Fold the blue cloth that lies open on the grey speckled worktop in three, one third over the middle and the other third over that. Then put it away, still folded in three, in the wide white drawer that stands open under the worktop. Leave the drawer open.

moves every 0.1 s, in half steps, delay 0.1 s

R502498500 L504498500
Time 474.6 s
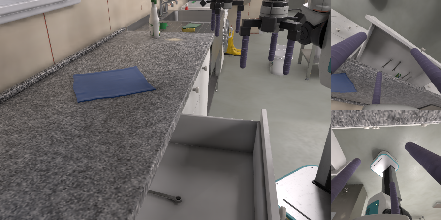C528 R561572570500600500448500586116e649480534 L570568444500600500551500414116e668490449

R500498498
R494498496 L502498500
R484500492500498502500
R472502489500496504500
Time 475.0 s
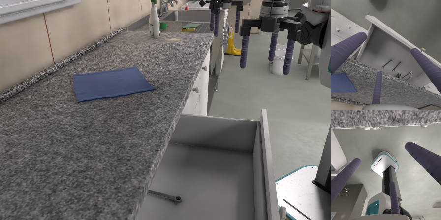C528 R560572569500600500448500586116e648480534 L570568445500600500551500414116e668490449

R458504487500496506500
R444506485498494506500
R433508480498492506500e444508505
R419508476498492508500e438512500
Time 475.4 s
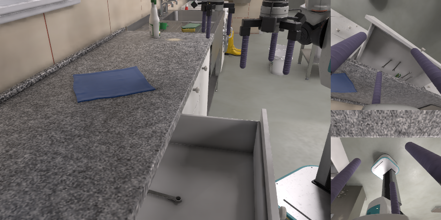C528 R549573566497600499445499583116e642480536 L570568444500600500551500414116e668490449

R415508472498492510500
R417510472498490510500
R417514472500490510500
R415518472500492512500e434526498
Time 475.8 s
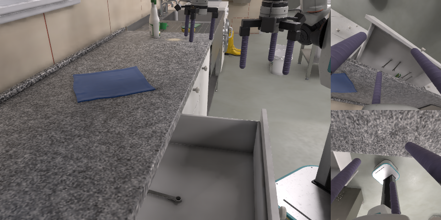C528 R529576560492600498439497579116e628483538 L570568444500600500551500414116e668490449

R413520470498492512500e434528498
R411518466498490510500e432532502
R413516468498490510500e434534504
R413514472498492512500e436536506
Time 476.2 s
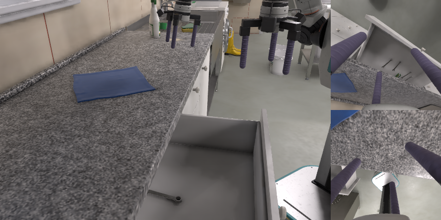C528 R509581554485599496434493575116e613489539 L570568444500600500551500414116e668490449

R413514472498492512500e436540506
R415516470498492510500e434546504
R417518470498492510500e434552504
R417520472498492510500
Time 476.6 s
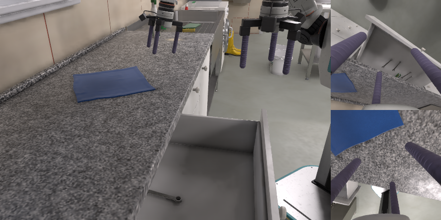C528 R491584548480598494430491571116e599498540 L570568445500600500551500414116e668490449

R417522472500492508500
R417524468500494508500
R423524470498494510500
R435522474498494508500
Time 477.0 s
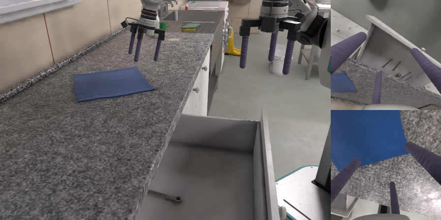C528 R470591541475597492427487567116e585511543 L570568445500600500551500414116e668490449

R448516483498496508500
R458512487498496506500
R472508489
R484506492500498504500
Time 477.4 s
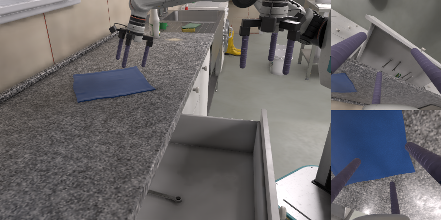C528 R458595538473596490425485564116e575525546 L570568445500600500551500414116e669490449

R494502494
R500496498
hold
hold
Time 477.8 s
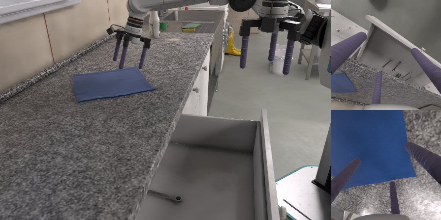C528 R456596537471595490425484564116e573528547 L570568444500600500551500414116e669490449

hold
R504498498
hold
R508496496
hold
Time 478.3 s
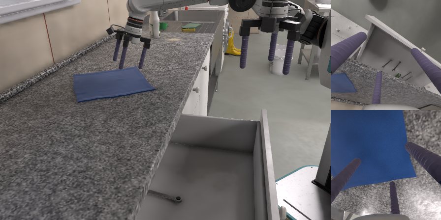C528 R456596537471595490425484564116e573528547 L570568445500600500551500414116e668490449

R506494498
hold
hold
R506502500
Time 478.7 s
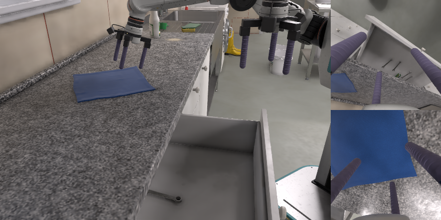C528 R456596537471595490425484564116e574528546 L570568445500600500551500414116e669490449

R508506500
R510508500
R510510502
R512512502
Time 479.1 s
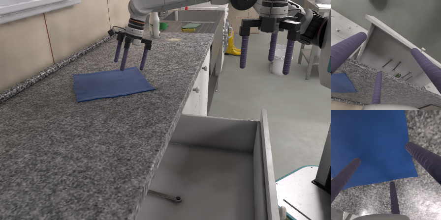C528 R457598537471595490425484564116e574527546 L570568445500600500551500414116e669490449

R510512502
R508510500
R506506498
hold
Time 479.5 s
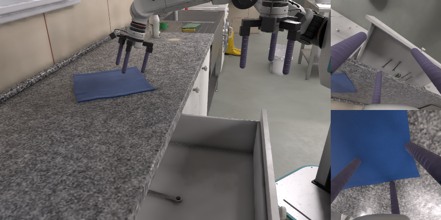C528 R458601537471595489425484564116e575526545 L570568445500600500551500414116e669490449

hold
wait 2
Re494514494
R504496502
hold
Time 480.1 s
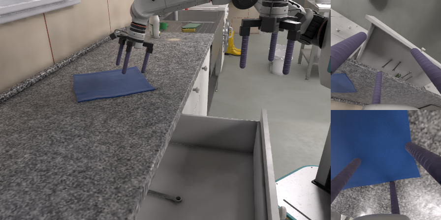C528 R458601537471595489425484564116e575526544 L570568445500600500551500414116e669490449

hold
hold
R504498500
R504500498
R504504498
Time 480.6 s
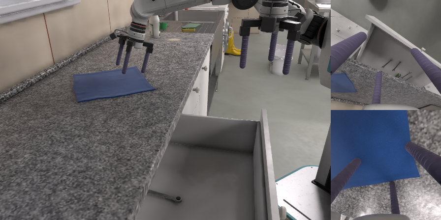C528 R458601538471595490425484564116e575526544 L570568445500600500551500414116e669490449

R504504498
R504502498
R504502500
R504502500
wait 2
R506502500
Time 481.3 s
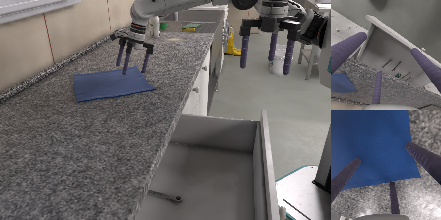C528 R459602537471595490425484564116e575526544 L570568445500600500551500414116e668490449

R508504500500502500500
R512502500500506500500
R518502500500508500500
R524502499500508500500
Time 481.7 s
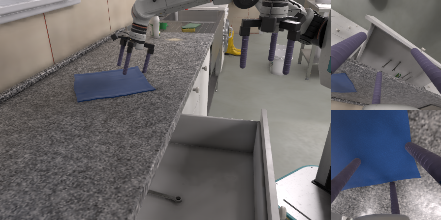C528 R460602537471595490427485566116e576525543 L570568445500600500551500414116e668490449

R528502497500510500500
R528502499500512500500
R530502501500510500500
R530504501500510500500
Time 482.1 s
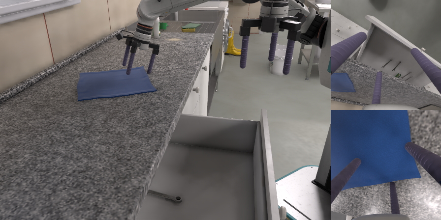C528 R465602537470595492432484571116e580520539 L570568444500600500551500414116e668490449

R530504501500512500500
R528504501500510500500
R528506501500510498500
R530506501500510498500
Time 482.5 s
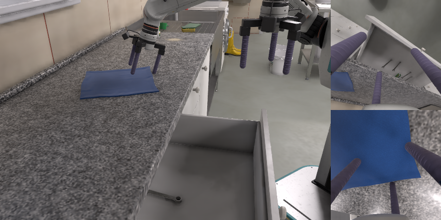C528 R470602537469595494437484576116e585515536 L570568445500600500551500414116e668490449

R532506499500510500500
R534506499500510500500
R532506499500510500500
R526506501500508498500e511500478
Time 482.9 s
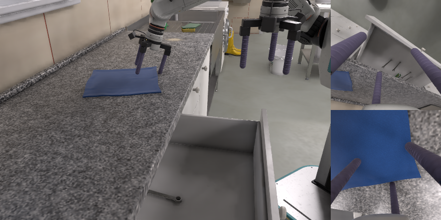C528 R476602537469595497443484581116e589511532 L570568445500600500551500414116e668490449

R522506501500506498500e506504482
R516506500500504500500
hold
R508506500
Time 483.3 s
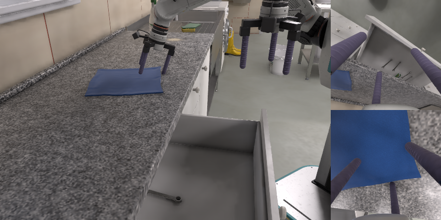C528 R480602537469595498447484583116e593509529 L570568444500600500551500414116e668490449

hold
hold
hold
R508504500500502500500
R512504500
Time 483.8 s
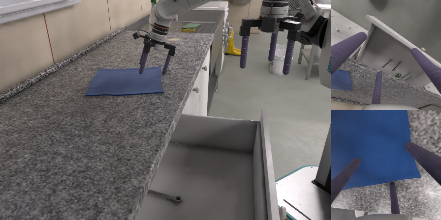C528 R480602537469595498447484583116e593509529 L570568445500600500551500414116e668490449

R516504498500504500500
R524504499500506500500
R530502499500508500500
R536502501500510500500
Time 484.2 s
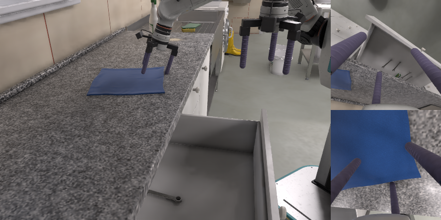C528 R483602537469595499450484585116e595508527 L570568445500600500551500414116e668490449

R538502501500512500500
R540502499500510498500
R540502497500510498500
R540500497500510500500
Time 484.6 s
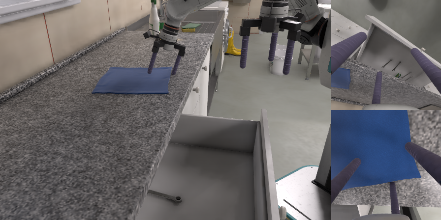C528 R491602537469595502457485589116e601504524 L570568444500600500551500414116e668490449

R540500497500510500500
R540502497500510500500
R540504499500510500500
R540504499500510498500
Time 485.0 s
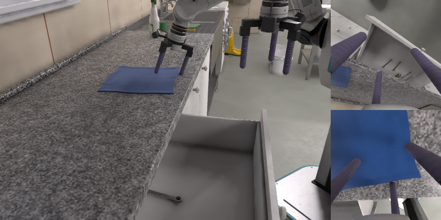C528 R499602536469595504464484592116e608502520 L570568445500600500551500414116e668490449

R540502499500508498500e520488499
R540502497500508500500e520482509
R538502499500508500500e518484508
R536504497500508500500e516490500
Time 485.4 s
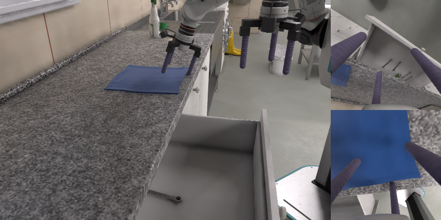C528 R506602536469595506469484594116e614498519 L570568444500600500551500414116e668490449

R530504497e512494498
R526502497500504498500e508496500
R520502499e504496504
R512502498500502500500e500496506
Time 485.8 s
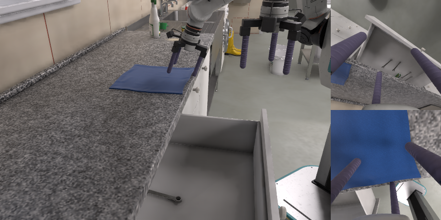C528 R512602535470595507474484595116e618495520 L570568444500600500551500414116e668490449

R508502498
hold
R504502500
hold
hold
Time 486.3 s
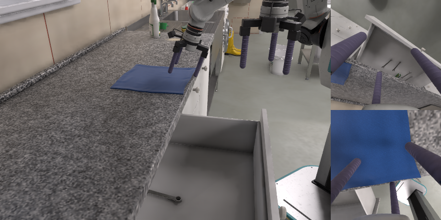C528 R513602535470595507474484595116e619494521 L570568444500600500551500414116e668490449

R504500500
R504496500
R500490500
R496484498
R490484494
R482486490500502500500
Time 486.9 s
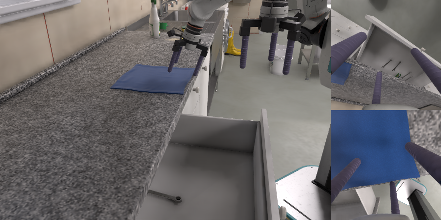C528 R513601535470595507474484595116e619494521 L570568444500600500551500414116e668490449

R472490483
R463496475
R455498469
R455498467
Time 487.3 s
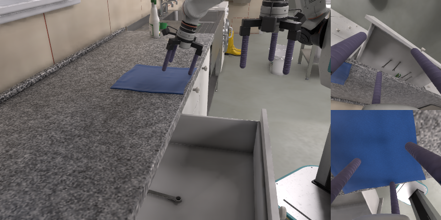C528 R507599532470595508475484596116e615497520 L570568444500600500551500414116e668490449

R463496473
R473494479
R482500488
R492508494
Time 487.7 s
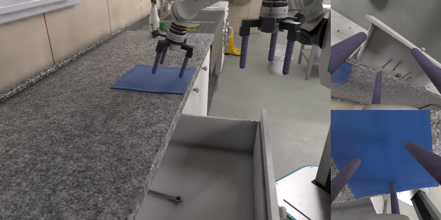C528 R497599525471595508475484596116e608502519 L570568444500600500551500414116e668490449

R496512494
R500512496
R502508496
R502504498
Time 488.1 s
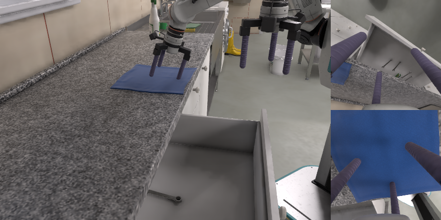C528 R495602524471595508475484596116e606504519 L570568445500600500551500414116e668490449

hold
hold
hold
R506500498
R510500498
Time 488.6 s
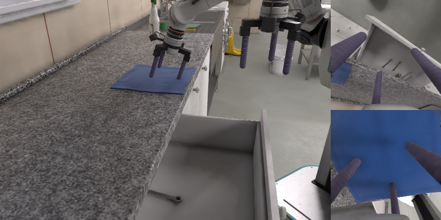C528 R495602524470595508475485596116e606504519 L570568444500600500551500414116e668490449

R516500496
R522502495
R524500495500498500500
R524500495
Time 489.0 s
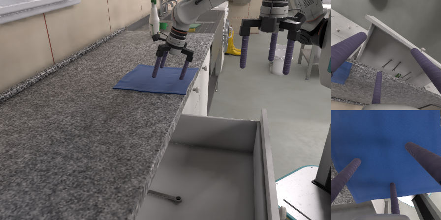C528 R498602523470595508475484596116e608503518 L570568445500600500551500414116e668490449

R524500495e512492500
R526500495e510490504
R526502495
R524502497
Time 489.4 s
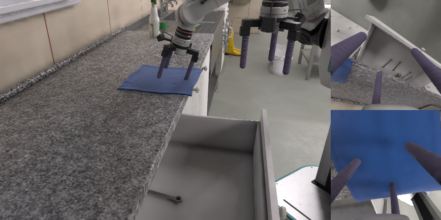C528 R503602522470595507474485595116e612500518 L570568444500600500551500414116e668490449

R518502496
R512502496500498500500e498498508
R508502498e496498510
hold
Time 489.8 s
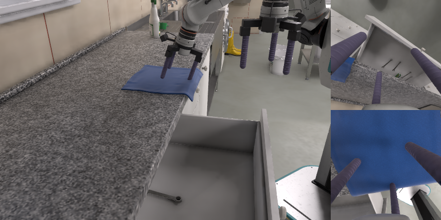C528 R506602521470595507473485595116e614498519 L570568444500600500551500414116e668490449

hold
hold
L502498500500498502500
R504500502 L500500502502496502500
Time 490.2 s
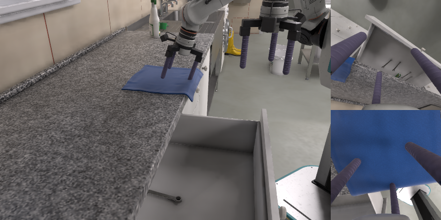C528 R506602521470595507473485595116e614498520 L570568444500600500552500414116e668490449

R504498502 L498502504502490504500
L496502504502486506500
R502494500 L496504508504482508500
R502492500 L494506510506478510500
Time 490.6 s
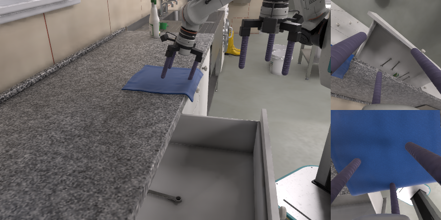C528 R506602521470595507473485595116e614498520 L569569445497600502559503419116e669490449

R502490500 L490508510508472512500
R502490500500502500500 L488510510508468514495
R500488500 L488510512508468516500
R500488500 L490508514508468516490
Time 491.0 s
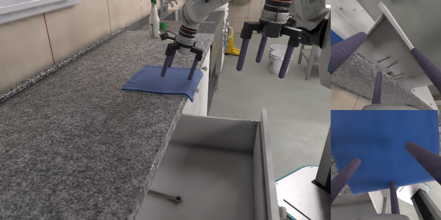C528 R506601521471595507474485595116e615497520 L566571448486599505574514435116e671488452

R500488500 L488506514508468514500
R500488500 L488506512506468514496
R498488500 L486508512506468516500e508494504
R500488500 L486508512508468516495e506496498
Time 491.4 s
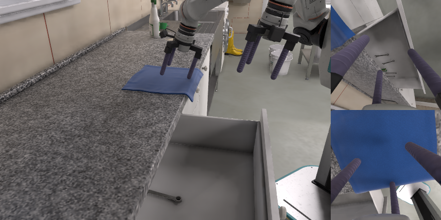C528 R505598521470595507474485595116e615497520 L563573451474596505586526456102e674486457

R498490498500502502500 L488508512508468514500e504498508
R494492496500502502495 L488508512508468514495e504498508
R492492496502500502500 L488508514508468516500e504498508
R488494494502500502490 L488508512508468516496e502498508
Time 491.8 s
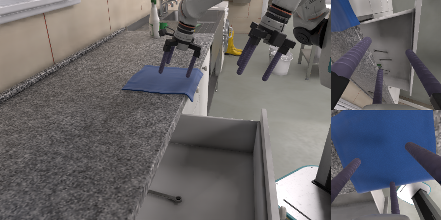C528 R504597521470595508475484596116e615497520 L559576453462592503591538481092e676484458

R486494492500500502500 L488508512508468514500e500500508
R482494492500500502495 L488508514508468514495e498502508
R480494491 L490508516510470514500e498502508
R478494489500500502496 L490508518514472516495e498500508
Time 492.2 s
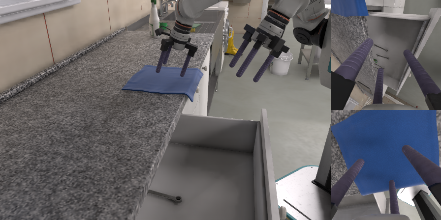C528 R500596519469595508475483595101e613499519 L556578457452588498588548506083e678484461

R476494487500500504500 L490508518520474517500e496502504
R476494487500500504495 L490508518522476515495e494502502
R474492487 L490508518522476515500
R474494489500500502495 L489508520524476517496
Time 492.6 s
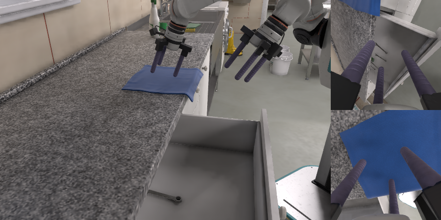C528 R494595517467594508476483596092e609502519 L553580461443582500578555531073e678484463

R472496489 L489510520524478517500
R472496485502498502495 L487510520524478517495
R472496485 L488510518522476517500
R472498487500500504495 L490510518522476517495
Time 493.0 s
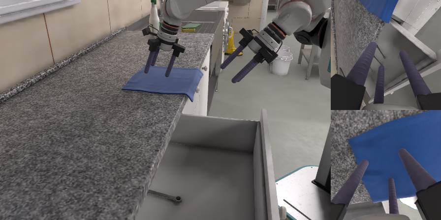C528 R487595514467594509475482595082e604506519 L549583465433574503563555554064e677484464

R474496489 L489510520524478515500
R476496487500500502495 L488508518524478515500
R474496485 L488508516524476517500
R476496487500500502496 L490510518522476517500
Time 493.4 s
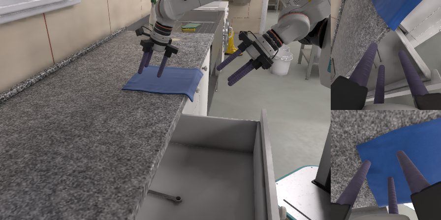C528 R481595511465593509476482595072e599510519 L546585469425566502546550574059e675485466

R478496491500500504500 L492510518522476517500
R480498491500500504495 L492510518524478517500
R480498491 L490512518524478517500
R480500489502500502495 L488512516524476517500e467520479
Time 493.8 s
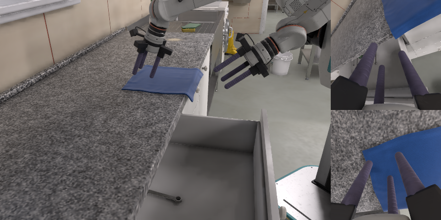C528 R475594509464593509476481595063e595514519 L543588473417556499525539588059e671487467

R478500491502500504500 L488510516524478517500e463522451
R480502493500500504495 L490510514526482517500e462526433
R480500493 L492508516528486517500
R480502493500500502495 L492506518530488517500
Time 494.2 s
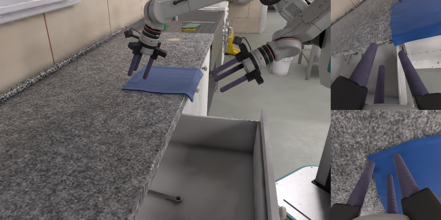C528 R470595508462592510476480595053e591519519 L540591477412547495506523597059e664491459

R482502494 L489508520530490519500
R482502496500500502500 L490510518530490519500
R484502494500500504500 L490512516530490519500
R486504494 L490512518530490519500e459546477
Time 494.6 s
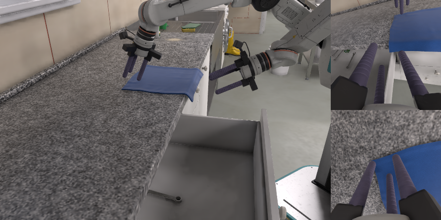C528 R465596507462592510477480595048e586524521 L538593480407537496497503600059e657499448

R488502492 L488514516530490519500e458548489
R490502496 L488516516530488519500e454554485
R492502496500500502500 L488518514530488519500e453568467
R494500496 L488518510530490519500e455572465
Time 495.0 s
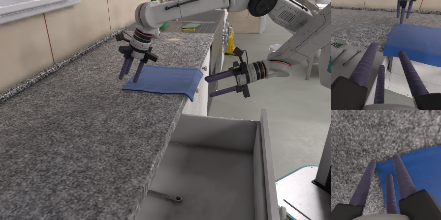C528 R461598505460591510477480595048e583529522 L534598485403524495489476596059e648509444

R496500496 L490520508526492519500e461574467
R496498498 L490520506522496517500e465574469
R498500500500500502500 L490520500518498514500e473560477
R500500500 L490514496514498512500e478546489
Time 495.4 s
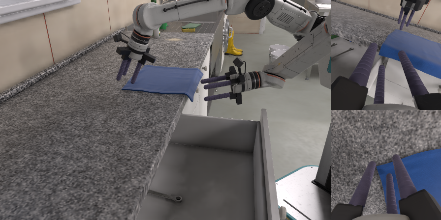C528 R459598505460591510477479595048e581531522 L531603486401513493488456589059e639524437

R502498500 L496510498508498508500e486538490
R502498500 L500506500506500504500e490530486
Le494520488
hold
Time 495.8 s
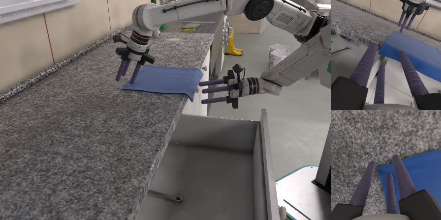C528 R459599505459591510477479595048e581532522 L530605486401509493489450586059e636531434

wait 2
L502498500
hold
R504500500 L500500498
R504502500 L496500498
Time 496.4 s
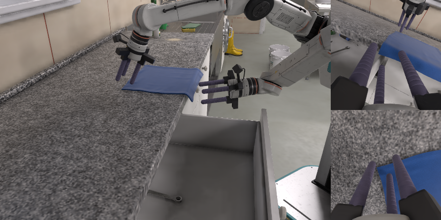C528 R459599505459591510477479595048e581532522 L530605486401509493490450586059e636532433

R506506500 L490500500
R508508500 L484500500
R506508500 L482500500
R506506500 L482498500
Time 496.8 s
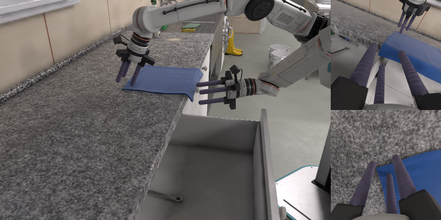C528 R459601505459591510477479595048e581532522 L527606486401509493490450586059e636534433

R506506500 L480496499
R504504500 L480496499
R504502500 L482496498
R506502500 L482498498
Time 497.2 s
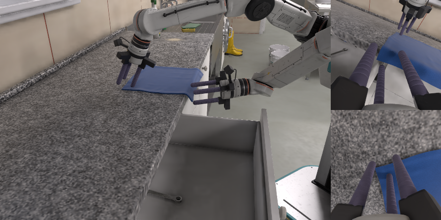C528 R459603505459591510477479595048e581532521 L522606486401509493490450586059e634536434

R506500500 L488498500
R506500502 L496498500500500502493
L502498500500502502500
L506498498500504500487
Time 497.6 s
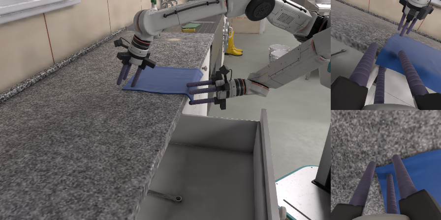C528 R459603505459591510477479595047e581532521 L518606486401508493490450586058e634538434

R504500500 L508494496500504500500
L510492498500504500493
L510492498500504500500
L512490498500504500493
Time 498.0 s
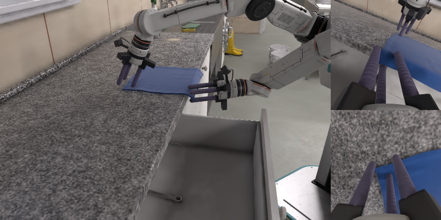C528 R459603505459591510477479595048e581532521 L520605486400508496492450586038e635537432

L510490500500506500500
L506492500500506500495
L504494500500504500500
L504492500500504500500e502498498
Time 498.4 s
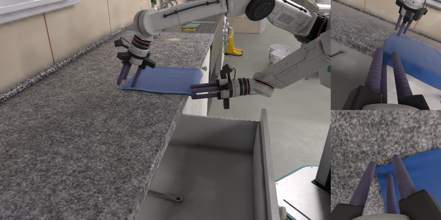C528 R459603505459591510477479595047e581532521 L521604485400509500495450587026e636536429

hold
hold
hold
hold
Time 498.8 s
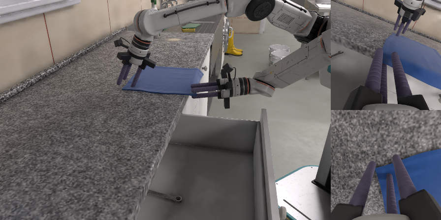C528 R459603505459591510477479595047e581532521 L521603486400509501497450587026e637535429

hold
hold
L504496498
hold
L504496500
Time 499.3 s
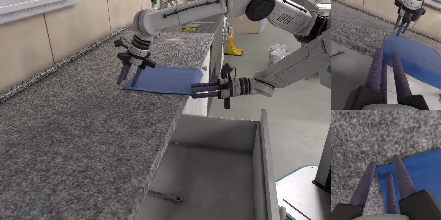C528 R459603505459591510477479595047e581532521 L521603485400509501497450587026e637535429

hold
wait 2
L498498500500502500500
L494498500500504500500
L494498500500504500500
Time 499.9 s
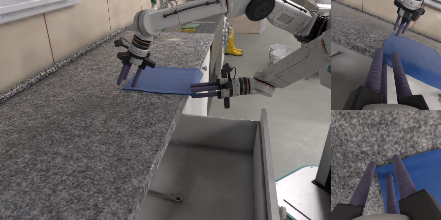C528 R459603505459591510477479595047e581532521 L521603486400509502497450587026e637535429

L494500500500504500500
L494500502500506502500
R504500500502500500495 L498498502500504502494
R506500500 L502498500500502500500
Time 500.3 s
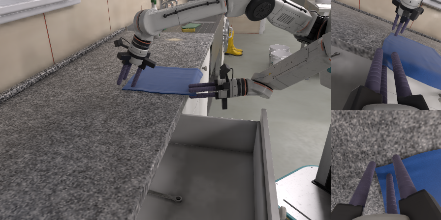C528 R459603505459591510477479595047e581532521 L519603486401508506501450587026e637536427

R508500502500500500490 L504498500500502500490
R508500504 L504498500
R506500504500500500497 L504500500500500500495
R506500504 L502500500
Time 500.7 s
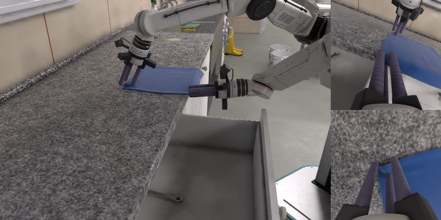C528 R460603505459591511477479595034e582532521 L519603486401508507502451587011e637537427

R506500504500500500496 L502500498500500500497
R508500504
R508498502500500502495 L502498498500500500495
R506498504
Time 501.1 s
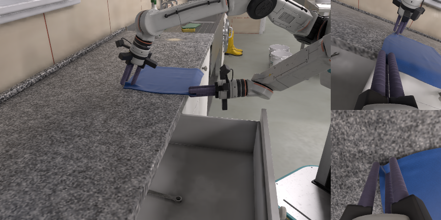C528 R461603506459591511477479595025e582531521 L519604486401509507502451587009e637537427

R506500504500500500496
R506500504
R506498504500500500495
R508500504 L504498500
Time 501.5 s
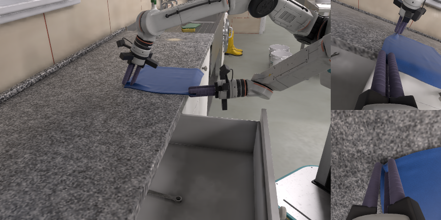C528 R461604507459591510477479595016e583529521 L519604486401509507502451587009e637537427

R508500504500500500496
hold
R506498504500500500497
R506500504
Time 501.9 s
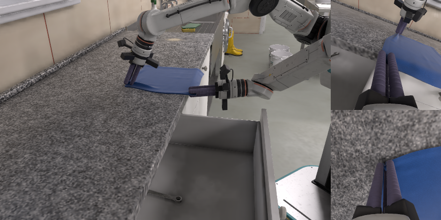C528 R462604508459591510477479595009e584528520 L519604486401509507502451587009e637537427

R506500502
hold
R504500500500500500497
R504500500
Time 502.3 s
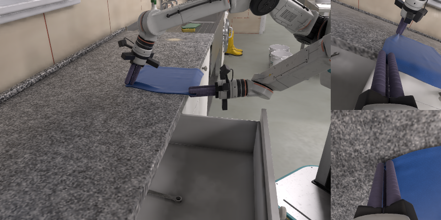C528 R462604508459591510477479595009e584527520 L519604486401509507502451587009e637537427

R504500500500500500495
hold
hold
R504498500 L502496500498500500500
R504496500498500500500 L502492500492502502500
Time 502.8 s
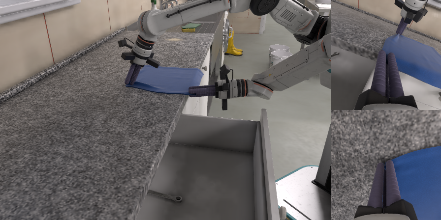C528 R462604508459591510477479595009e584527520 L519604486401509507502451587009e637537427

R504490500496500502500 L504484502486502502500
R504484500494500502500 L506478504480504501500
R506478500492500502500 L506476506474504501500
R504478502490500502500e500492506 L506474506468504501500
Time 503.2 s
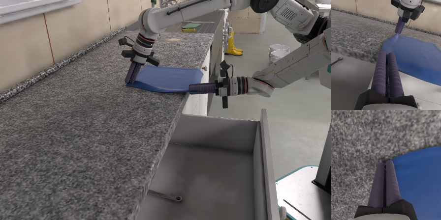C528 R463602508459591507477482596009e585525521 L519601487401508508504462593009e638533429

R504478502490500504500e500492506 L506474508466506501500
R506484502490500504500 L506476512466506501500
R506484502490500504500 L506478512468504501500e507466540
R506486504490500502500 L506478512468504501500e507466540
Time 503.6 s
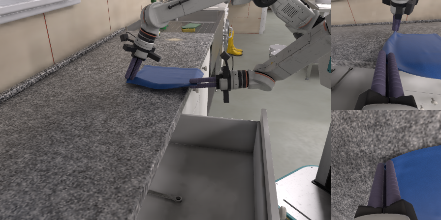C528 R463599509456590500478489597009e587521523 L520596489401509510509488599009e640525435

R504488506490500502500 L506480512466506501500e507472536
R504488506490498502500 L506484512466506503500
R506488508490500504500 L506484514468506503500e501488522
R506488512488500504500 L506484516468506503500e500496506
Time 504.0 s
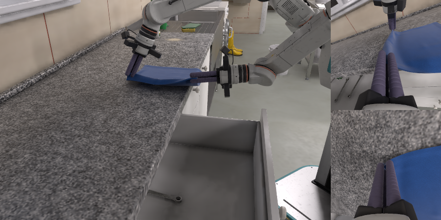C528 R463596510455589493477496597009e588517527 L521592492401510512513514598009e642517444

R506490512488500502500 L508484518468506503500e500498502
R506490514490500502500 L507486520468506503500e500500502
R506490518490500504500 L507488522468506503500e500500504
R508490518488500504500 L507490520468506503500e500502504
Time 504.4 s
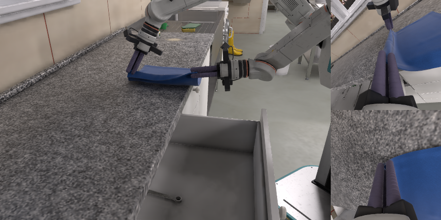C528 R464595513453587486478504597009e589512532 L521589496402511514517538591009e643515446

R508492516490500502500 L507490520472506503500e498504498
R508494514492500502500 L508492518476506503500e496506496
R506496508 L506494510484504502500e496504500
R504496506498500500500 L504496504492502502500e498502504
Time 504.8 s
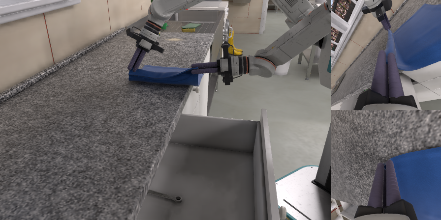C528 R465594517452585480478510597009e590508538 L522588500402512515519555581009e643514446

L504496502496500500500e498502504
L504498500498500500500
hold
hold
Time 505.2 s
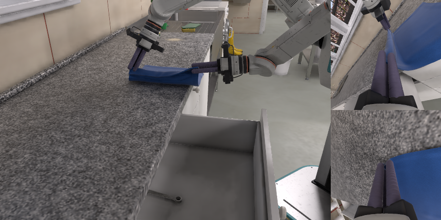C528 R465594517452585479478511597009e589507539 L523588501402512515520559579009e643514447

hold
R504498502498500502500 L504498502498500500500e496508496
R504498504496500502500 L506498506492502502500e494510492
R504496506494500502500 L508498510486504504500e494510494
R506494508494500502500 L508498514482504504500e496504506
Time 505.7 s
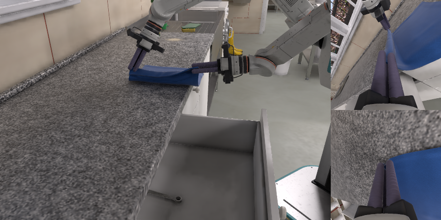C528 R465594518451584478478512597009e590507541 L523588502402512516520561577009e643514446

R506498512492500502500 L510498518476504505500e496502512
R506500516488500504500 L509498520470506505500e494506508
R506500516488500504500 L507502520468506505500e494508504
R508498512488500502500 L507502520468506505500e492510504
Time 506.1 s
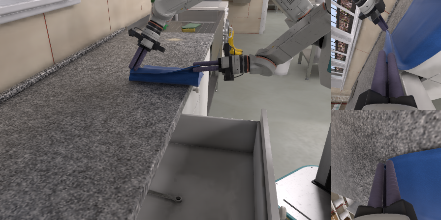C528 R465594521449582473477518596009e590505547 L524588505402512517520575563009e643514448

R508500510488498502500 L510504518468508507500e492510504
R508498512488498504500 L510504518470508505500e492510504
R508500514488500504500 L508506518470506505500e492512504
R508500514488500504500 L508506518468506505500e492512504
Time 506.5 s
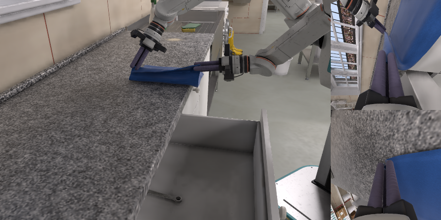C528 R466595524448578465476526594009e589503557 L525590510403512520519589542009e642515449

R506500514488500502500 L508506516468508507500e492512502
R506500512488500502500 L508506514470506507500e492512502
R506502510490500504500 L508508512470506507500e490514502
R506504510490500504500 L508510514470506507500e490514502
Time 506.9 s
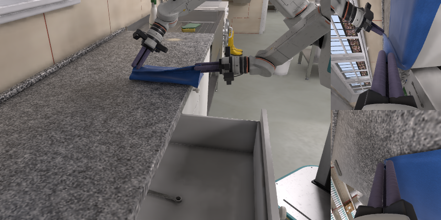C528 R467595527447573458476534591009e589503567 L527592514403512522516597518009e641517450

R506504510488500504500 L506512512468506507500e488516502
R506506510488500504500 L506514512470506507500e488518502
R506506506490500502500 L506514510474506505500e488520496
R506504504492500502500 L506512506478504505500e490522490
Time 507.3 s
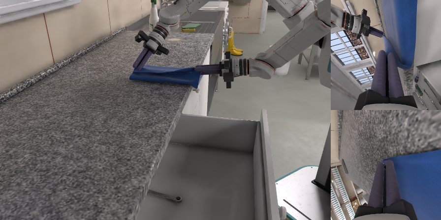C528 R468597529445568452475541588009e588505578 L527595517403512523511599493009e639519451

R504502504 L506508502484504504500e490520488
R502500504496500502500 L504504502492502502500e492516490
L504500500e494512496
R502498500500500500500 Le496508498
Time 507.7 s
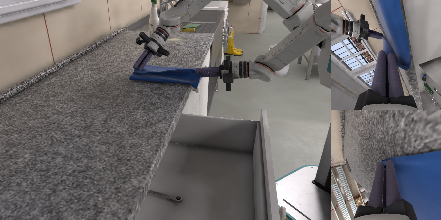C528 R468598530444565449475545586009e587507584 L528597518404512524508598481009e637522449

hold
R504496500
L502498498498500500500
hold
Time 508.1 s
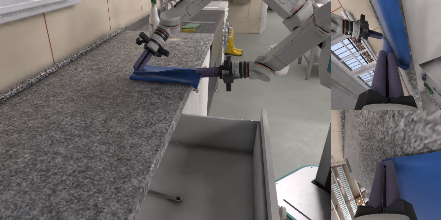C528 R468598530444565449475545586009e587507584 L528597518404512524508598481009e637523448

hold
hold
hold
R502496500500500500514 L504498500496502502500e496508498
R502496502500500500511 L504498502488502504500e496510496
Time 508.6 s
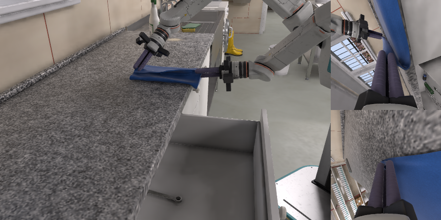C528 R468598530444565449475545586009e587507584 L528598518404513524508598480009e637522449

R500496504 L502498500478502505500e494510496
R500496506500500500503 L502498500472504507500e494510498
R502498508502500500500 L502498502470504509500e496510498
R504496510504500500511 L504500500470504509500e496510498
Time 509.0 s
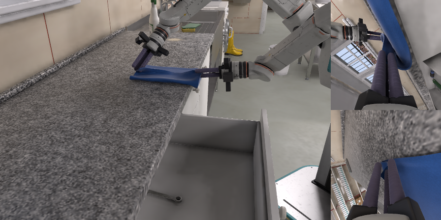C528 R467598531444565449475545586020e587507584 L528598518404512524503594465009e637523448

R504494512504500500500 L504498500470504507500e496508498
R504494514504500500500 L504500500470504507500e496508498
R506496516504500498500 L502500502470504507500e494510500
R508496514506500498500 L502500502470504507500e494510498
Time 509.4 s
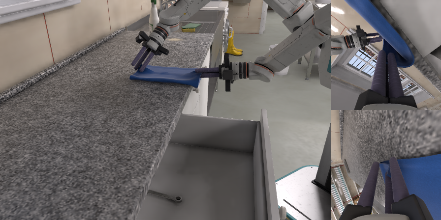C528 R467598534444567451475543587031e588507583 L528598519404512524497584446009e637524447

R506496510 L504500502476502505500e494510498
R506496508504500500500 L504498500486502504500e496510498
R506496506 L502498500492500502500e498508498
Le496506500
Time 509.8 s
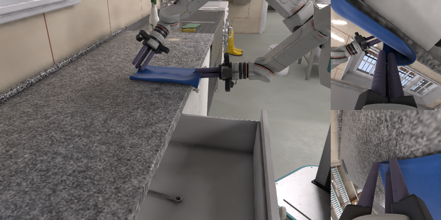C528 R468598537445569453475540588031e589505582 L528599519404512524491571430009e636525447

hold
hold
hold
hold
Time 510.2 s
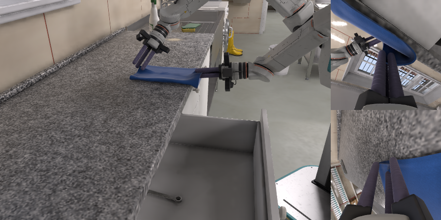C528 R468598537445569453475540588031e589505582 L528599519404513524492570429009e636525447

R502496500502500500500 L504498500500500500514e496512494
L504498504500500500511e494518488
R504496502502500500500 L506500504e492520486
R504494506504500498500 L506500504502502502503e494518488
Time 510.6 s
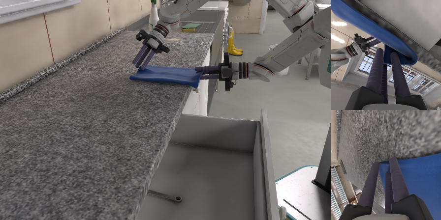C528 R468598537445570454475539589031e589505581 L528599520404513524492570429022e636527446

R504494508506500498500 L510498504e496512494
R504494508508500498500 L512500502500500500500e498506498
R506494510508500498500 L518498500498500500500
R508494512510500498500 L524498497496500502500
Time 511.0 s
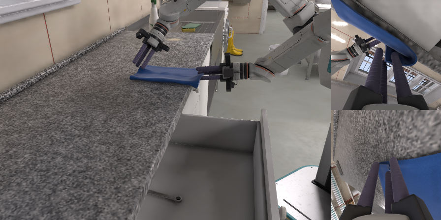C528 R469597539446573457476535590031e590503577 L530599521404512524491570429026e635528444

R506496514512500498500 L528498495494502502500
R506496514512500498500 L530500497492504502500
R506498514512500496500 L522500499492504502500
R506496516514502496500 L516498502490504504500
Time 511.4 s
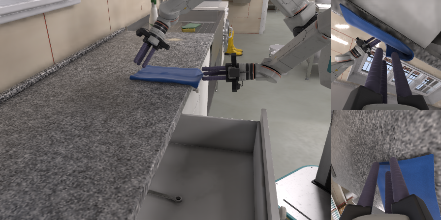C528 R469597542447577463476528593031e591502572 L535600520404512525489567426026e637525444

R506496514514500496500 L518498506484506506500e498502498
R506496514514500498500 L524500511478506507500e498508492
R506496514514500498500 L524502511476506509500e498502504
R504496512512500496505 L522502513474508509505e498502506
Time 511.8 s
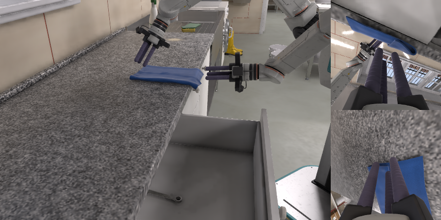C528 R470597546450582472477518596031e591501565 L539600521405512528483555418026e637524443

R504494514512500496500 L518502514474508509500e496510496
R506498514514500496509 L514504512474508509510e494516492
R506496512514500498500 L512502514474510511500e492518492
R506494512514500498504 L512502518476510511505e492516496
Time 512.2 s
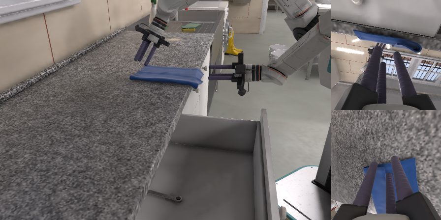C528 R470596549452586480477509597040e592501559 L542601524406511532473535410036e637525443

R506496512512502496500 L512502518476508511500e494508508
R504496512512502496504 L509502520474508511504e494508508
R504496512514500498500 L507502522474508509500e492514500
R506498510514500498500 L505502520476508509505e492518494
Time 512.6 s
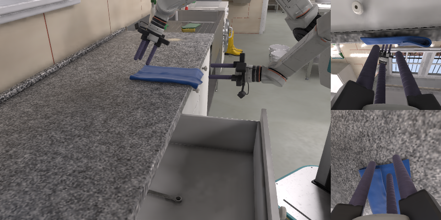C528 R471596552454588489478500597048e592501553 L544602529407510536465514407045e636526444

R508498508514500496500 L503500520476508511500e492520494
R508498508512500496500 L503500520474508511505e492520494
R506498510512500496500 L503502520474508509500e492518494
R506500512514500496500 L503502520476508511504e494520494
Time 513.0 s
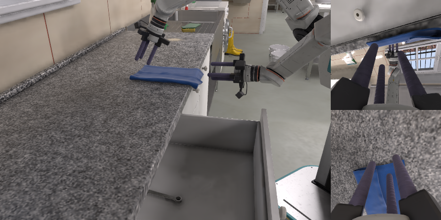C528 R472596554456590498477491597048e592502547 L544603534409510540459492409055e634530444

R506504508512500498500 L504502518476510511500e494522492
R506506504510500498500 L504502514476510511500e494518492
R506502506510500498500 L502500512476508513500e494508504
R506502506508500498500 L504502516476508513500e494510506
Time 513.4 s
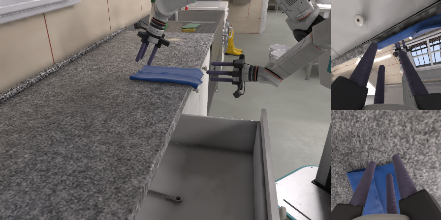C528 R472598556458591506477483596048e591505542 L544604537411510544455472415059e633533442

R506502504506500498500 L504502516476508513500e494518496
R504502502504500500500 L504502512478508511500e494522490
R504500500504500500500 L502500504484506510500e496520488
L502500502492504506500e496518490
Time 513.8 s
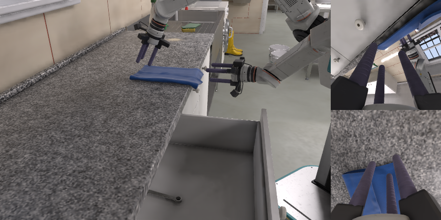C528 R473599557459591509477480595048e591506539 L544605541413509548454453425059e632536442

R504496500 L504500502496502502500e496512494
hold
hold
hold
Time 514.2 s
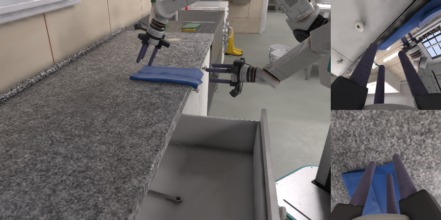C528 R473599557459591510477479595048e591506539 L544605541413509548454450427059e632537441

R502498500 L498498500
R500500500 L494498502
R500506500 L492500508
R502510498 L488502512
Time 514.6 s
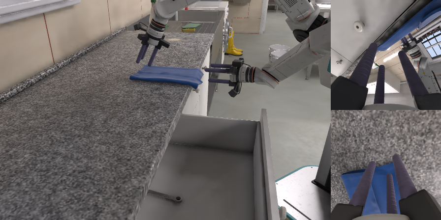C528 R472599557459591510477479595048e591506539 L543605541413509548454450427059e632538441

R502510498 L484502510
R502508498 L484500510
R502506500 L482498510e492524504
R502504500 L482496510e492530496
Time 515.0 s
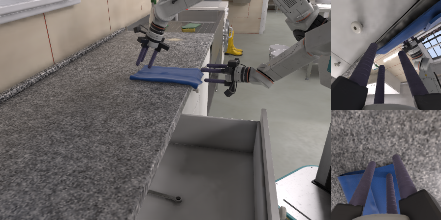C528 R472602557459591510477479595048e590507538 L539606544413509548454450427059e631540444

R502502500 L482496508e492532496
R502500498 L484498508e492530498
R502500498 L488498508e494522502
L494498504500500500493
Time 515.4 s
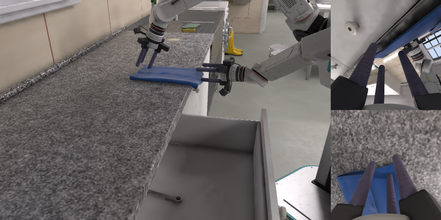C528 R472603557459591510477479595048e589508539 L534606546413509548454450427059e629545443

L500496500
L504494498500500500486
L508494498500498500500
L510492496500496502493
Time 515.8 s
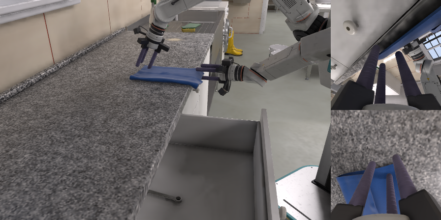C528 R472603557459591510477479595048e589508538 L534606546413510548454450427045e629546444

L510492496
L510492496500498500493
L508490498
L506490498500498500495
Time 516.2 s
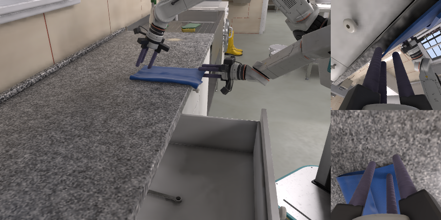C528 R472603557459591510477479595048e589508538 L536604546412509546456450426031e629544444

L506492498
L506494500500498500500
hold
L502496500
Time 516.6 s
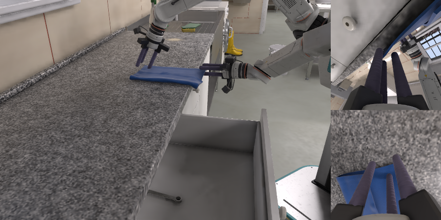C528 R472603557459591510477479595048e589508538 L536603546411509545457450425026e630542444

hold
hold
L498500502500498500500e496518498
R502500498 L494500502e494526496
L492498502502498500500e494526494
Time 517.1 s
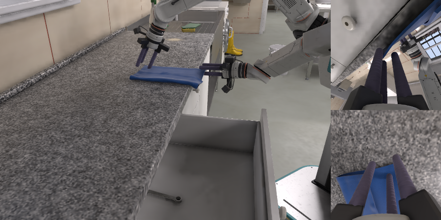C528 R472603557459591510477479595048e589508538 L536603546411509545457450425026e630543444

L492498500e494524494
L496500500500498502500e496516500
R504500500500500500495 L498498500500496502494e498508506
R504500498 Le498506506
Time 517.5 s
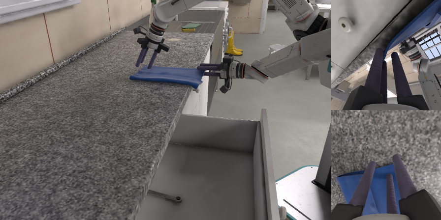C528 R472603557459591510477479595048e589508538 L534604546410509543458450424026e629547444

R504502496500500500490 L504498500500500500489
R506502494 L504500500
R506500494500500500497 L504500500500500500496
R504500494
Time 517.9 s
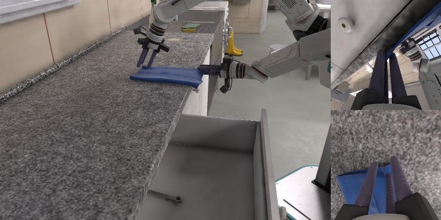C528 R472603556459591510477479595037e590508538 L534604546410509542459450424015e629547444

R504500496500500500495 L504498500500500500496
R504502494 L504500500
R504500494500500500496 L504500500500500500495
R504500494 L502500500500500500495
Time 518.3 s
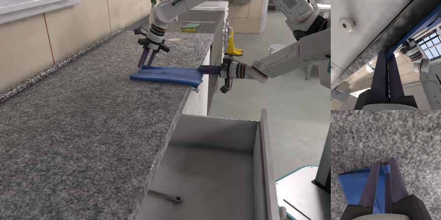C528 R473604555459591510477479595029e590508538 L534604547410509542459450424009e629547444

R504500494500500500495
R506500494
R506498494500500500496
R504498494
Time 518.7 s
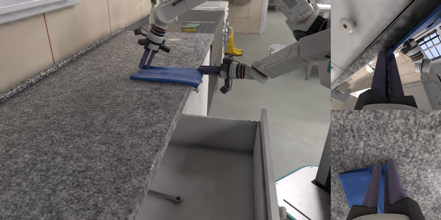C528 R473604554459591510477479595020e590508537 L534605547410509542459450424009e628547445

R502498494500500502495
R504500494
R504498494500500500497
R504500494
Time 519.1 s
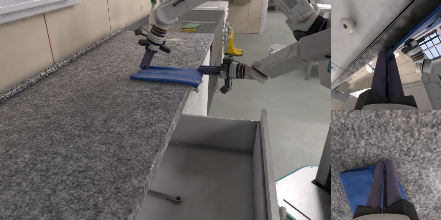C528 R473604553459591510477479595011e591508536 L534605547410509542459450424009e628547445

hold
R504500498
R504500498500500500495
R504500498500500500495
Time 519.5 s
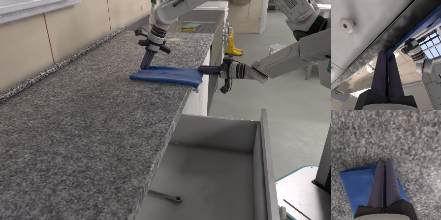C528 R473604552459591510477479595009e591508536 L534604547410509542459450424009e628547445

R502500500500500500495
R502500500
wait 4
R502498500 L504494498502500500500
R502496500502500500500 L504492498504498498500
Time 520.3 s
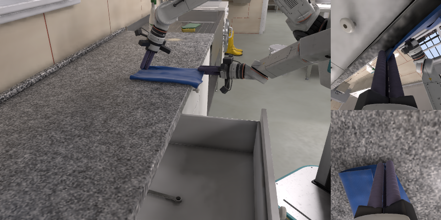C528 R473604552459591510477479595009e591508536 L534604547410509542459450424009e628547445

R502492500504500500500 L502488498510498494500
R502488500506500498500 L502484496516498492500
R502484498506500498500 L502480492520496491500
R502482498508500498500 L502478492524496491500
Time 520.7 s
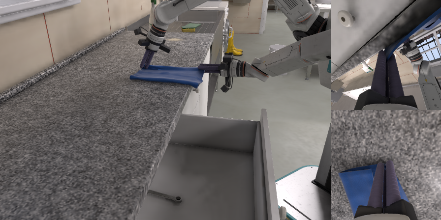C528 R473603552460591513476476594009e591508534 L534602546410510541458460418009e629548443

R502480498510500498500 L502474490528494489500e501522474
R502480498510500498500 L500472488530494487500e503524472
R504484496510500498500 L500474490530494485500e503524474
R504486494510500498500 L500480488530494485500e503526476
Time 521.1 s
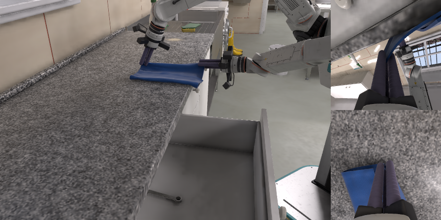C528 R473599552462590519476470592009e591509531 L533597544409510540459483410009e629551437

R502484492510500500500 L500480484532494487500
R502490490512500498500 L498482482532494489500
R500490488512500498500 L497480480532494489500
R498488486512500500500 L497482478532492489500
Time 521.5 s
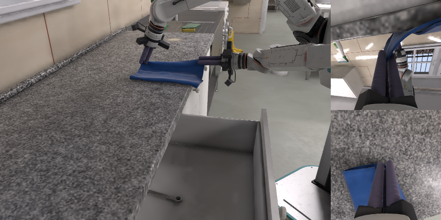C528 R473597550463589527475463589009e592512526 L533593540408511538463510407009e630556432

R496488484512500500500 L499482478532492489500
R496490484512500498500 L499484478532492489500
R498492482512500498500 L497486478532494487500e507536478
R498494482512500500500 L495488478530494487500e507540480
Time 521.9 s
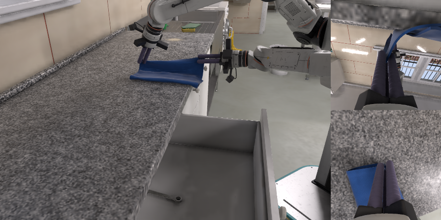C528 R472595547464587535475455586009e592516521 L531590536407511535471536411009e631561427

R498494482512500500500e493534476 L497490478530492489500e506536484
R500496482512500500500e493538480 L499494478532492489500e506536486
R498496482512498500500e492532484 L497494478532492489500e508540484
R500494482512498500500 L497496476532494491500
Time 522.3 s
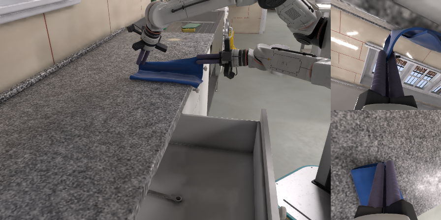C528 R471595543464583542475448581009e591521516 L530589531406512532481559422009e633569423

R501494480512500500500 L499498474534494491500
R500498482512500498500 L499498474534492491500
R496496484512498498500 L499500476532492491500
R498496488512498500500 L499502476532492491500
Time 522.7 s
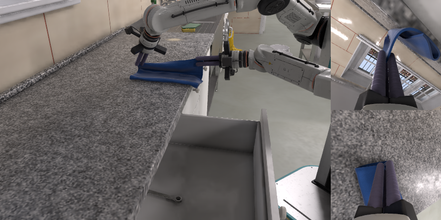C528 R470594539464580549474441577009e591526513 L529588526406512531489577437009e635578420

R498494488512500500500 L499502476532492491500
R498496484512500500500 L501502478532494491500
R498498486512498498500 L501502480534494491500e514552496
R498498488512498498500 L499502480534492493500
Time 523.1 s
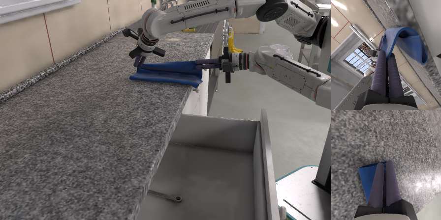C528 R469594535465575556472434570009e589531510 L528589520405512528500592460009e637586418

R498498490512500500500 L499504480532492493500
R500502490510500500500 L498506482532494493500
R500502488510498498500 L500508482534494493500
R500502488510498498500 L502510482532494493500
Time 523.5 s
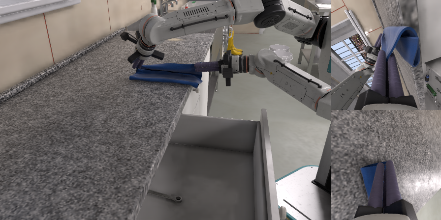C528 R468595533465570562471429564009e588537509 L527591516404512526508599485009e640596418

R502504490510500500500 L502512486530494493500e516546510
R502504492510500500500 L500512490528494493500e516544514
R502502494508500500500 L500510492522496495500e512534512
R502502496506500498500 L502506492518496496500
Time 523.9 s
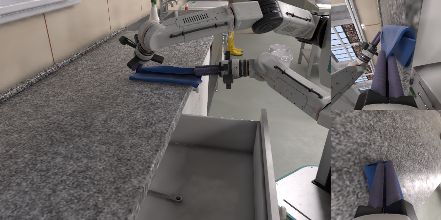C528 R467596531465566567470425558009e586541509 L526594513404512525515599508009e644606420

L502504494512496498500
R502498498 L500500498508498498500
hold
hold
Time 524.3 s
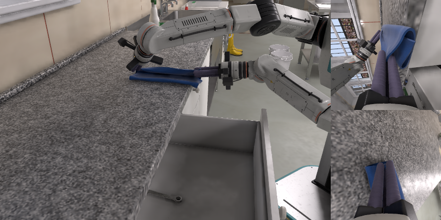C528 R467597530466565568470424557009e585544509 L526595512404512524516597517009e645610421

hold
R506498504 L504498498502500500500
R506498506 L504500498506500500500
R506500508 L504500498510500498500
R506502508 L502498498514498496500
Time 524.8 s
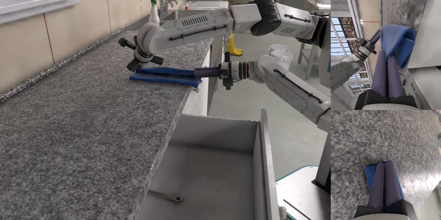C528 R467597531466565568469424557009e585543509 L526596512404512524517596520009e646611421

R506500508 L502498496518498496500
R506498506500500500514 L502500496518498496500
R506498504500500500505 L502498496520496497500
R504496500500500500511 L502498496520496495500
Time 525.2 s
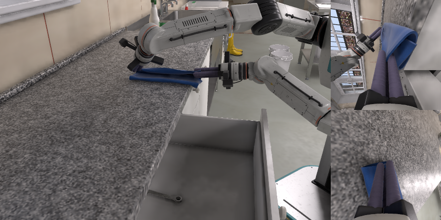C528 R468598532466565568469424557009e586543509 L526596511404512524520592533009e647614423

R500494496 L502500498520498495500
R500492494500500500512 L502498498520498497500
R500490494500500502500 L502500496520498497500e510524516
R500490492498500502505 L502498496518498496500e508524516
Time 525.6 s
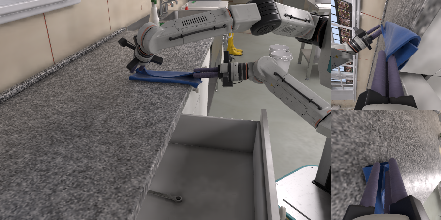C528 R467597532466565568469424557026e585543509 L525596511404512524522586546009e648618425

R500490488496500502500 L502498496518498496500
R498490486494500502500 L502498496520496497500
R498490488 L502498496520496497500
R498492488496498502500 L502498498516498496500
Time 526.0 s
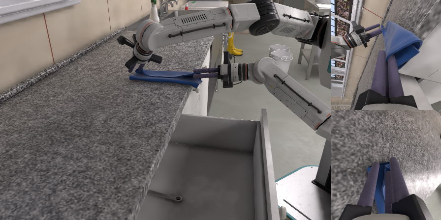C528 R466595529466566566470425560031e584543510 L525597510404512524524576560009e650623428

R500494488494498502500 L502498498510498498500
R502494488 L504496498506500498500
R502496494498500500500 L506496500504500500500
R504498498 L504498500
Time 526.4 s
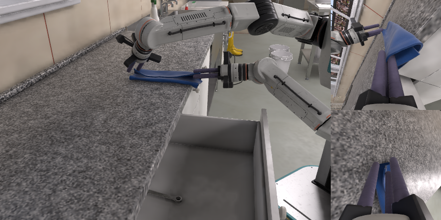C528 R465594527464568564471427561031e583543512 L525597510404512524525571566009e651625430

L502498500500500500500
hold
hold
hold
hold
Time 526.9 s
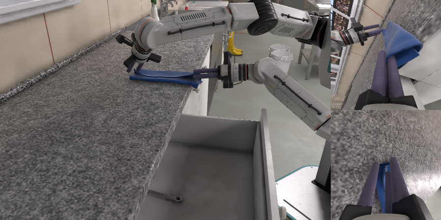C528 R465595526465568564470427562031e583544512 L525597510404512524525570566009e651625430

R504498498498500502500
R504498494496500502500
R504498490492500502500
R502496486490500502500
R500496484488500504500
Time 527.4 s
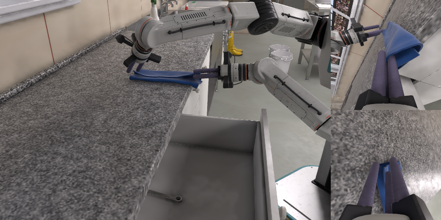C528 R465595525464570562471429564031e583543512 L525597510404512524525570566009e651625430

R498498482486500504500
R499498480488500504500 L504500498
R498498482488500504500 L502502498500500500515
R499498480486500504500 L502502498500500500505
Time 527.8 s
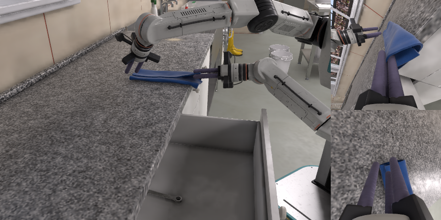C528 R463595521462575555473434571031e583541513 L525597510404512524525570566009e651625430

R499496480486500504500 L502502498500500500511
R499494480488500504500 L504502496
R498492482488500504500 L504500494500500500512
R498494486486500504500 L506498494
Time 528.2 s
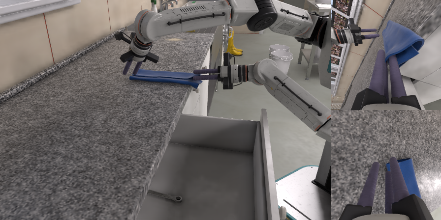C528 R462595517460579547475441577031e583540514 L525598509404512524525571566015e652625430

R496494492486500504500 L510498494
R498492494486498502500 L518500492
R500486494486498504500 L524500489
R500478494488500504500 L530500489
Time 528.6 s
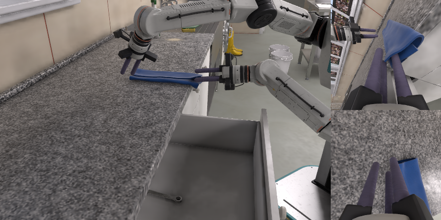C528 R460594514459582539476449583031e583537516 L527598508404512524526570566026e653626428

R500474492488500504500 L532500491e520514491
R496474494488500504500 L528500493
R498476496488500502500 L526498497
R500482500490500502500 L520500501
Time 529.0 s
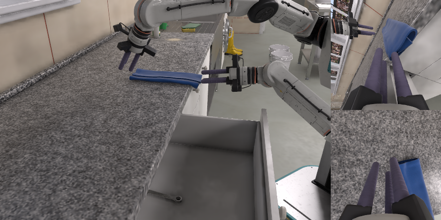C528 R459589513456584531477456587031e583533518 L533598506404512524525571566026e657628425

R502486502 L514500502
R504492500
hold
L502498500
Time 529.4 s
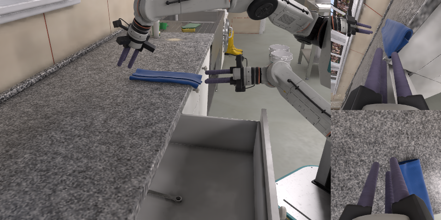C528 R458586513456585527478460589031e583531519 L536599506404512524526570566026e658629424

hold
hold
hold
R506494506498500500509 L504498500498500502500
R508490512496500500517 L504500500496500502505
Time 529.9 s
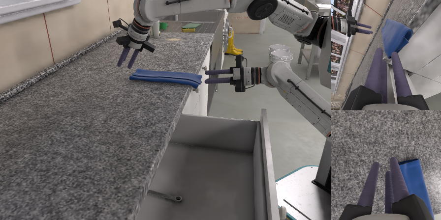C528 R458586513456585527478460589031e583531519 L536599506404512524526570566026e658629424

R509484522496500498500 L504502502492502504500
R513476530494500498509 L504502504486502504510
R517472542490500496500 L504502504482502506500
R519468551488500494508 L506504506480502505505
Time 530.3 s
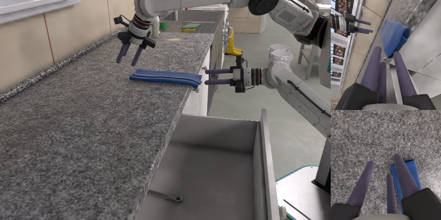C528 R460584517457587524477464590057e585526521 L536600507404512524524575561036e658628423

R521472555488502494500 L506504506478502505500
R525478557488502494508e503470530 L506504506478502507505
R528484559490500492500e507470528 L506504506478502507500
R532488563492500492509e507470532 L506502508478504505505
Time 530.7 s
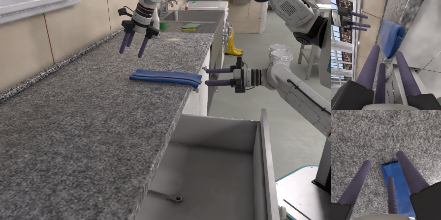C528 R464578529461591516477473593073e588516528 L537601508403511524521586547046e657625421

R532490565494500492500 L504502508478504505500
R530490565496500492508 L504506506480502505505e494492496
R532492563496502492500 L504504506480502505500e494492498
R536498561496502492509 L504504508478502505505
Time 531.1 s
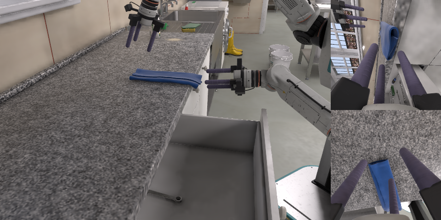C528 R470576544466593511475480595090e590508535 L537602510403510524518593532056e655622419

R534496563496500492500 L502502506478502507500
R532494565496500492508 L502502506478502507505
R538492563498500492500 L504502506478502505500
R542492557498500494508 L504500506480502505500
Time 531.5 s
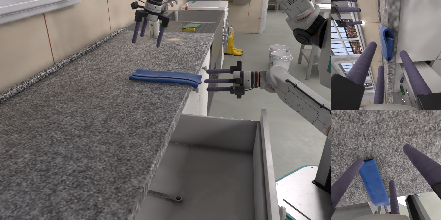C528 R477576558472596508474484595108e593502544 L537604511403509524513598515066e653619418

R539492545496500496500 L502500506482502506500
R531494535498502496500 L500502504484502506500
R521496523500502496500 L500502504490502504500
R514498512500500496500 L500500502496502502500
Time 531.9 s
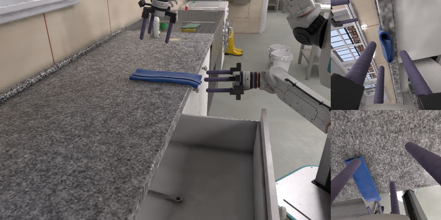C528 R485575568475597506474487596116e597497549 L537604513403508524509600500066e652616417

R508496506 L502498500498500500500
L504498500
hold
hold
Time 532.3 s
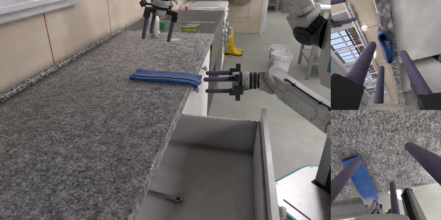C528 R486575570477597506474488596116e598497551 L537605513403509524508600498066e651615417

hold
Le494484494
Le484462486
Le480452481
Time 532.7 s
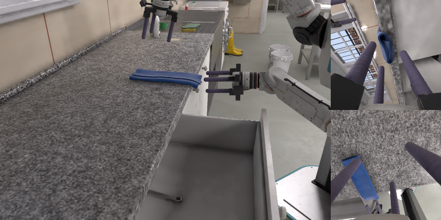C528 R486575570477597506474488596116e597497551 L537605513403509524508600498066e651614416

Le480448483
Le482446486
Le482446490
Le482446492
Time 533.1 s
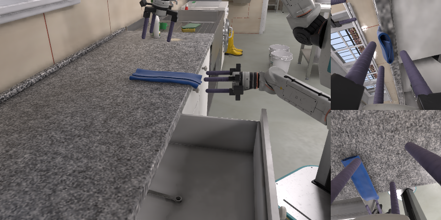C528 R486575570477597506474488596116e598497551 L537605513403508524508600498066e646603412

Le482446494
Le484444496
Le484444500
Le484444502
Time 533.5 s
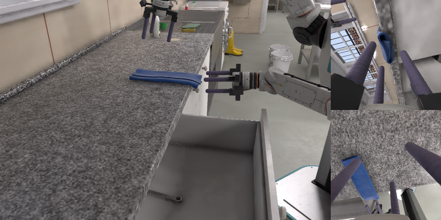C528 R486575570477597506474488596116e598497551 L537605513403508524508600498066e643590411

Le486444504
Le486444508
Le488444508
Le488444512
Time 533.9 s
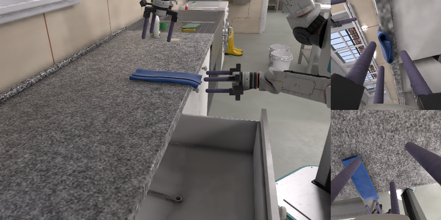C528 R486575570477597506474488596116e598497551 L537605513403508524508600498066e640578411

Le488444514
Le490444518
Re492508496 Le489446520
Le491446522
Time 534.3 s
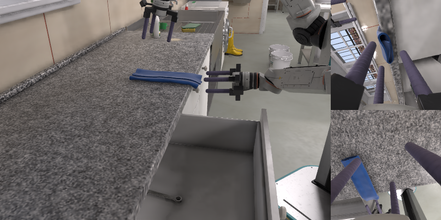C528 R486575570477597506474488596116e598497551 L537605513403508524508600498066e637565414

Le491446526
Le493450528
Le493450530
Le495450532
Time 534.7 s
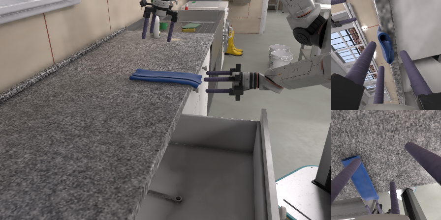C528 R486575570477597506474488596116e597497550 L537605513403508524508600498066e636553420

Le495450536
Le497454536
Le499468528
hold
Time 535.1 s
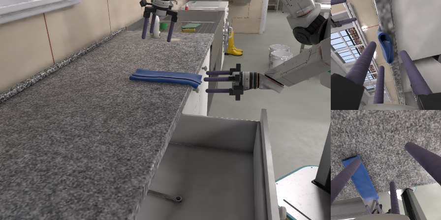C528 R486575570477597506474488596116e597497550 L537605513403508524508600498066e635541427

hold
hold
hold
hold
L498496502
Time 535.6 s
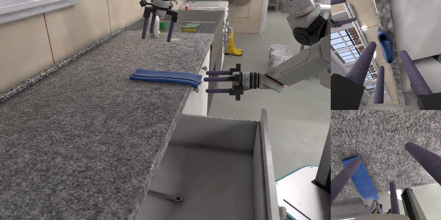C528 R486575570477597506474488596116e598497550 L537605513403509524508600498066e635540429

L492496502
L486496504
L480494505
L478494507
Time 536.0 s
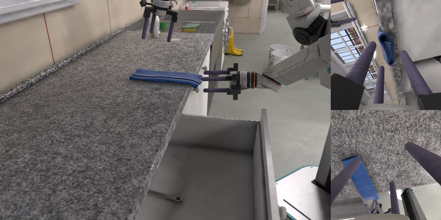C528 R486575570477597506474488596116e598497550 L534604514403509524508600498066e635540430

L478494505
L480494505
L482494504
L486494504
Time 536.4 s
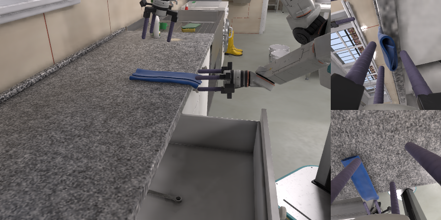C528 R486575570477597506474488596116e598497550 L528604516403509524508600498066e633542432

L492494502500500500494
L498494500
L502492500500500500488
L506490500
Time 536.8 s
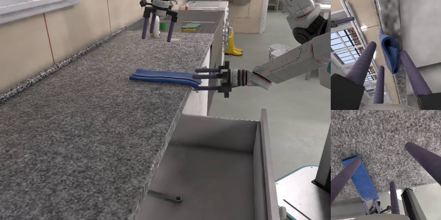C528 R486575570477597506474488596116e598497550 L526603516403509524508600498066e633542433

L508488498500500500494
L508486498
L506486498500500502495
L504484500
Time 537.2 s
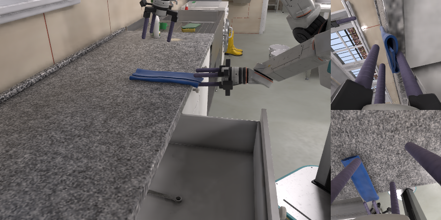C528 R486575570477597506474488596116e598497550 L527601516403509524509600498043e634540432

L504482500500500500496
L502482500
L498484500
L494488500
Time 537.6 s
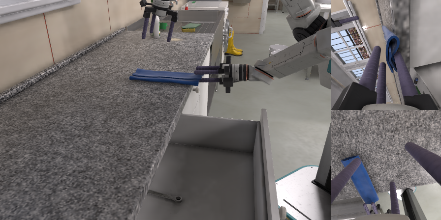C528 R486575570477597506474488596116e598497550 L527597516403509524508600498039e634538432

L492490500
L492492502
L492494502
L494498502
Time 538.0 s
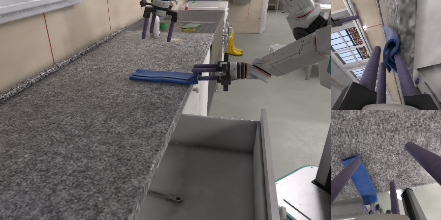C528 R486575570477597506474488596116e598497550 L525596516403509524508600498039e634538432

L496498500
hold
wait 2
L504498498
L508500498500500500494
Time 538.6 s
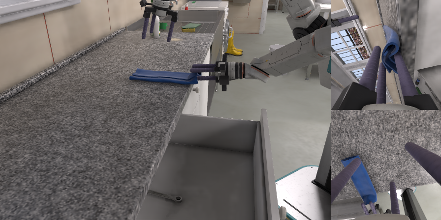C528 R486575570477597506474488596116e598497550 L524596516403509524508600498039e634539433

L510500496
L510500496500500500490
L508502498
L508502500500500502495
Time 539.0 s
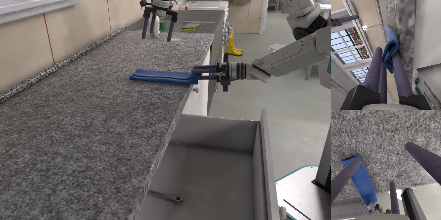C528 R486575570477597506474488596116e598497550 L525597516403509524509600498028e634538432

L506502500
L506502500500500500496
hold
L504498498500500500494
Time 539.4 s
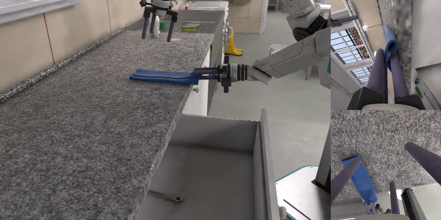C528 R486575570477597506474488596116e598497550 L525597516403508524508600498020e634539432

L502500498
L502500500500500500494
L504498500
hold
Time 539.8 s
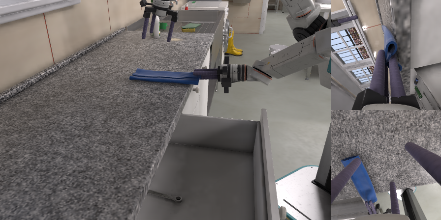C528 R486575570477597506474488596116e598497550 L526598516403509524508600498012e634539432

hold
L502498498500500500494
hold
L504498500500500500494
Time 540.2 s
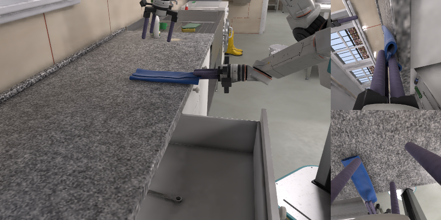C528 R486575570477597506474488596116e598497550 L526598516403509524508600498011e634539432

L504496500500500500494
L502496500500500500495
hold
hold
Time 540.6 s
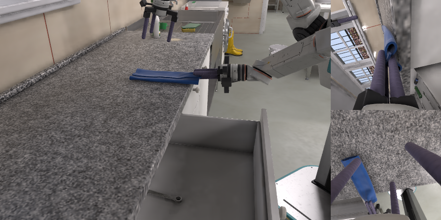C528 R486575570477597506474488596116e598497550 L526598516403509524509600498011e634539432

L504498500
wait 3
L502494500
L502488500
L500478500
L498470498
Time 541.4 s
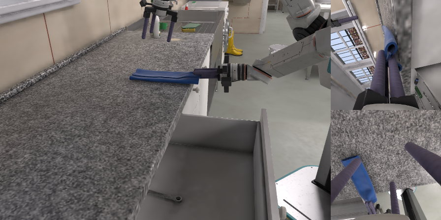C528 R486575570477597506474488596116e598497550 L526597516403509524509600498011e634538432

L494462496500500498500
L492454496500498498500
L494450498498498496500
L496452500
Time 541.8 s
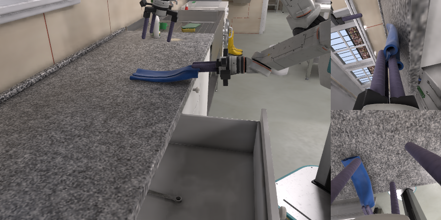C528 R486575570477597506474488596116e598497550 L524591516403510524509600498011e636534432

L494450500500498498500
L492450498500496496500
L492450496498496494500
L494450496498496496500
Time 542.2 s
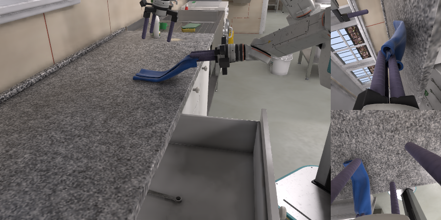C528 R486575570477597506474488596116e598497550 L522579516403513522512599497011e639526434

L496450496500496496500
L496452496500496494500
L494452494498496494500
L494452496498496494500
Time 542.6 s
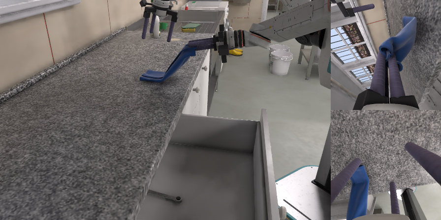C528 R486575570477597506474488596116e598497550 L520570515403516519516599497011e643519436

L496458496500496496500
L500468496500496496500
L502478496
L502484498
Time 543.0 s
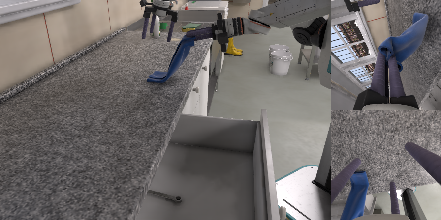C528 R486575570477597506474488596116e598497550 L518560514403520516520598497011e646513439

L502492498
L502496498
hold
hold
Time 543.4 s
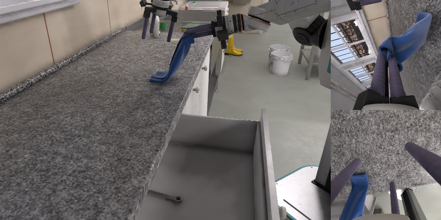C528 R486575570477597506474488596116e598497550 L518558514403521516520598497011e647512439

L504494500
L502490498
L502484498500498498500
L502478498
L502472498500496498500
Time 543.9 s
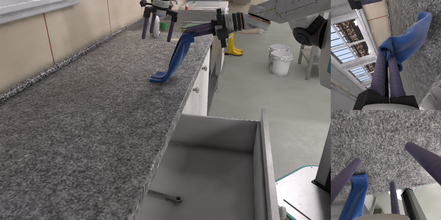C528 R486575570477597506474488596116e598497550 L518557514403521515521598497011e647511440

L502466494500494498500
L502460492498494496500
L502454488498494494500
L502452484500494494500
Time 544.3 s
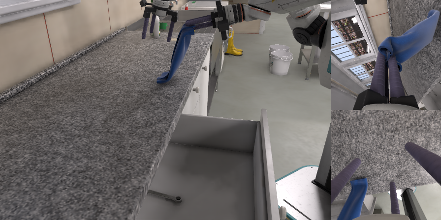C528 R486575570477597506474488596116e598497550 L517551513403522512522597497011e650507443

L503452480500494496500
L503452476500492494500
L503454470500490494500
L503460462500486496500
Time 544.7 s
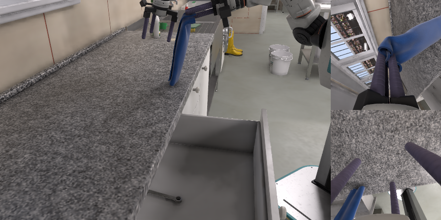C528 R486575570477597506474488596116e598497550 L517539509404527507527596498011e655502445

L503466450500484496500
L502468438500482498500
L502468428500480500500
L504474416500480498500
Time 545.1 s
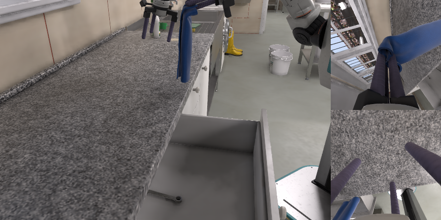C528 R486575570477597506474488596116e598497550 L517532498405530496530596501011e658498446

L506480408500480498500
L508484412500480498500
L510490416500480500500
L512496422500480500500
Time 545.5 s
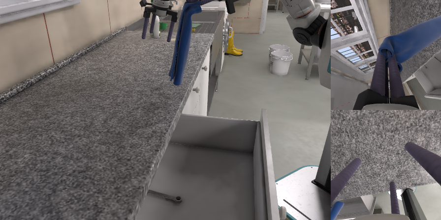C528 R486575570477597506474488596116e598497550 L517527479407531482530595506011e662496442

L512500424500480498500
L514502426500482498500
L516506424500482500500
L516508418502482500500
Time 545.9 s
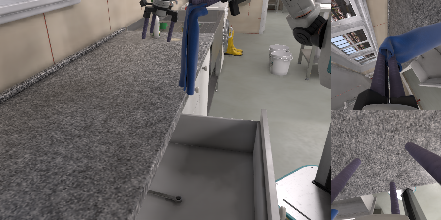C528 R486575570477597506474488596116e598497550 L519528462410531469530595510011e665495439

L516508416502482498500
L516510418500482498500
L514512420500482500500
L514512422502482500500
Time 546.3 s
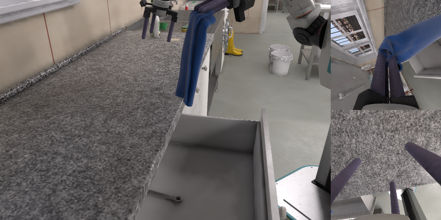C528 R486575570477597506474488596116e598497550 L521530444416532457529595514011e666495435

L512514422500482500500
L508516420500482498500
L506516422502482498500
L508516424500482500500
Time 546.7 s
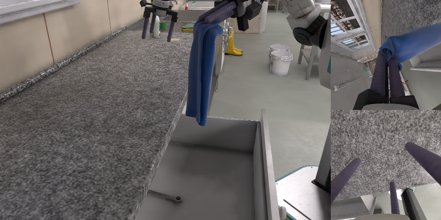C528 R486575570477597506474488596116e597497550 L523534426422533447528594518011e666496432

L508516428500484500500e484510496
L508516428500484500500
L506518428502484500500
L504524426502486500500
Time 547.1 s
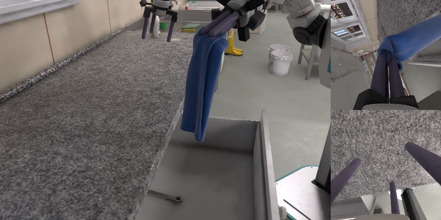C528 R486575570477597506474488596116e597497550 L523538410430534438526594522011e664498431

L504528426500486500500
L504528426500486500500
L502526428502486500500
L502528430502486500500
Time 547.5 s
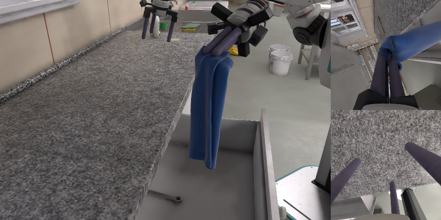C528 R486575570477597506474488596116e597497550 L523544393437535431524594525011e660503427

L500534434502488500500
L498538436500488500500
L498540434500486500500
L498540436500486500500
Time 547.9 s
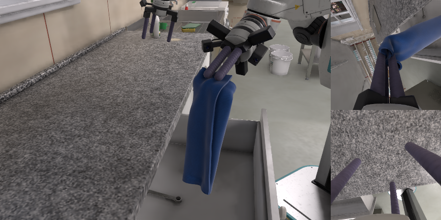C528 R486575570477597506474488596116e597497550 L522552378444536425522593529011e655510424

L500540438500488500500
L501542446502488500500
L503544454502488500500
L501546460502490500500
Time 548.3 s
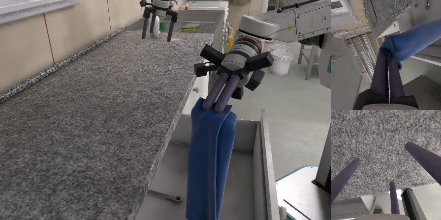C528 R486575570477597506474488596116e598497550 L521562364452537420519593532011e648520422

L499546462502492500500
L499544468502494500500
L501540474502494500500
L503536476500494500500
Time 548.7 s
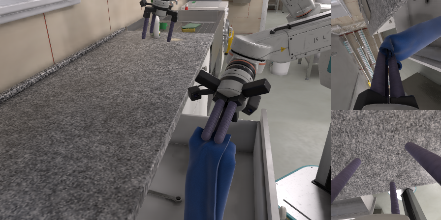C528 R486575570477597506474488596116e598497550 L520573356458539418518592535010e643530421

L503532476500496500500
L500528482502496500500
L502524488
L504522492
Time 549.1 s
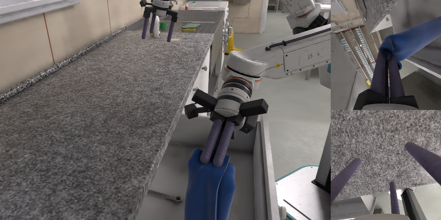C528 R486575570477597506474488596116e598497550 L519581351461540417517592536010e640537420

L504516492500498502500
L506510494
L506506496
L506502496502498500500
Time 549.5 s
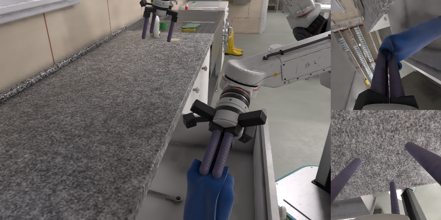C528 R486575570477597506474488596116e598497550 L519585349462540417517592536010e639541420

hold
hold
hold
hold
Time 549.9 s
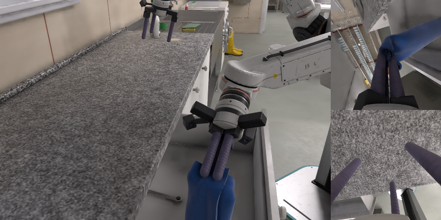C528 R486575570477597506474488596116e598497550 L519586349463541417517591537010e638541420

hold
L506498502
hold
hold
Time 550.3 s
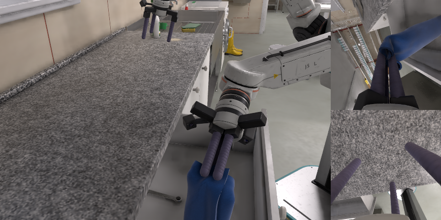C528 R486575570477597506474488596116e598497550 L519586349463541417517591537010e639541420

hold
hold
hold
hold
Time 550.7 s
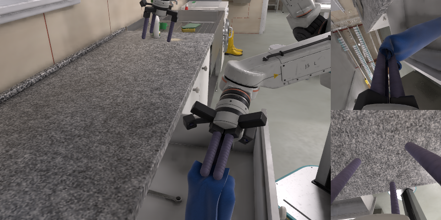C528 R486575570477597506474488596116e598497550 L519586349463541417517591537010e639541420

hold
hold
hold
hold
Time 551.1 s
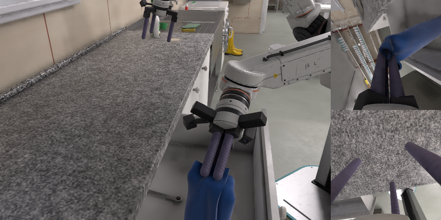C528 R486575570477597506474488596116e598497550 L519586349463541417517591537010e639541420

hold
hold
hold
hold
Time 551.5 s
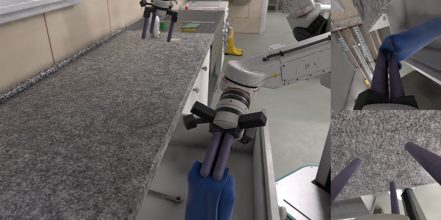C528 R486575570477597506474488596116e598497550 L519586349463541417517591537010e639541420

hold
L506500500
L504504500
L504510502
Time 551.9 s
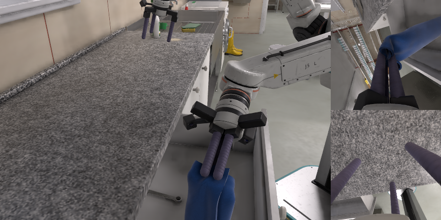C528 R486575570477597506474488596116e598497550 L519586349463541417517591537010e639541420

L506518506
L508524510502498500500
L510526514
L509528520504498500500
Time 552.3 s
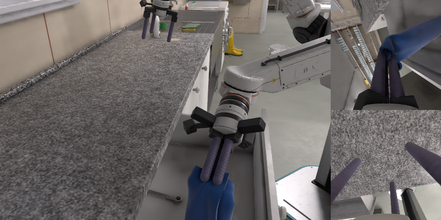C528 R486575570477597506474488596116e598497550 L519589350463541417517591537010e638542420

L509528526504496498500
L513524532506496498500
L515520538506496498500
L515514540506496498500
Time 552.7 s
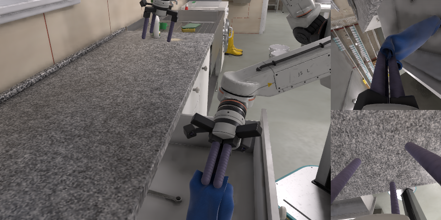C528 R486575570477597506474488596116e598497550 L521597356465544417517590540010e638542421

L515516544508496498500
L515518546508498498500
L513520544508498498500
L513520538506496498500
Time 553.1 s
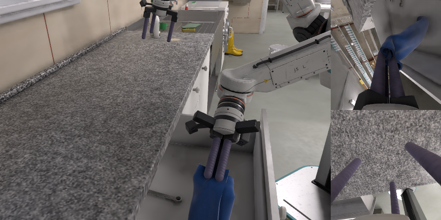C528 R486575570477597506474488596116e598497550 L523600364468548418517588545010e638538423

L513522536506496496500
L511524536508498496500
L511524538508498498500
L513526538508498498500
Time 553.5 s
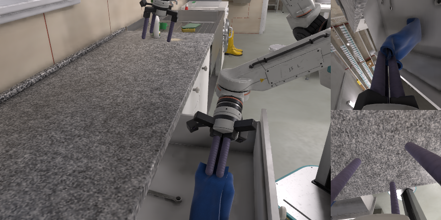C528 R486575570477597506474488596116e598497550 L526606374471553420519585549010e637538425

L513530536508498498500
L513532534508498498500
L513532532508498498500
L513532532508498498500
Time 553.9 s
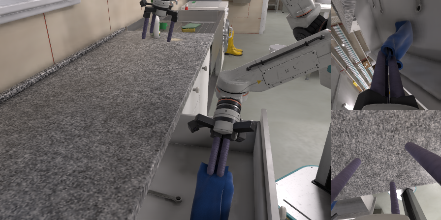C528 R486575570477597506474488596116e598497550 L527612382472557423519582554010e637538426

L513534532508498498500
L511536530508498496500
L509536528508498496500
L509534528508498498500
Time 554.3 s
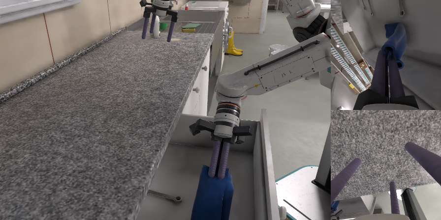C528 R486575570477597506474488596116e598497550 L530621390475562426520578559010e635540427

L509532528508500498500
L509530526508500498500
L507526524508498498500
L506520518506498498500
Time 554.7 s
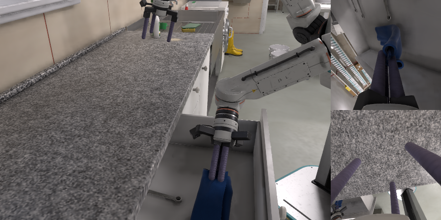C528 R486575570477597506474488596116e598497550 L531629396476566429521575563010e634543428

L506512514504500500500
L508508510504500500500
L508504506
hold
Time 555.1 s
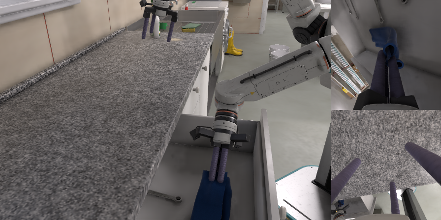C528 R486575570477597506474488596116e598497550 L532633400477569431521572566010e634544429

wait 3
L502498500
hold
L502498498
hold
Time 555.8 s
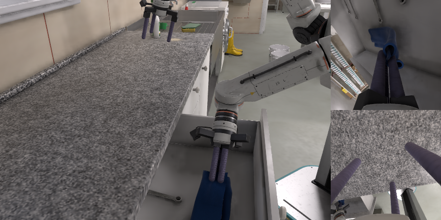C528 R486575570477597506474488596116e598497550 L532633400478569431521572566010e634545429

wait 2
L502500502
L502504504502500500500
L504512506
L506520510502500500500
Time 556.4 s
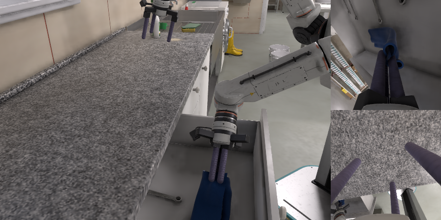C528 R486575570477597506474488596116e598497550 L532634400478569432521572566010e633545429

L508524514504500500500
L508526516504498498500
L508528518504498498500
L508530518504500500500
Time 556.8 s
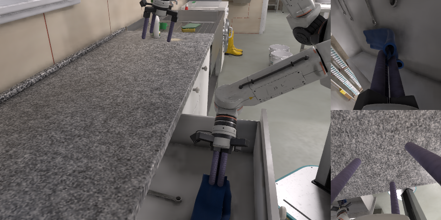C528 R486575570477597506474488596116e598497550 L533640403479571433521571568010e632548429

L510526516504500500500
L510524518504498498500e494518512
L507524520504498500500e492518516
L507522520504500500500
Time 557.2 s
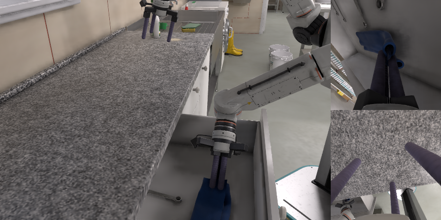C528 R486575570477597506474488596116e598496550 L534646407480573434522569569010e631551431

L509520520
L510518518
L506512512502500500500
L504504506
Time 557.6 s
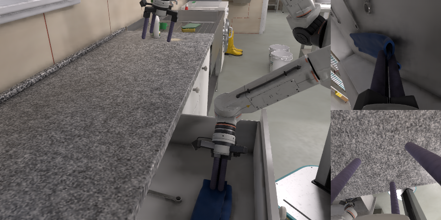C528 R486575570477597506474488596116e598497550 L535651411480574435522568570010e630553433

L504500504
hold
hold
hold
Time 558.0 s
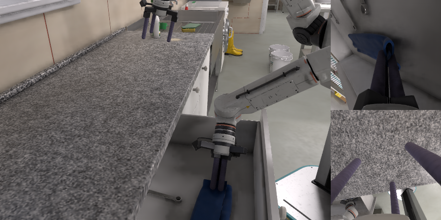C528 R486575570477597506474488596116e598497550 L535652412480574436522567571010e630553433

L502498498500500500515
L502498498500500500506
hold
hold
hold
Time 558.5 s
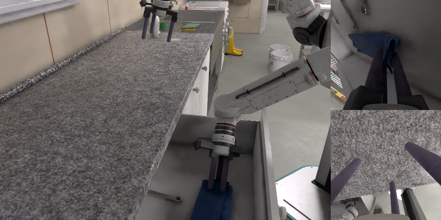C528 R486575570477597506474488596116e598497550 L535652412480574436522567570022e630553433

L504498500500500500497
hold
hold
L502496500500500500508
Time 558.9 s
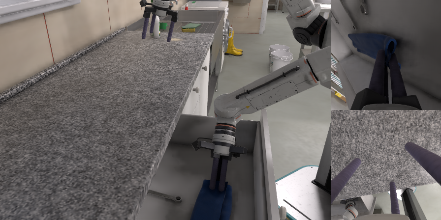C528 R486575570477597506474488596116e598497550 L536652412480574436522567571015e630553433

hold
hold
hold
L502498498500500500507
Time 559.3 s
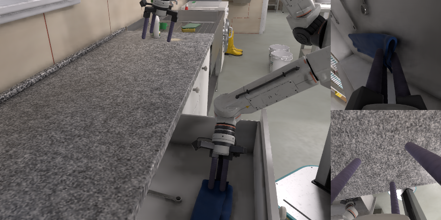C528 R486575570477597506474488596116e598497550 L535652412480574436522567571023e630553433

hold
L504498500500500502507
L504496502
L502494502502500500507
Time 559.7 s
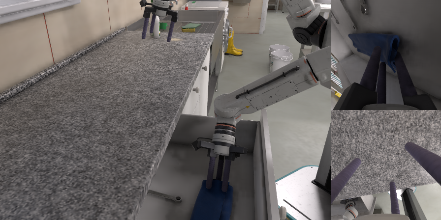C528 R486575570477597506474488596116e598497550 L535652412480574436522568570037e630553433

L502492506
L506492508502500500505
L506490512502500500500
L506490514504500498500
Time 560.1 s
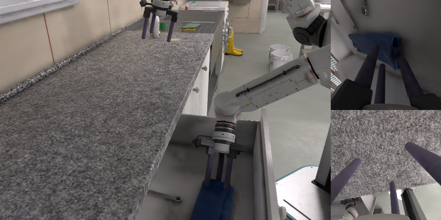C528 R486575570477597506474488596116e598497550 L536651414480575437522567571049e630552433

L508490518504500498500
L509488520504500498500
L507484520506500498500
L506478516
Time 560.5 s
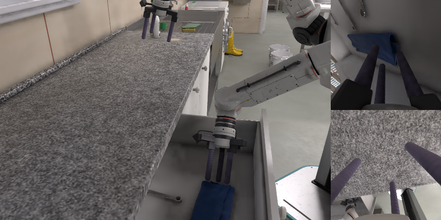C528 R486575570477597506474488596116e598497550 L537649418481577439523564573049e631550433

L506474512504500500500
L504470510504500498500
L504466506504500498500
L502464504
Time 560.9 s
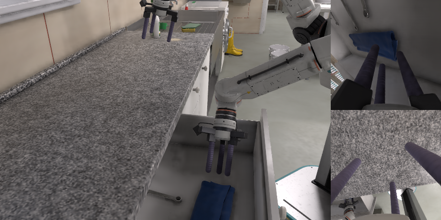C528 R486575570477597506474488596116e598497550 L537644421482579441524562575049e632546432

L502466500
L504472500
L504482498
hold
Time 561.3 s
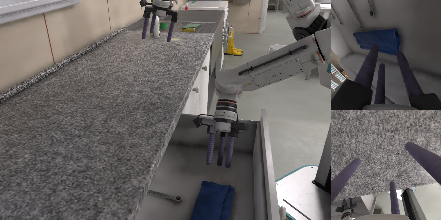C528 R486575570477597506474488596116e598497550 L537637421482579442524561576049e633542432

hold
L502498500
hold
L504492500
L504484500
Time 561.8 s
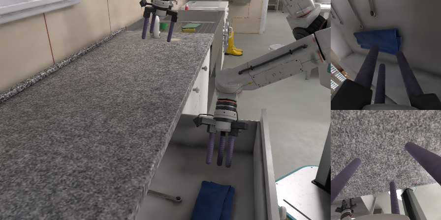C528 R486575570477597506474488596116e598497550 L537637421482579442524561576049e633542432

L504472500
L504462500
L506450500
L506438500
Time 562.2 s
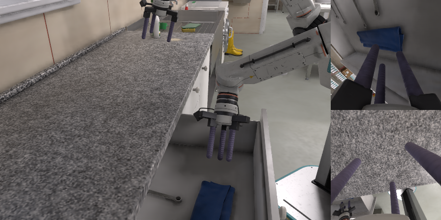C528 R486575570477597506474488596116e598497550 L537631421482579442524561576049e635538432

L506430498
L506430494
L508430492
L508430494502498500511
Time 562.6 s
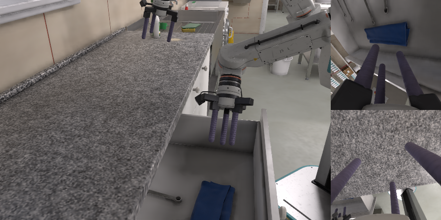C528 R486575570477597506474488596116e598497550 L538615421482579442524561576049e638530431

L506426496502500500500
L506424496502502500519
L508426498
L508428500500502498511
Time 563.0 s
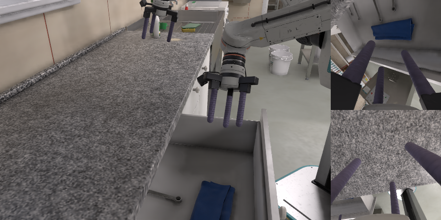C528 R486575570477597506474488596116e598497550 L539599420481580443524560576071e643522431

L512430500502504498500
L514432498502504500511
L514434496502502500500
L512438498502502498511
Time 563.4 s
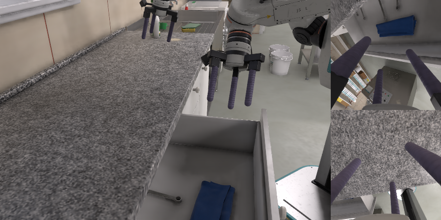C528 R486575570477597506474488596116e598497550 L541584420480581445527559576094e648515431

L510446500
L508456500500502500511
L506470502
L506484502
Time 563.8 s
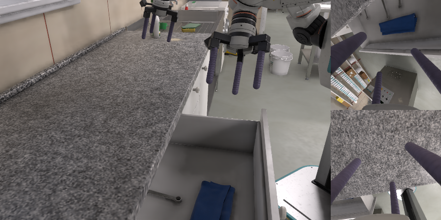C528 R486575570477597506474488596116e598497550 L542574420480581446528558576116e651510431

L504494500
hold
hold
hold
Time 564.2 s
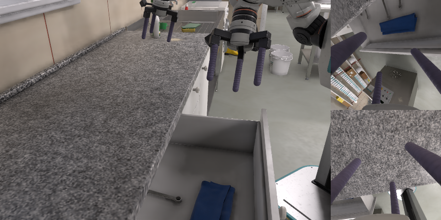C528 R486575570477597506474488596116e597497550 L543572420480581446528558576116e651510432

hold
hold
hold
hold
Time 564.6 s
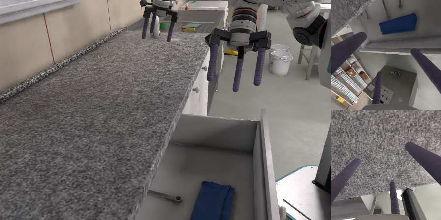C528 R486575570477597506474488596116e598497550 L543572420480581445528558576116e651510432

hold
hold
hold
hold
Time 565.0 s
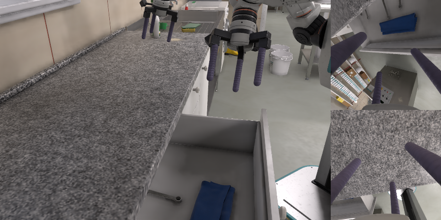C528 R486575570477597506474488596116e598497550 L543572420480581445528558576116e651510432

done
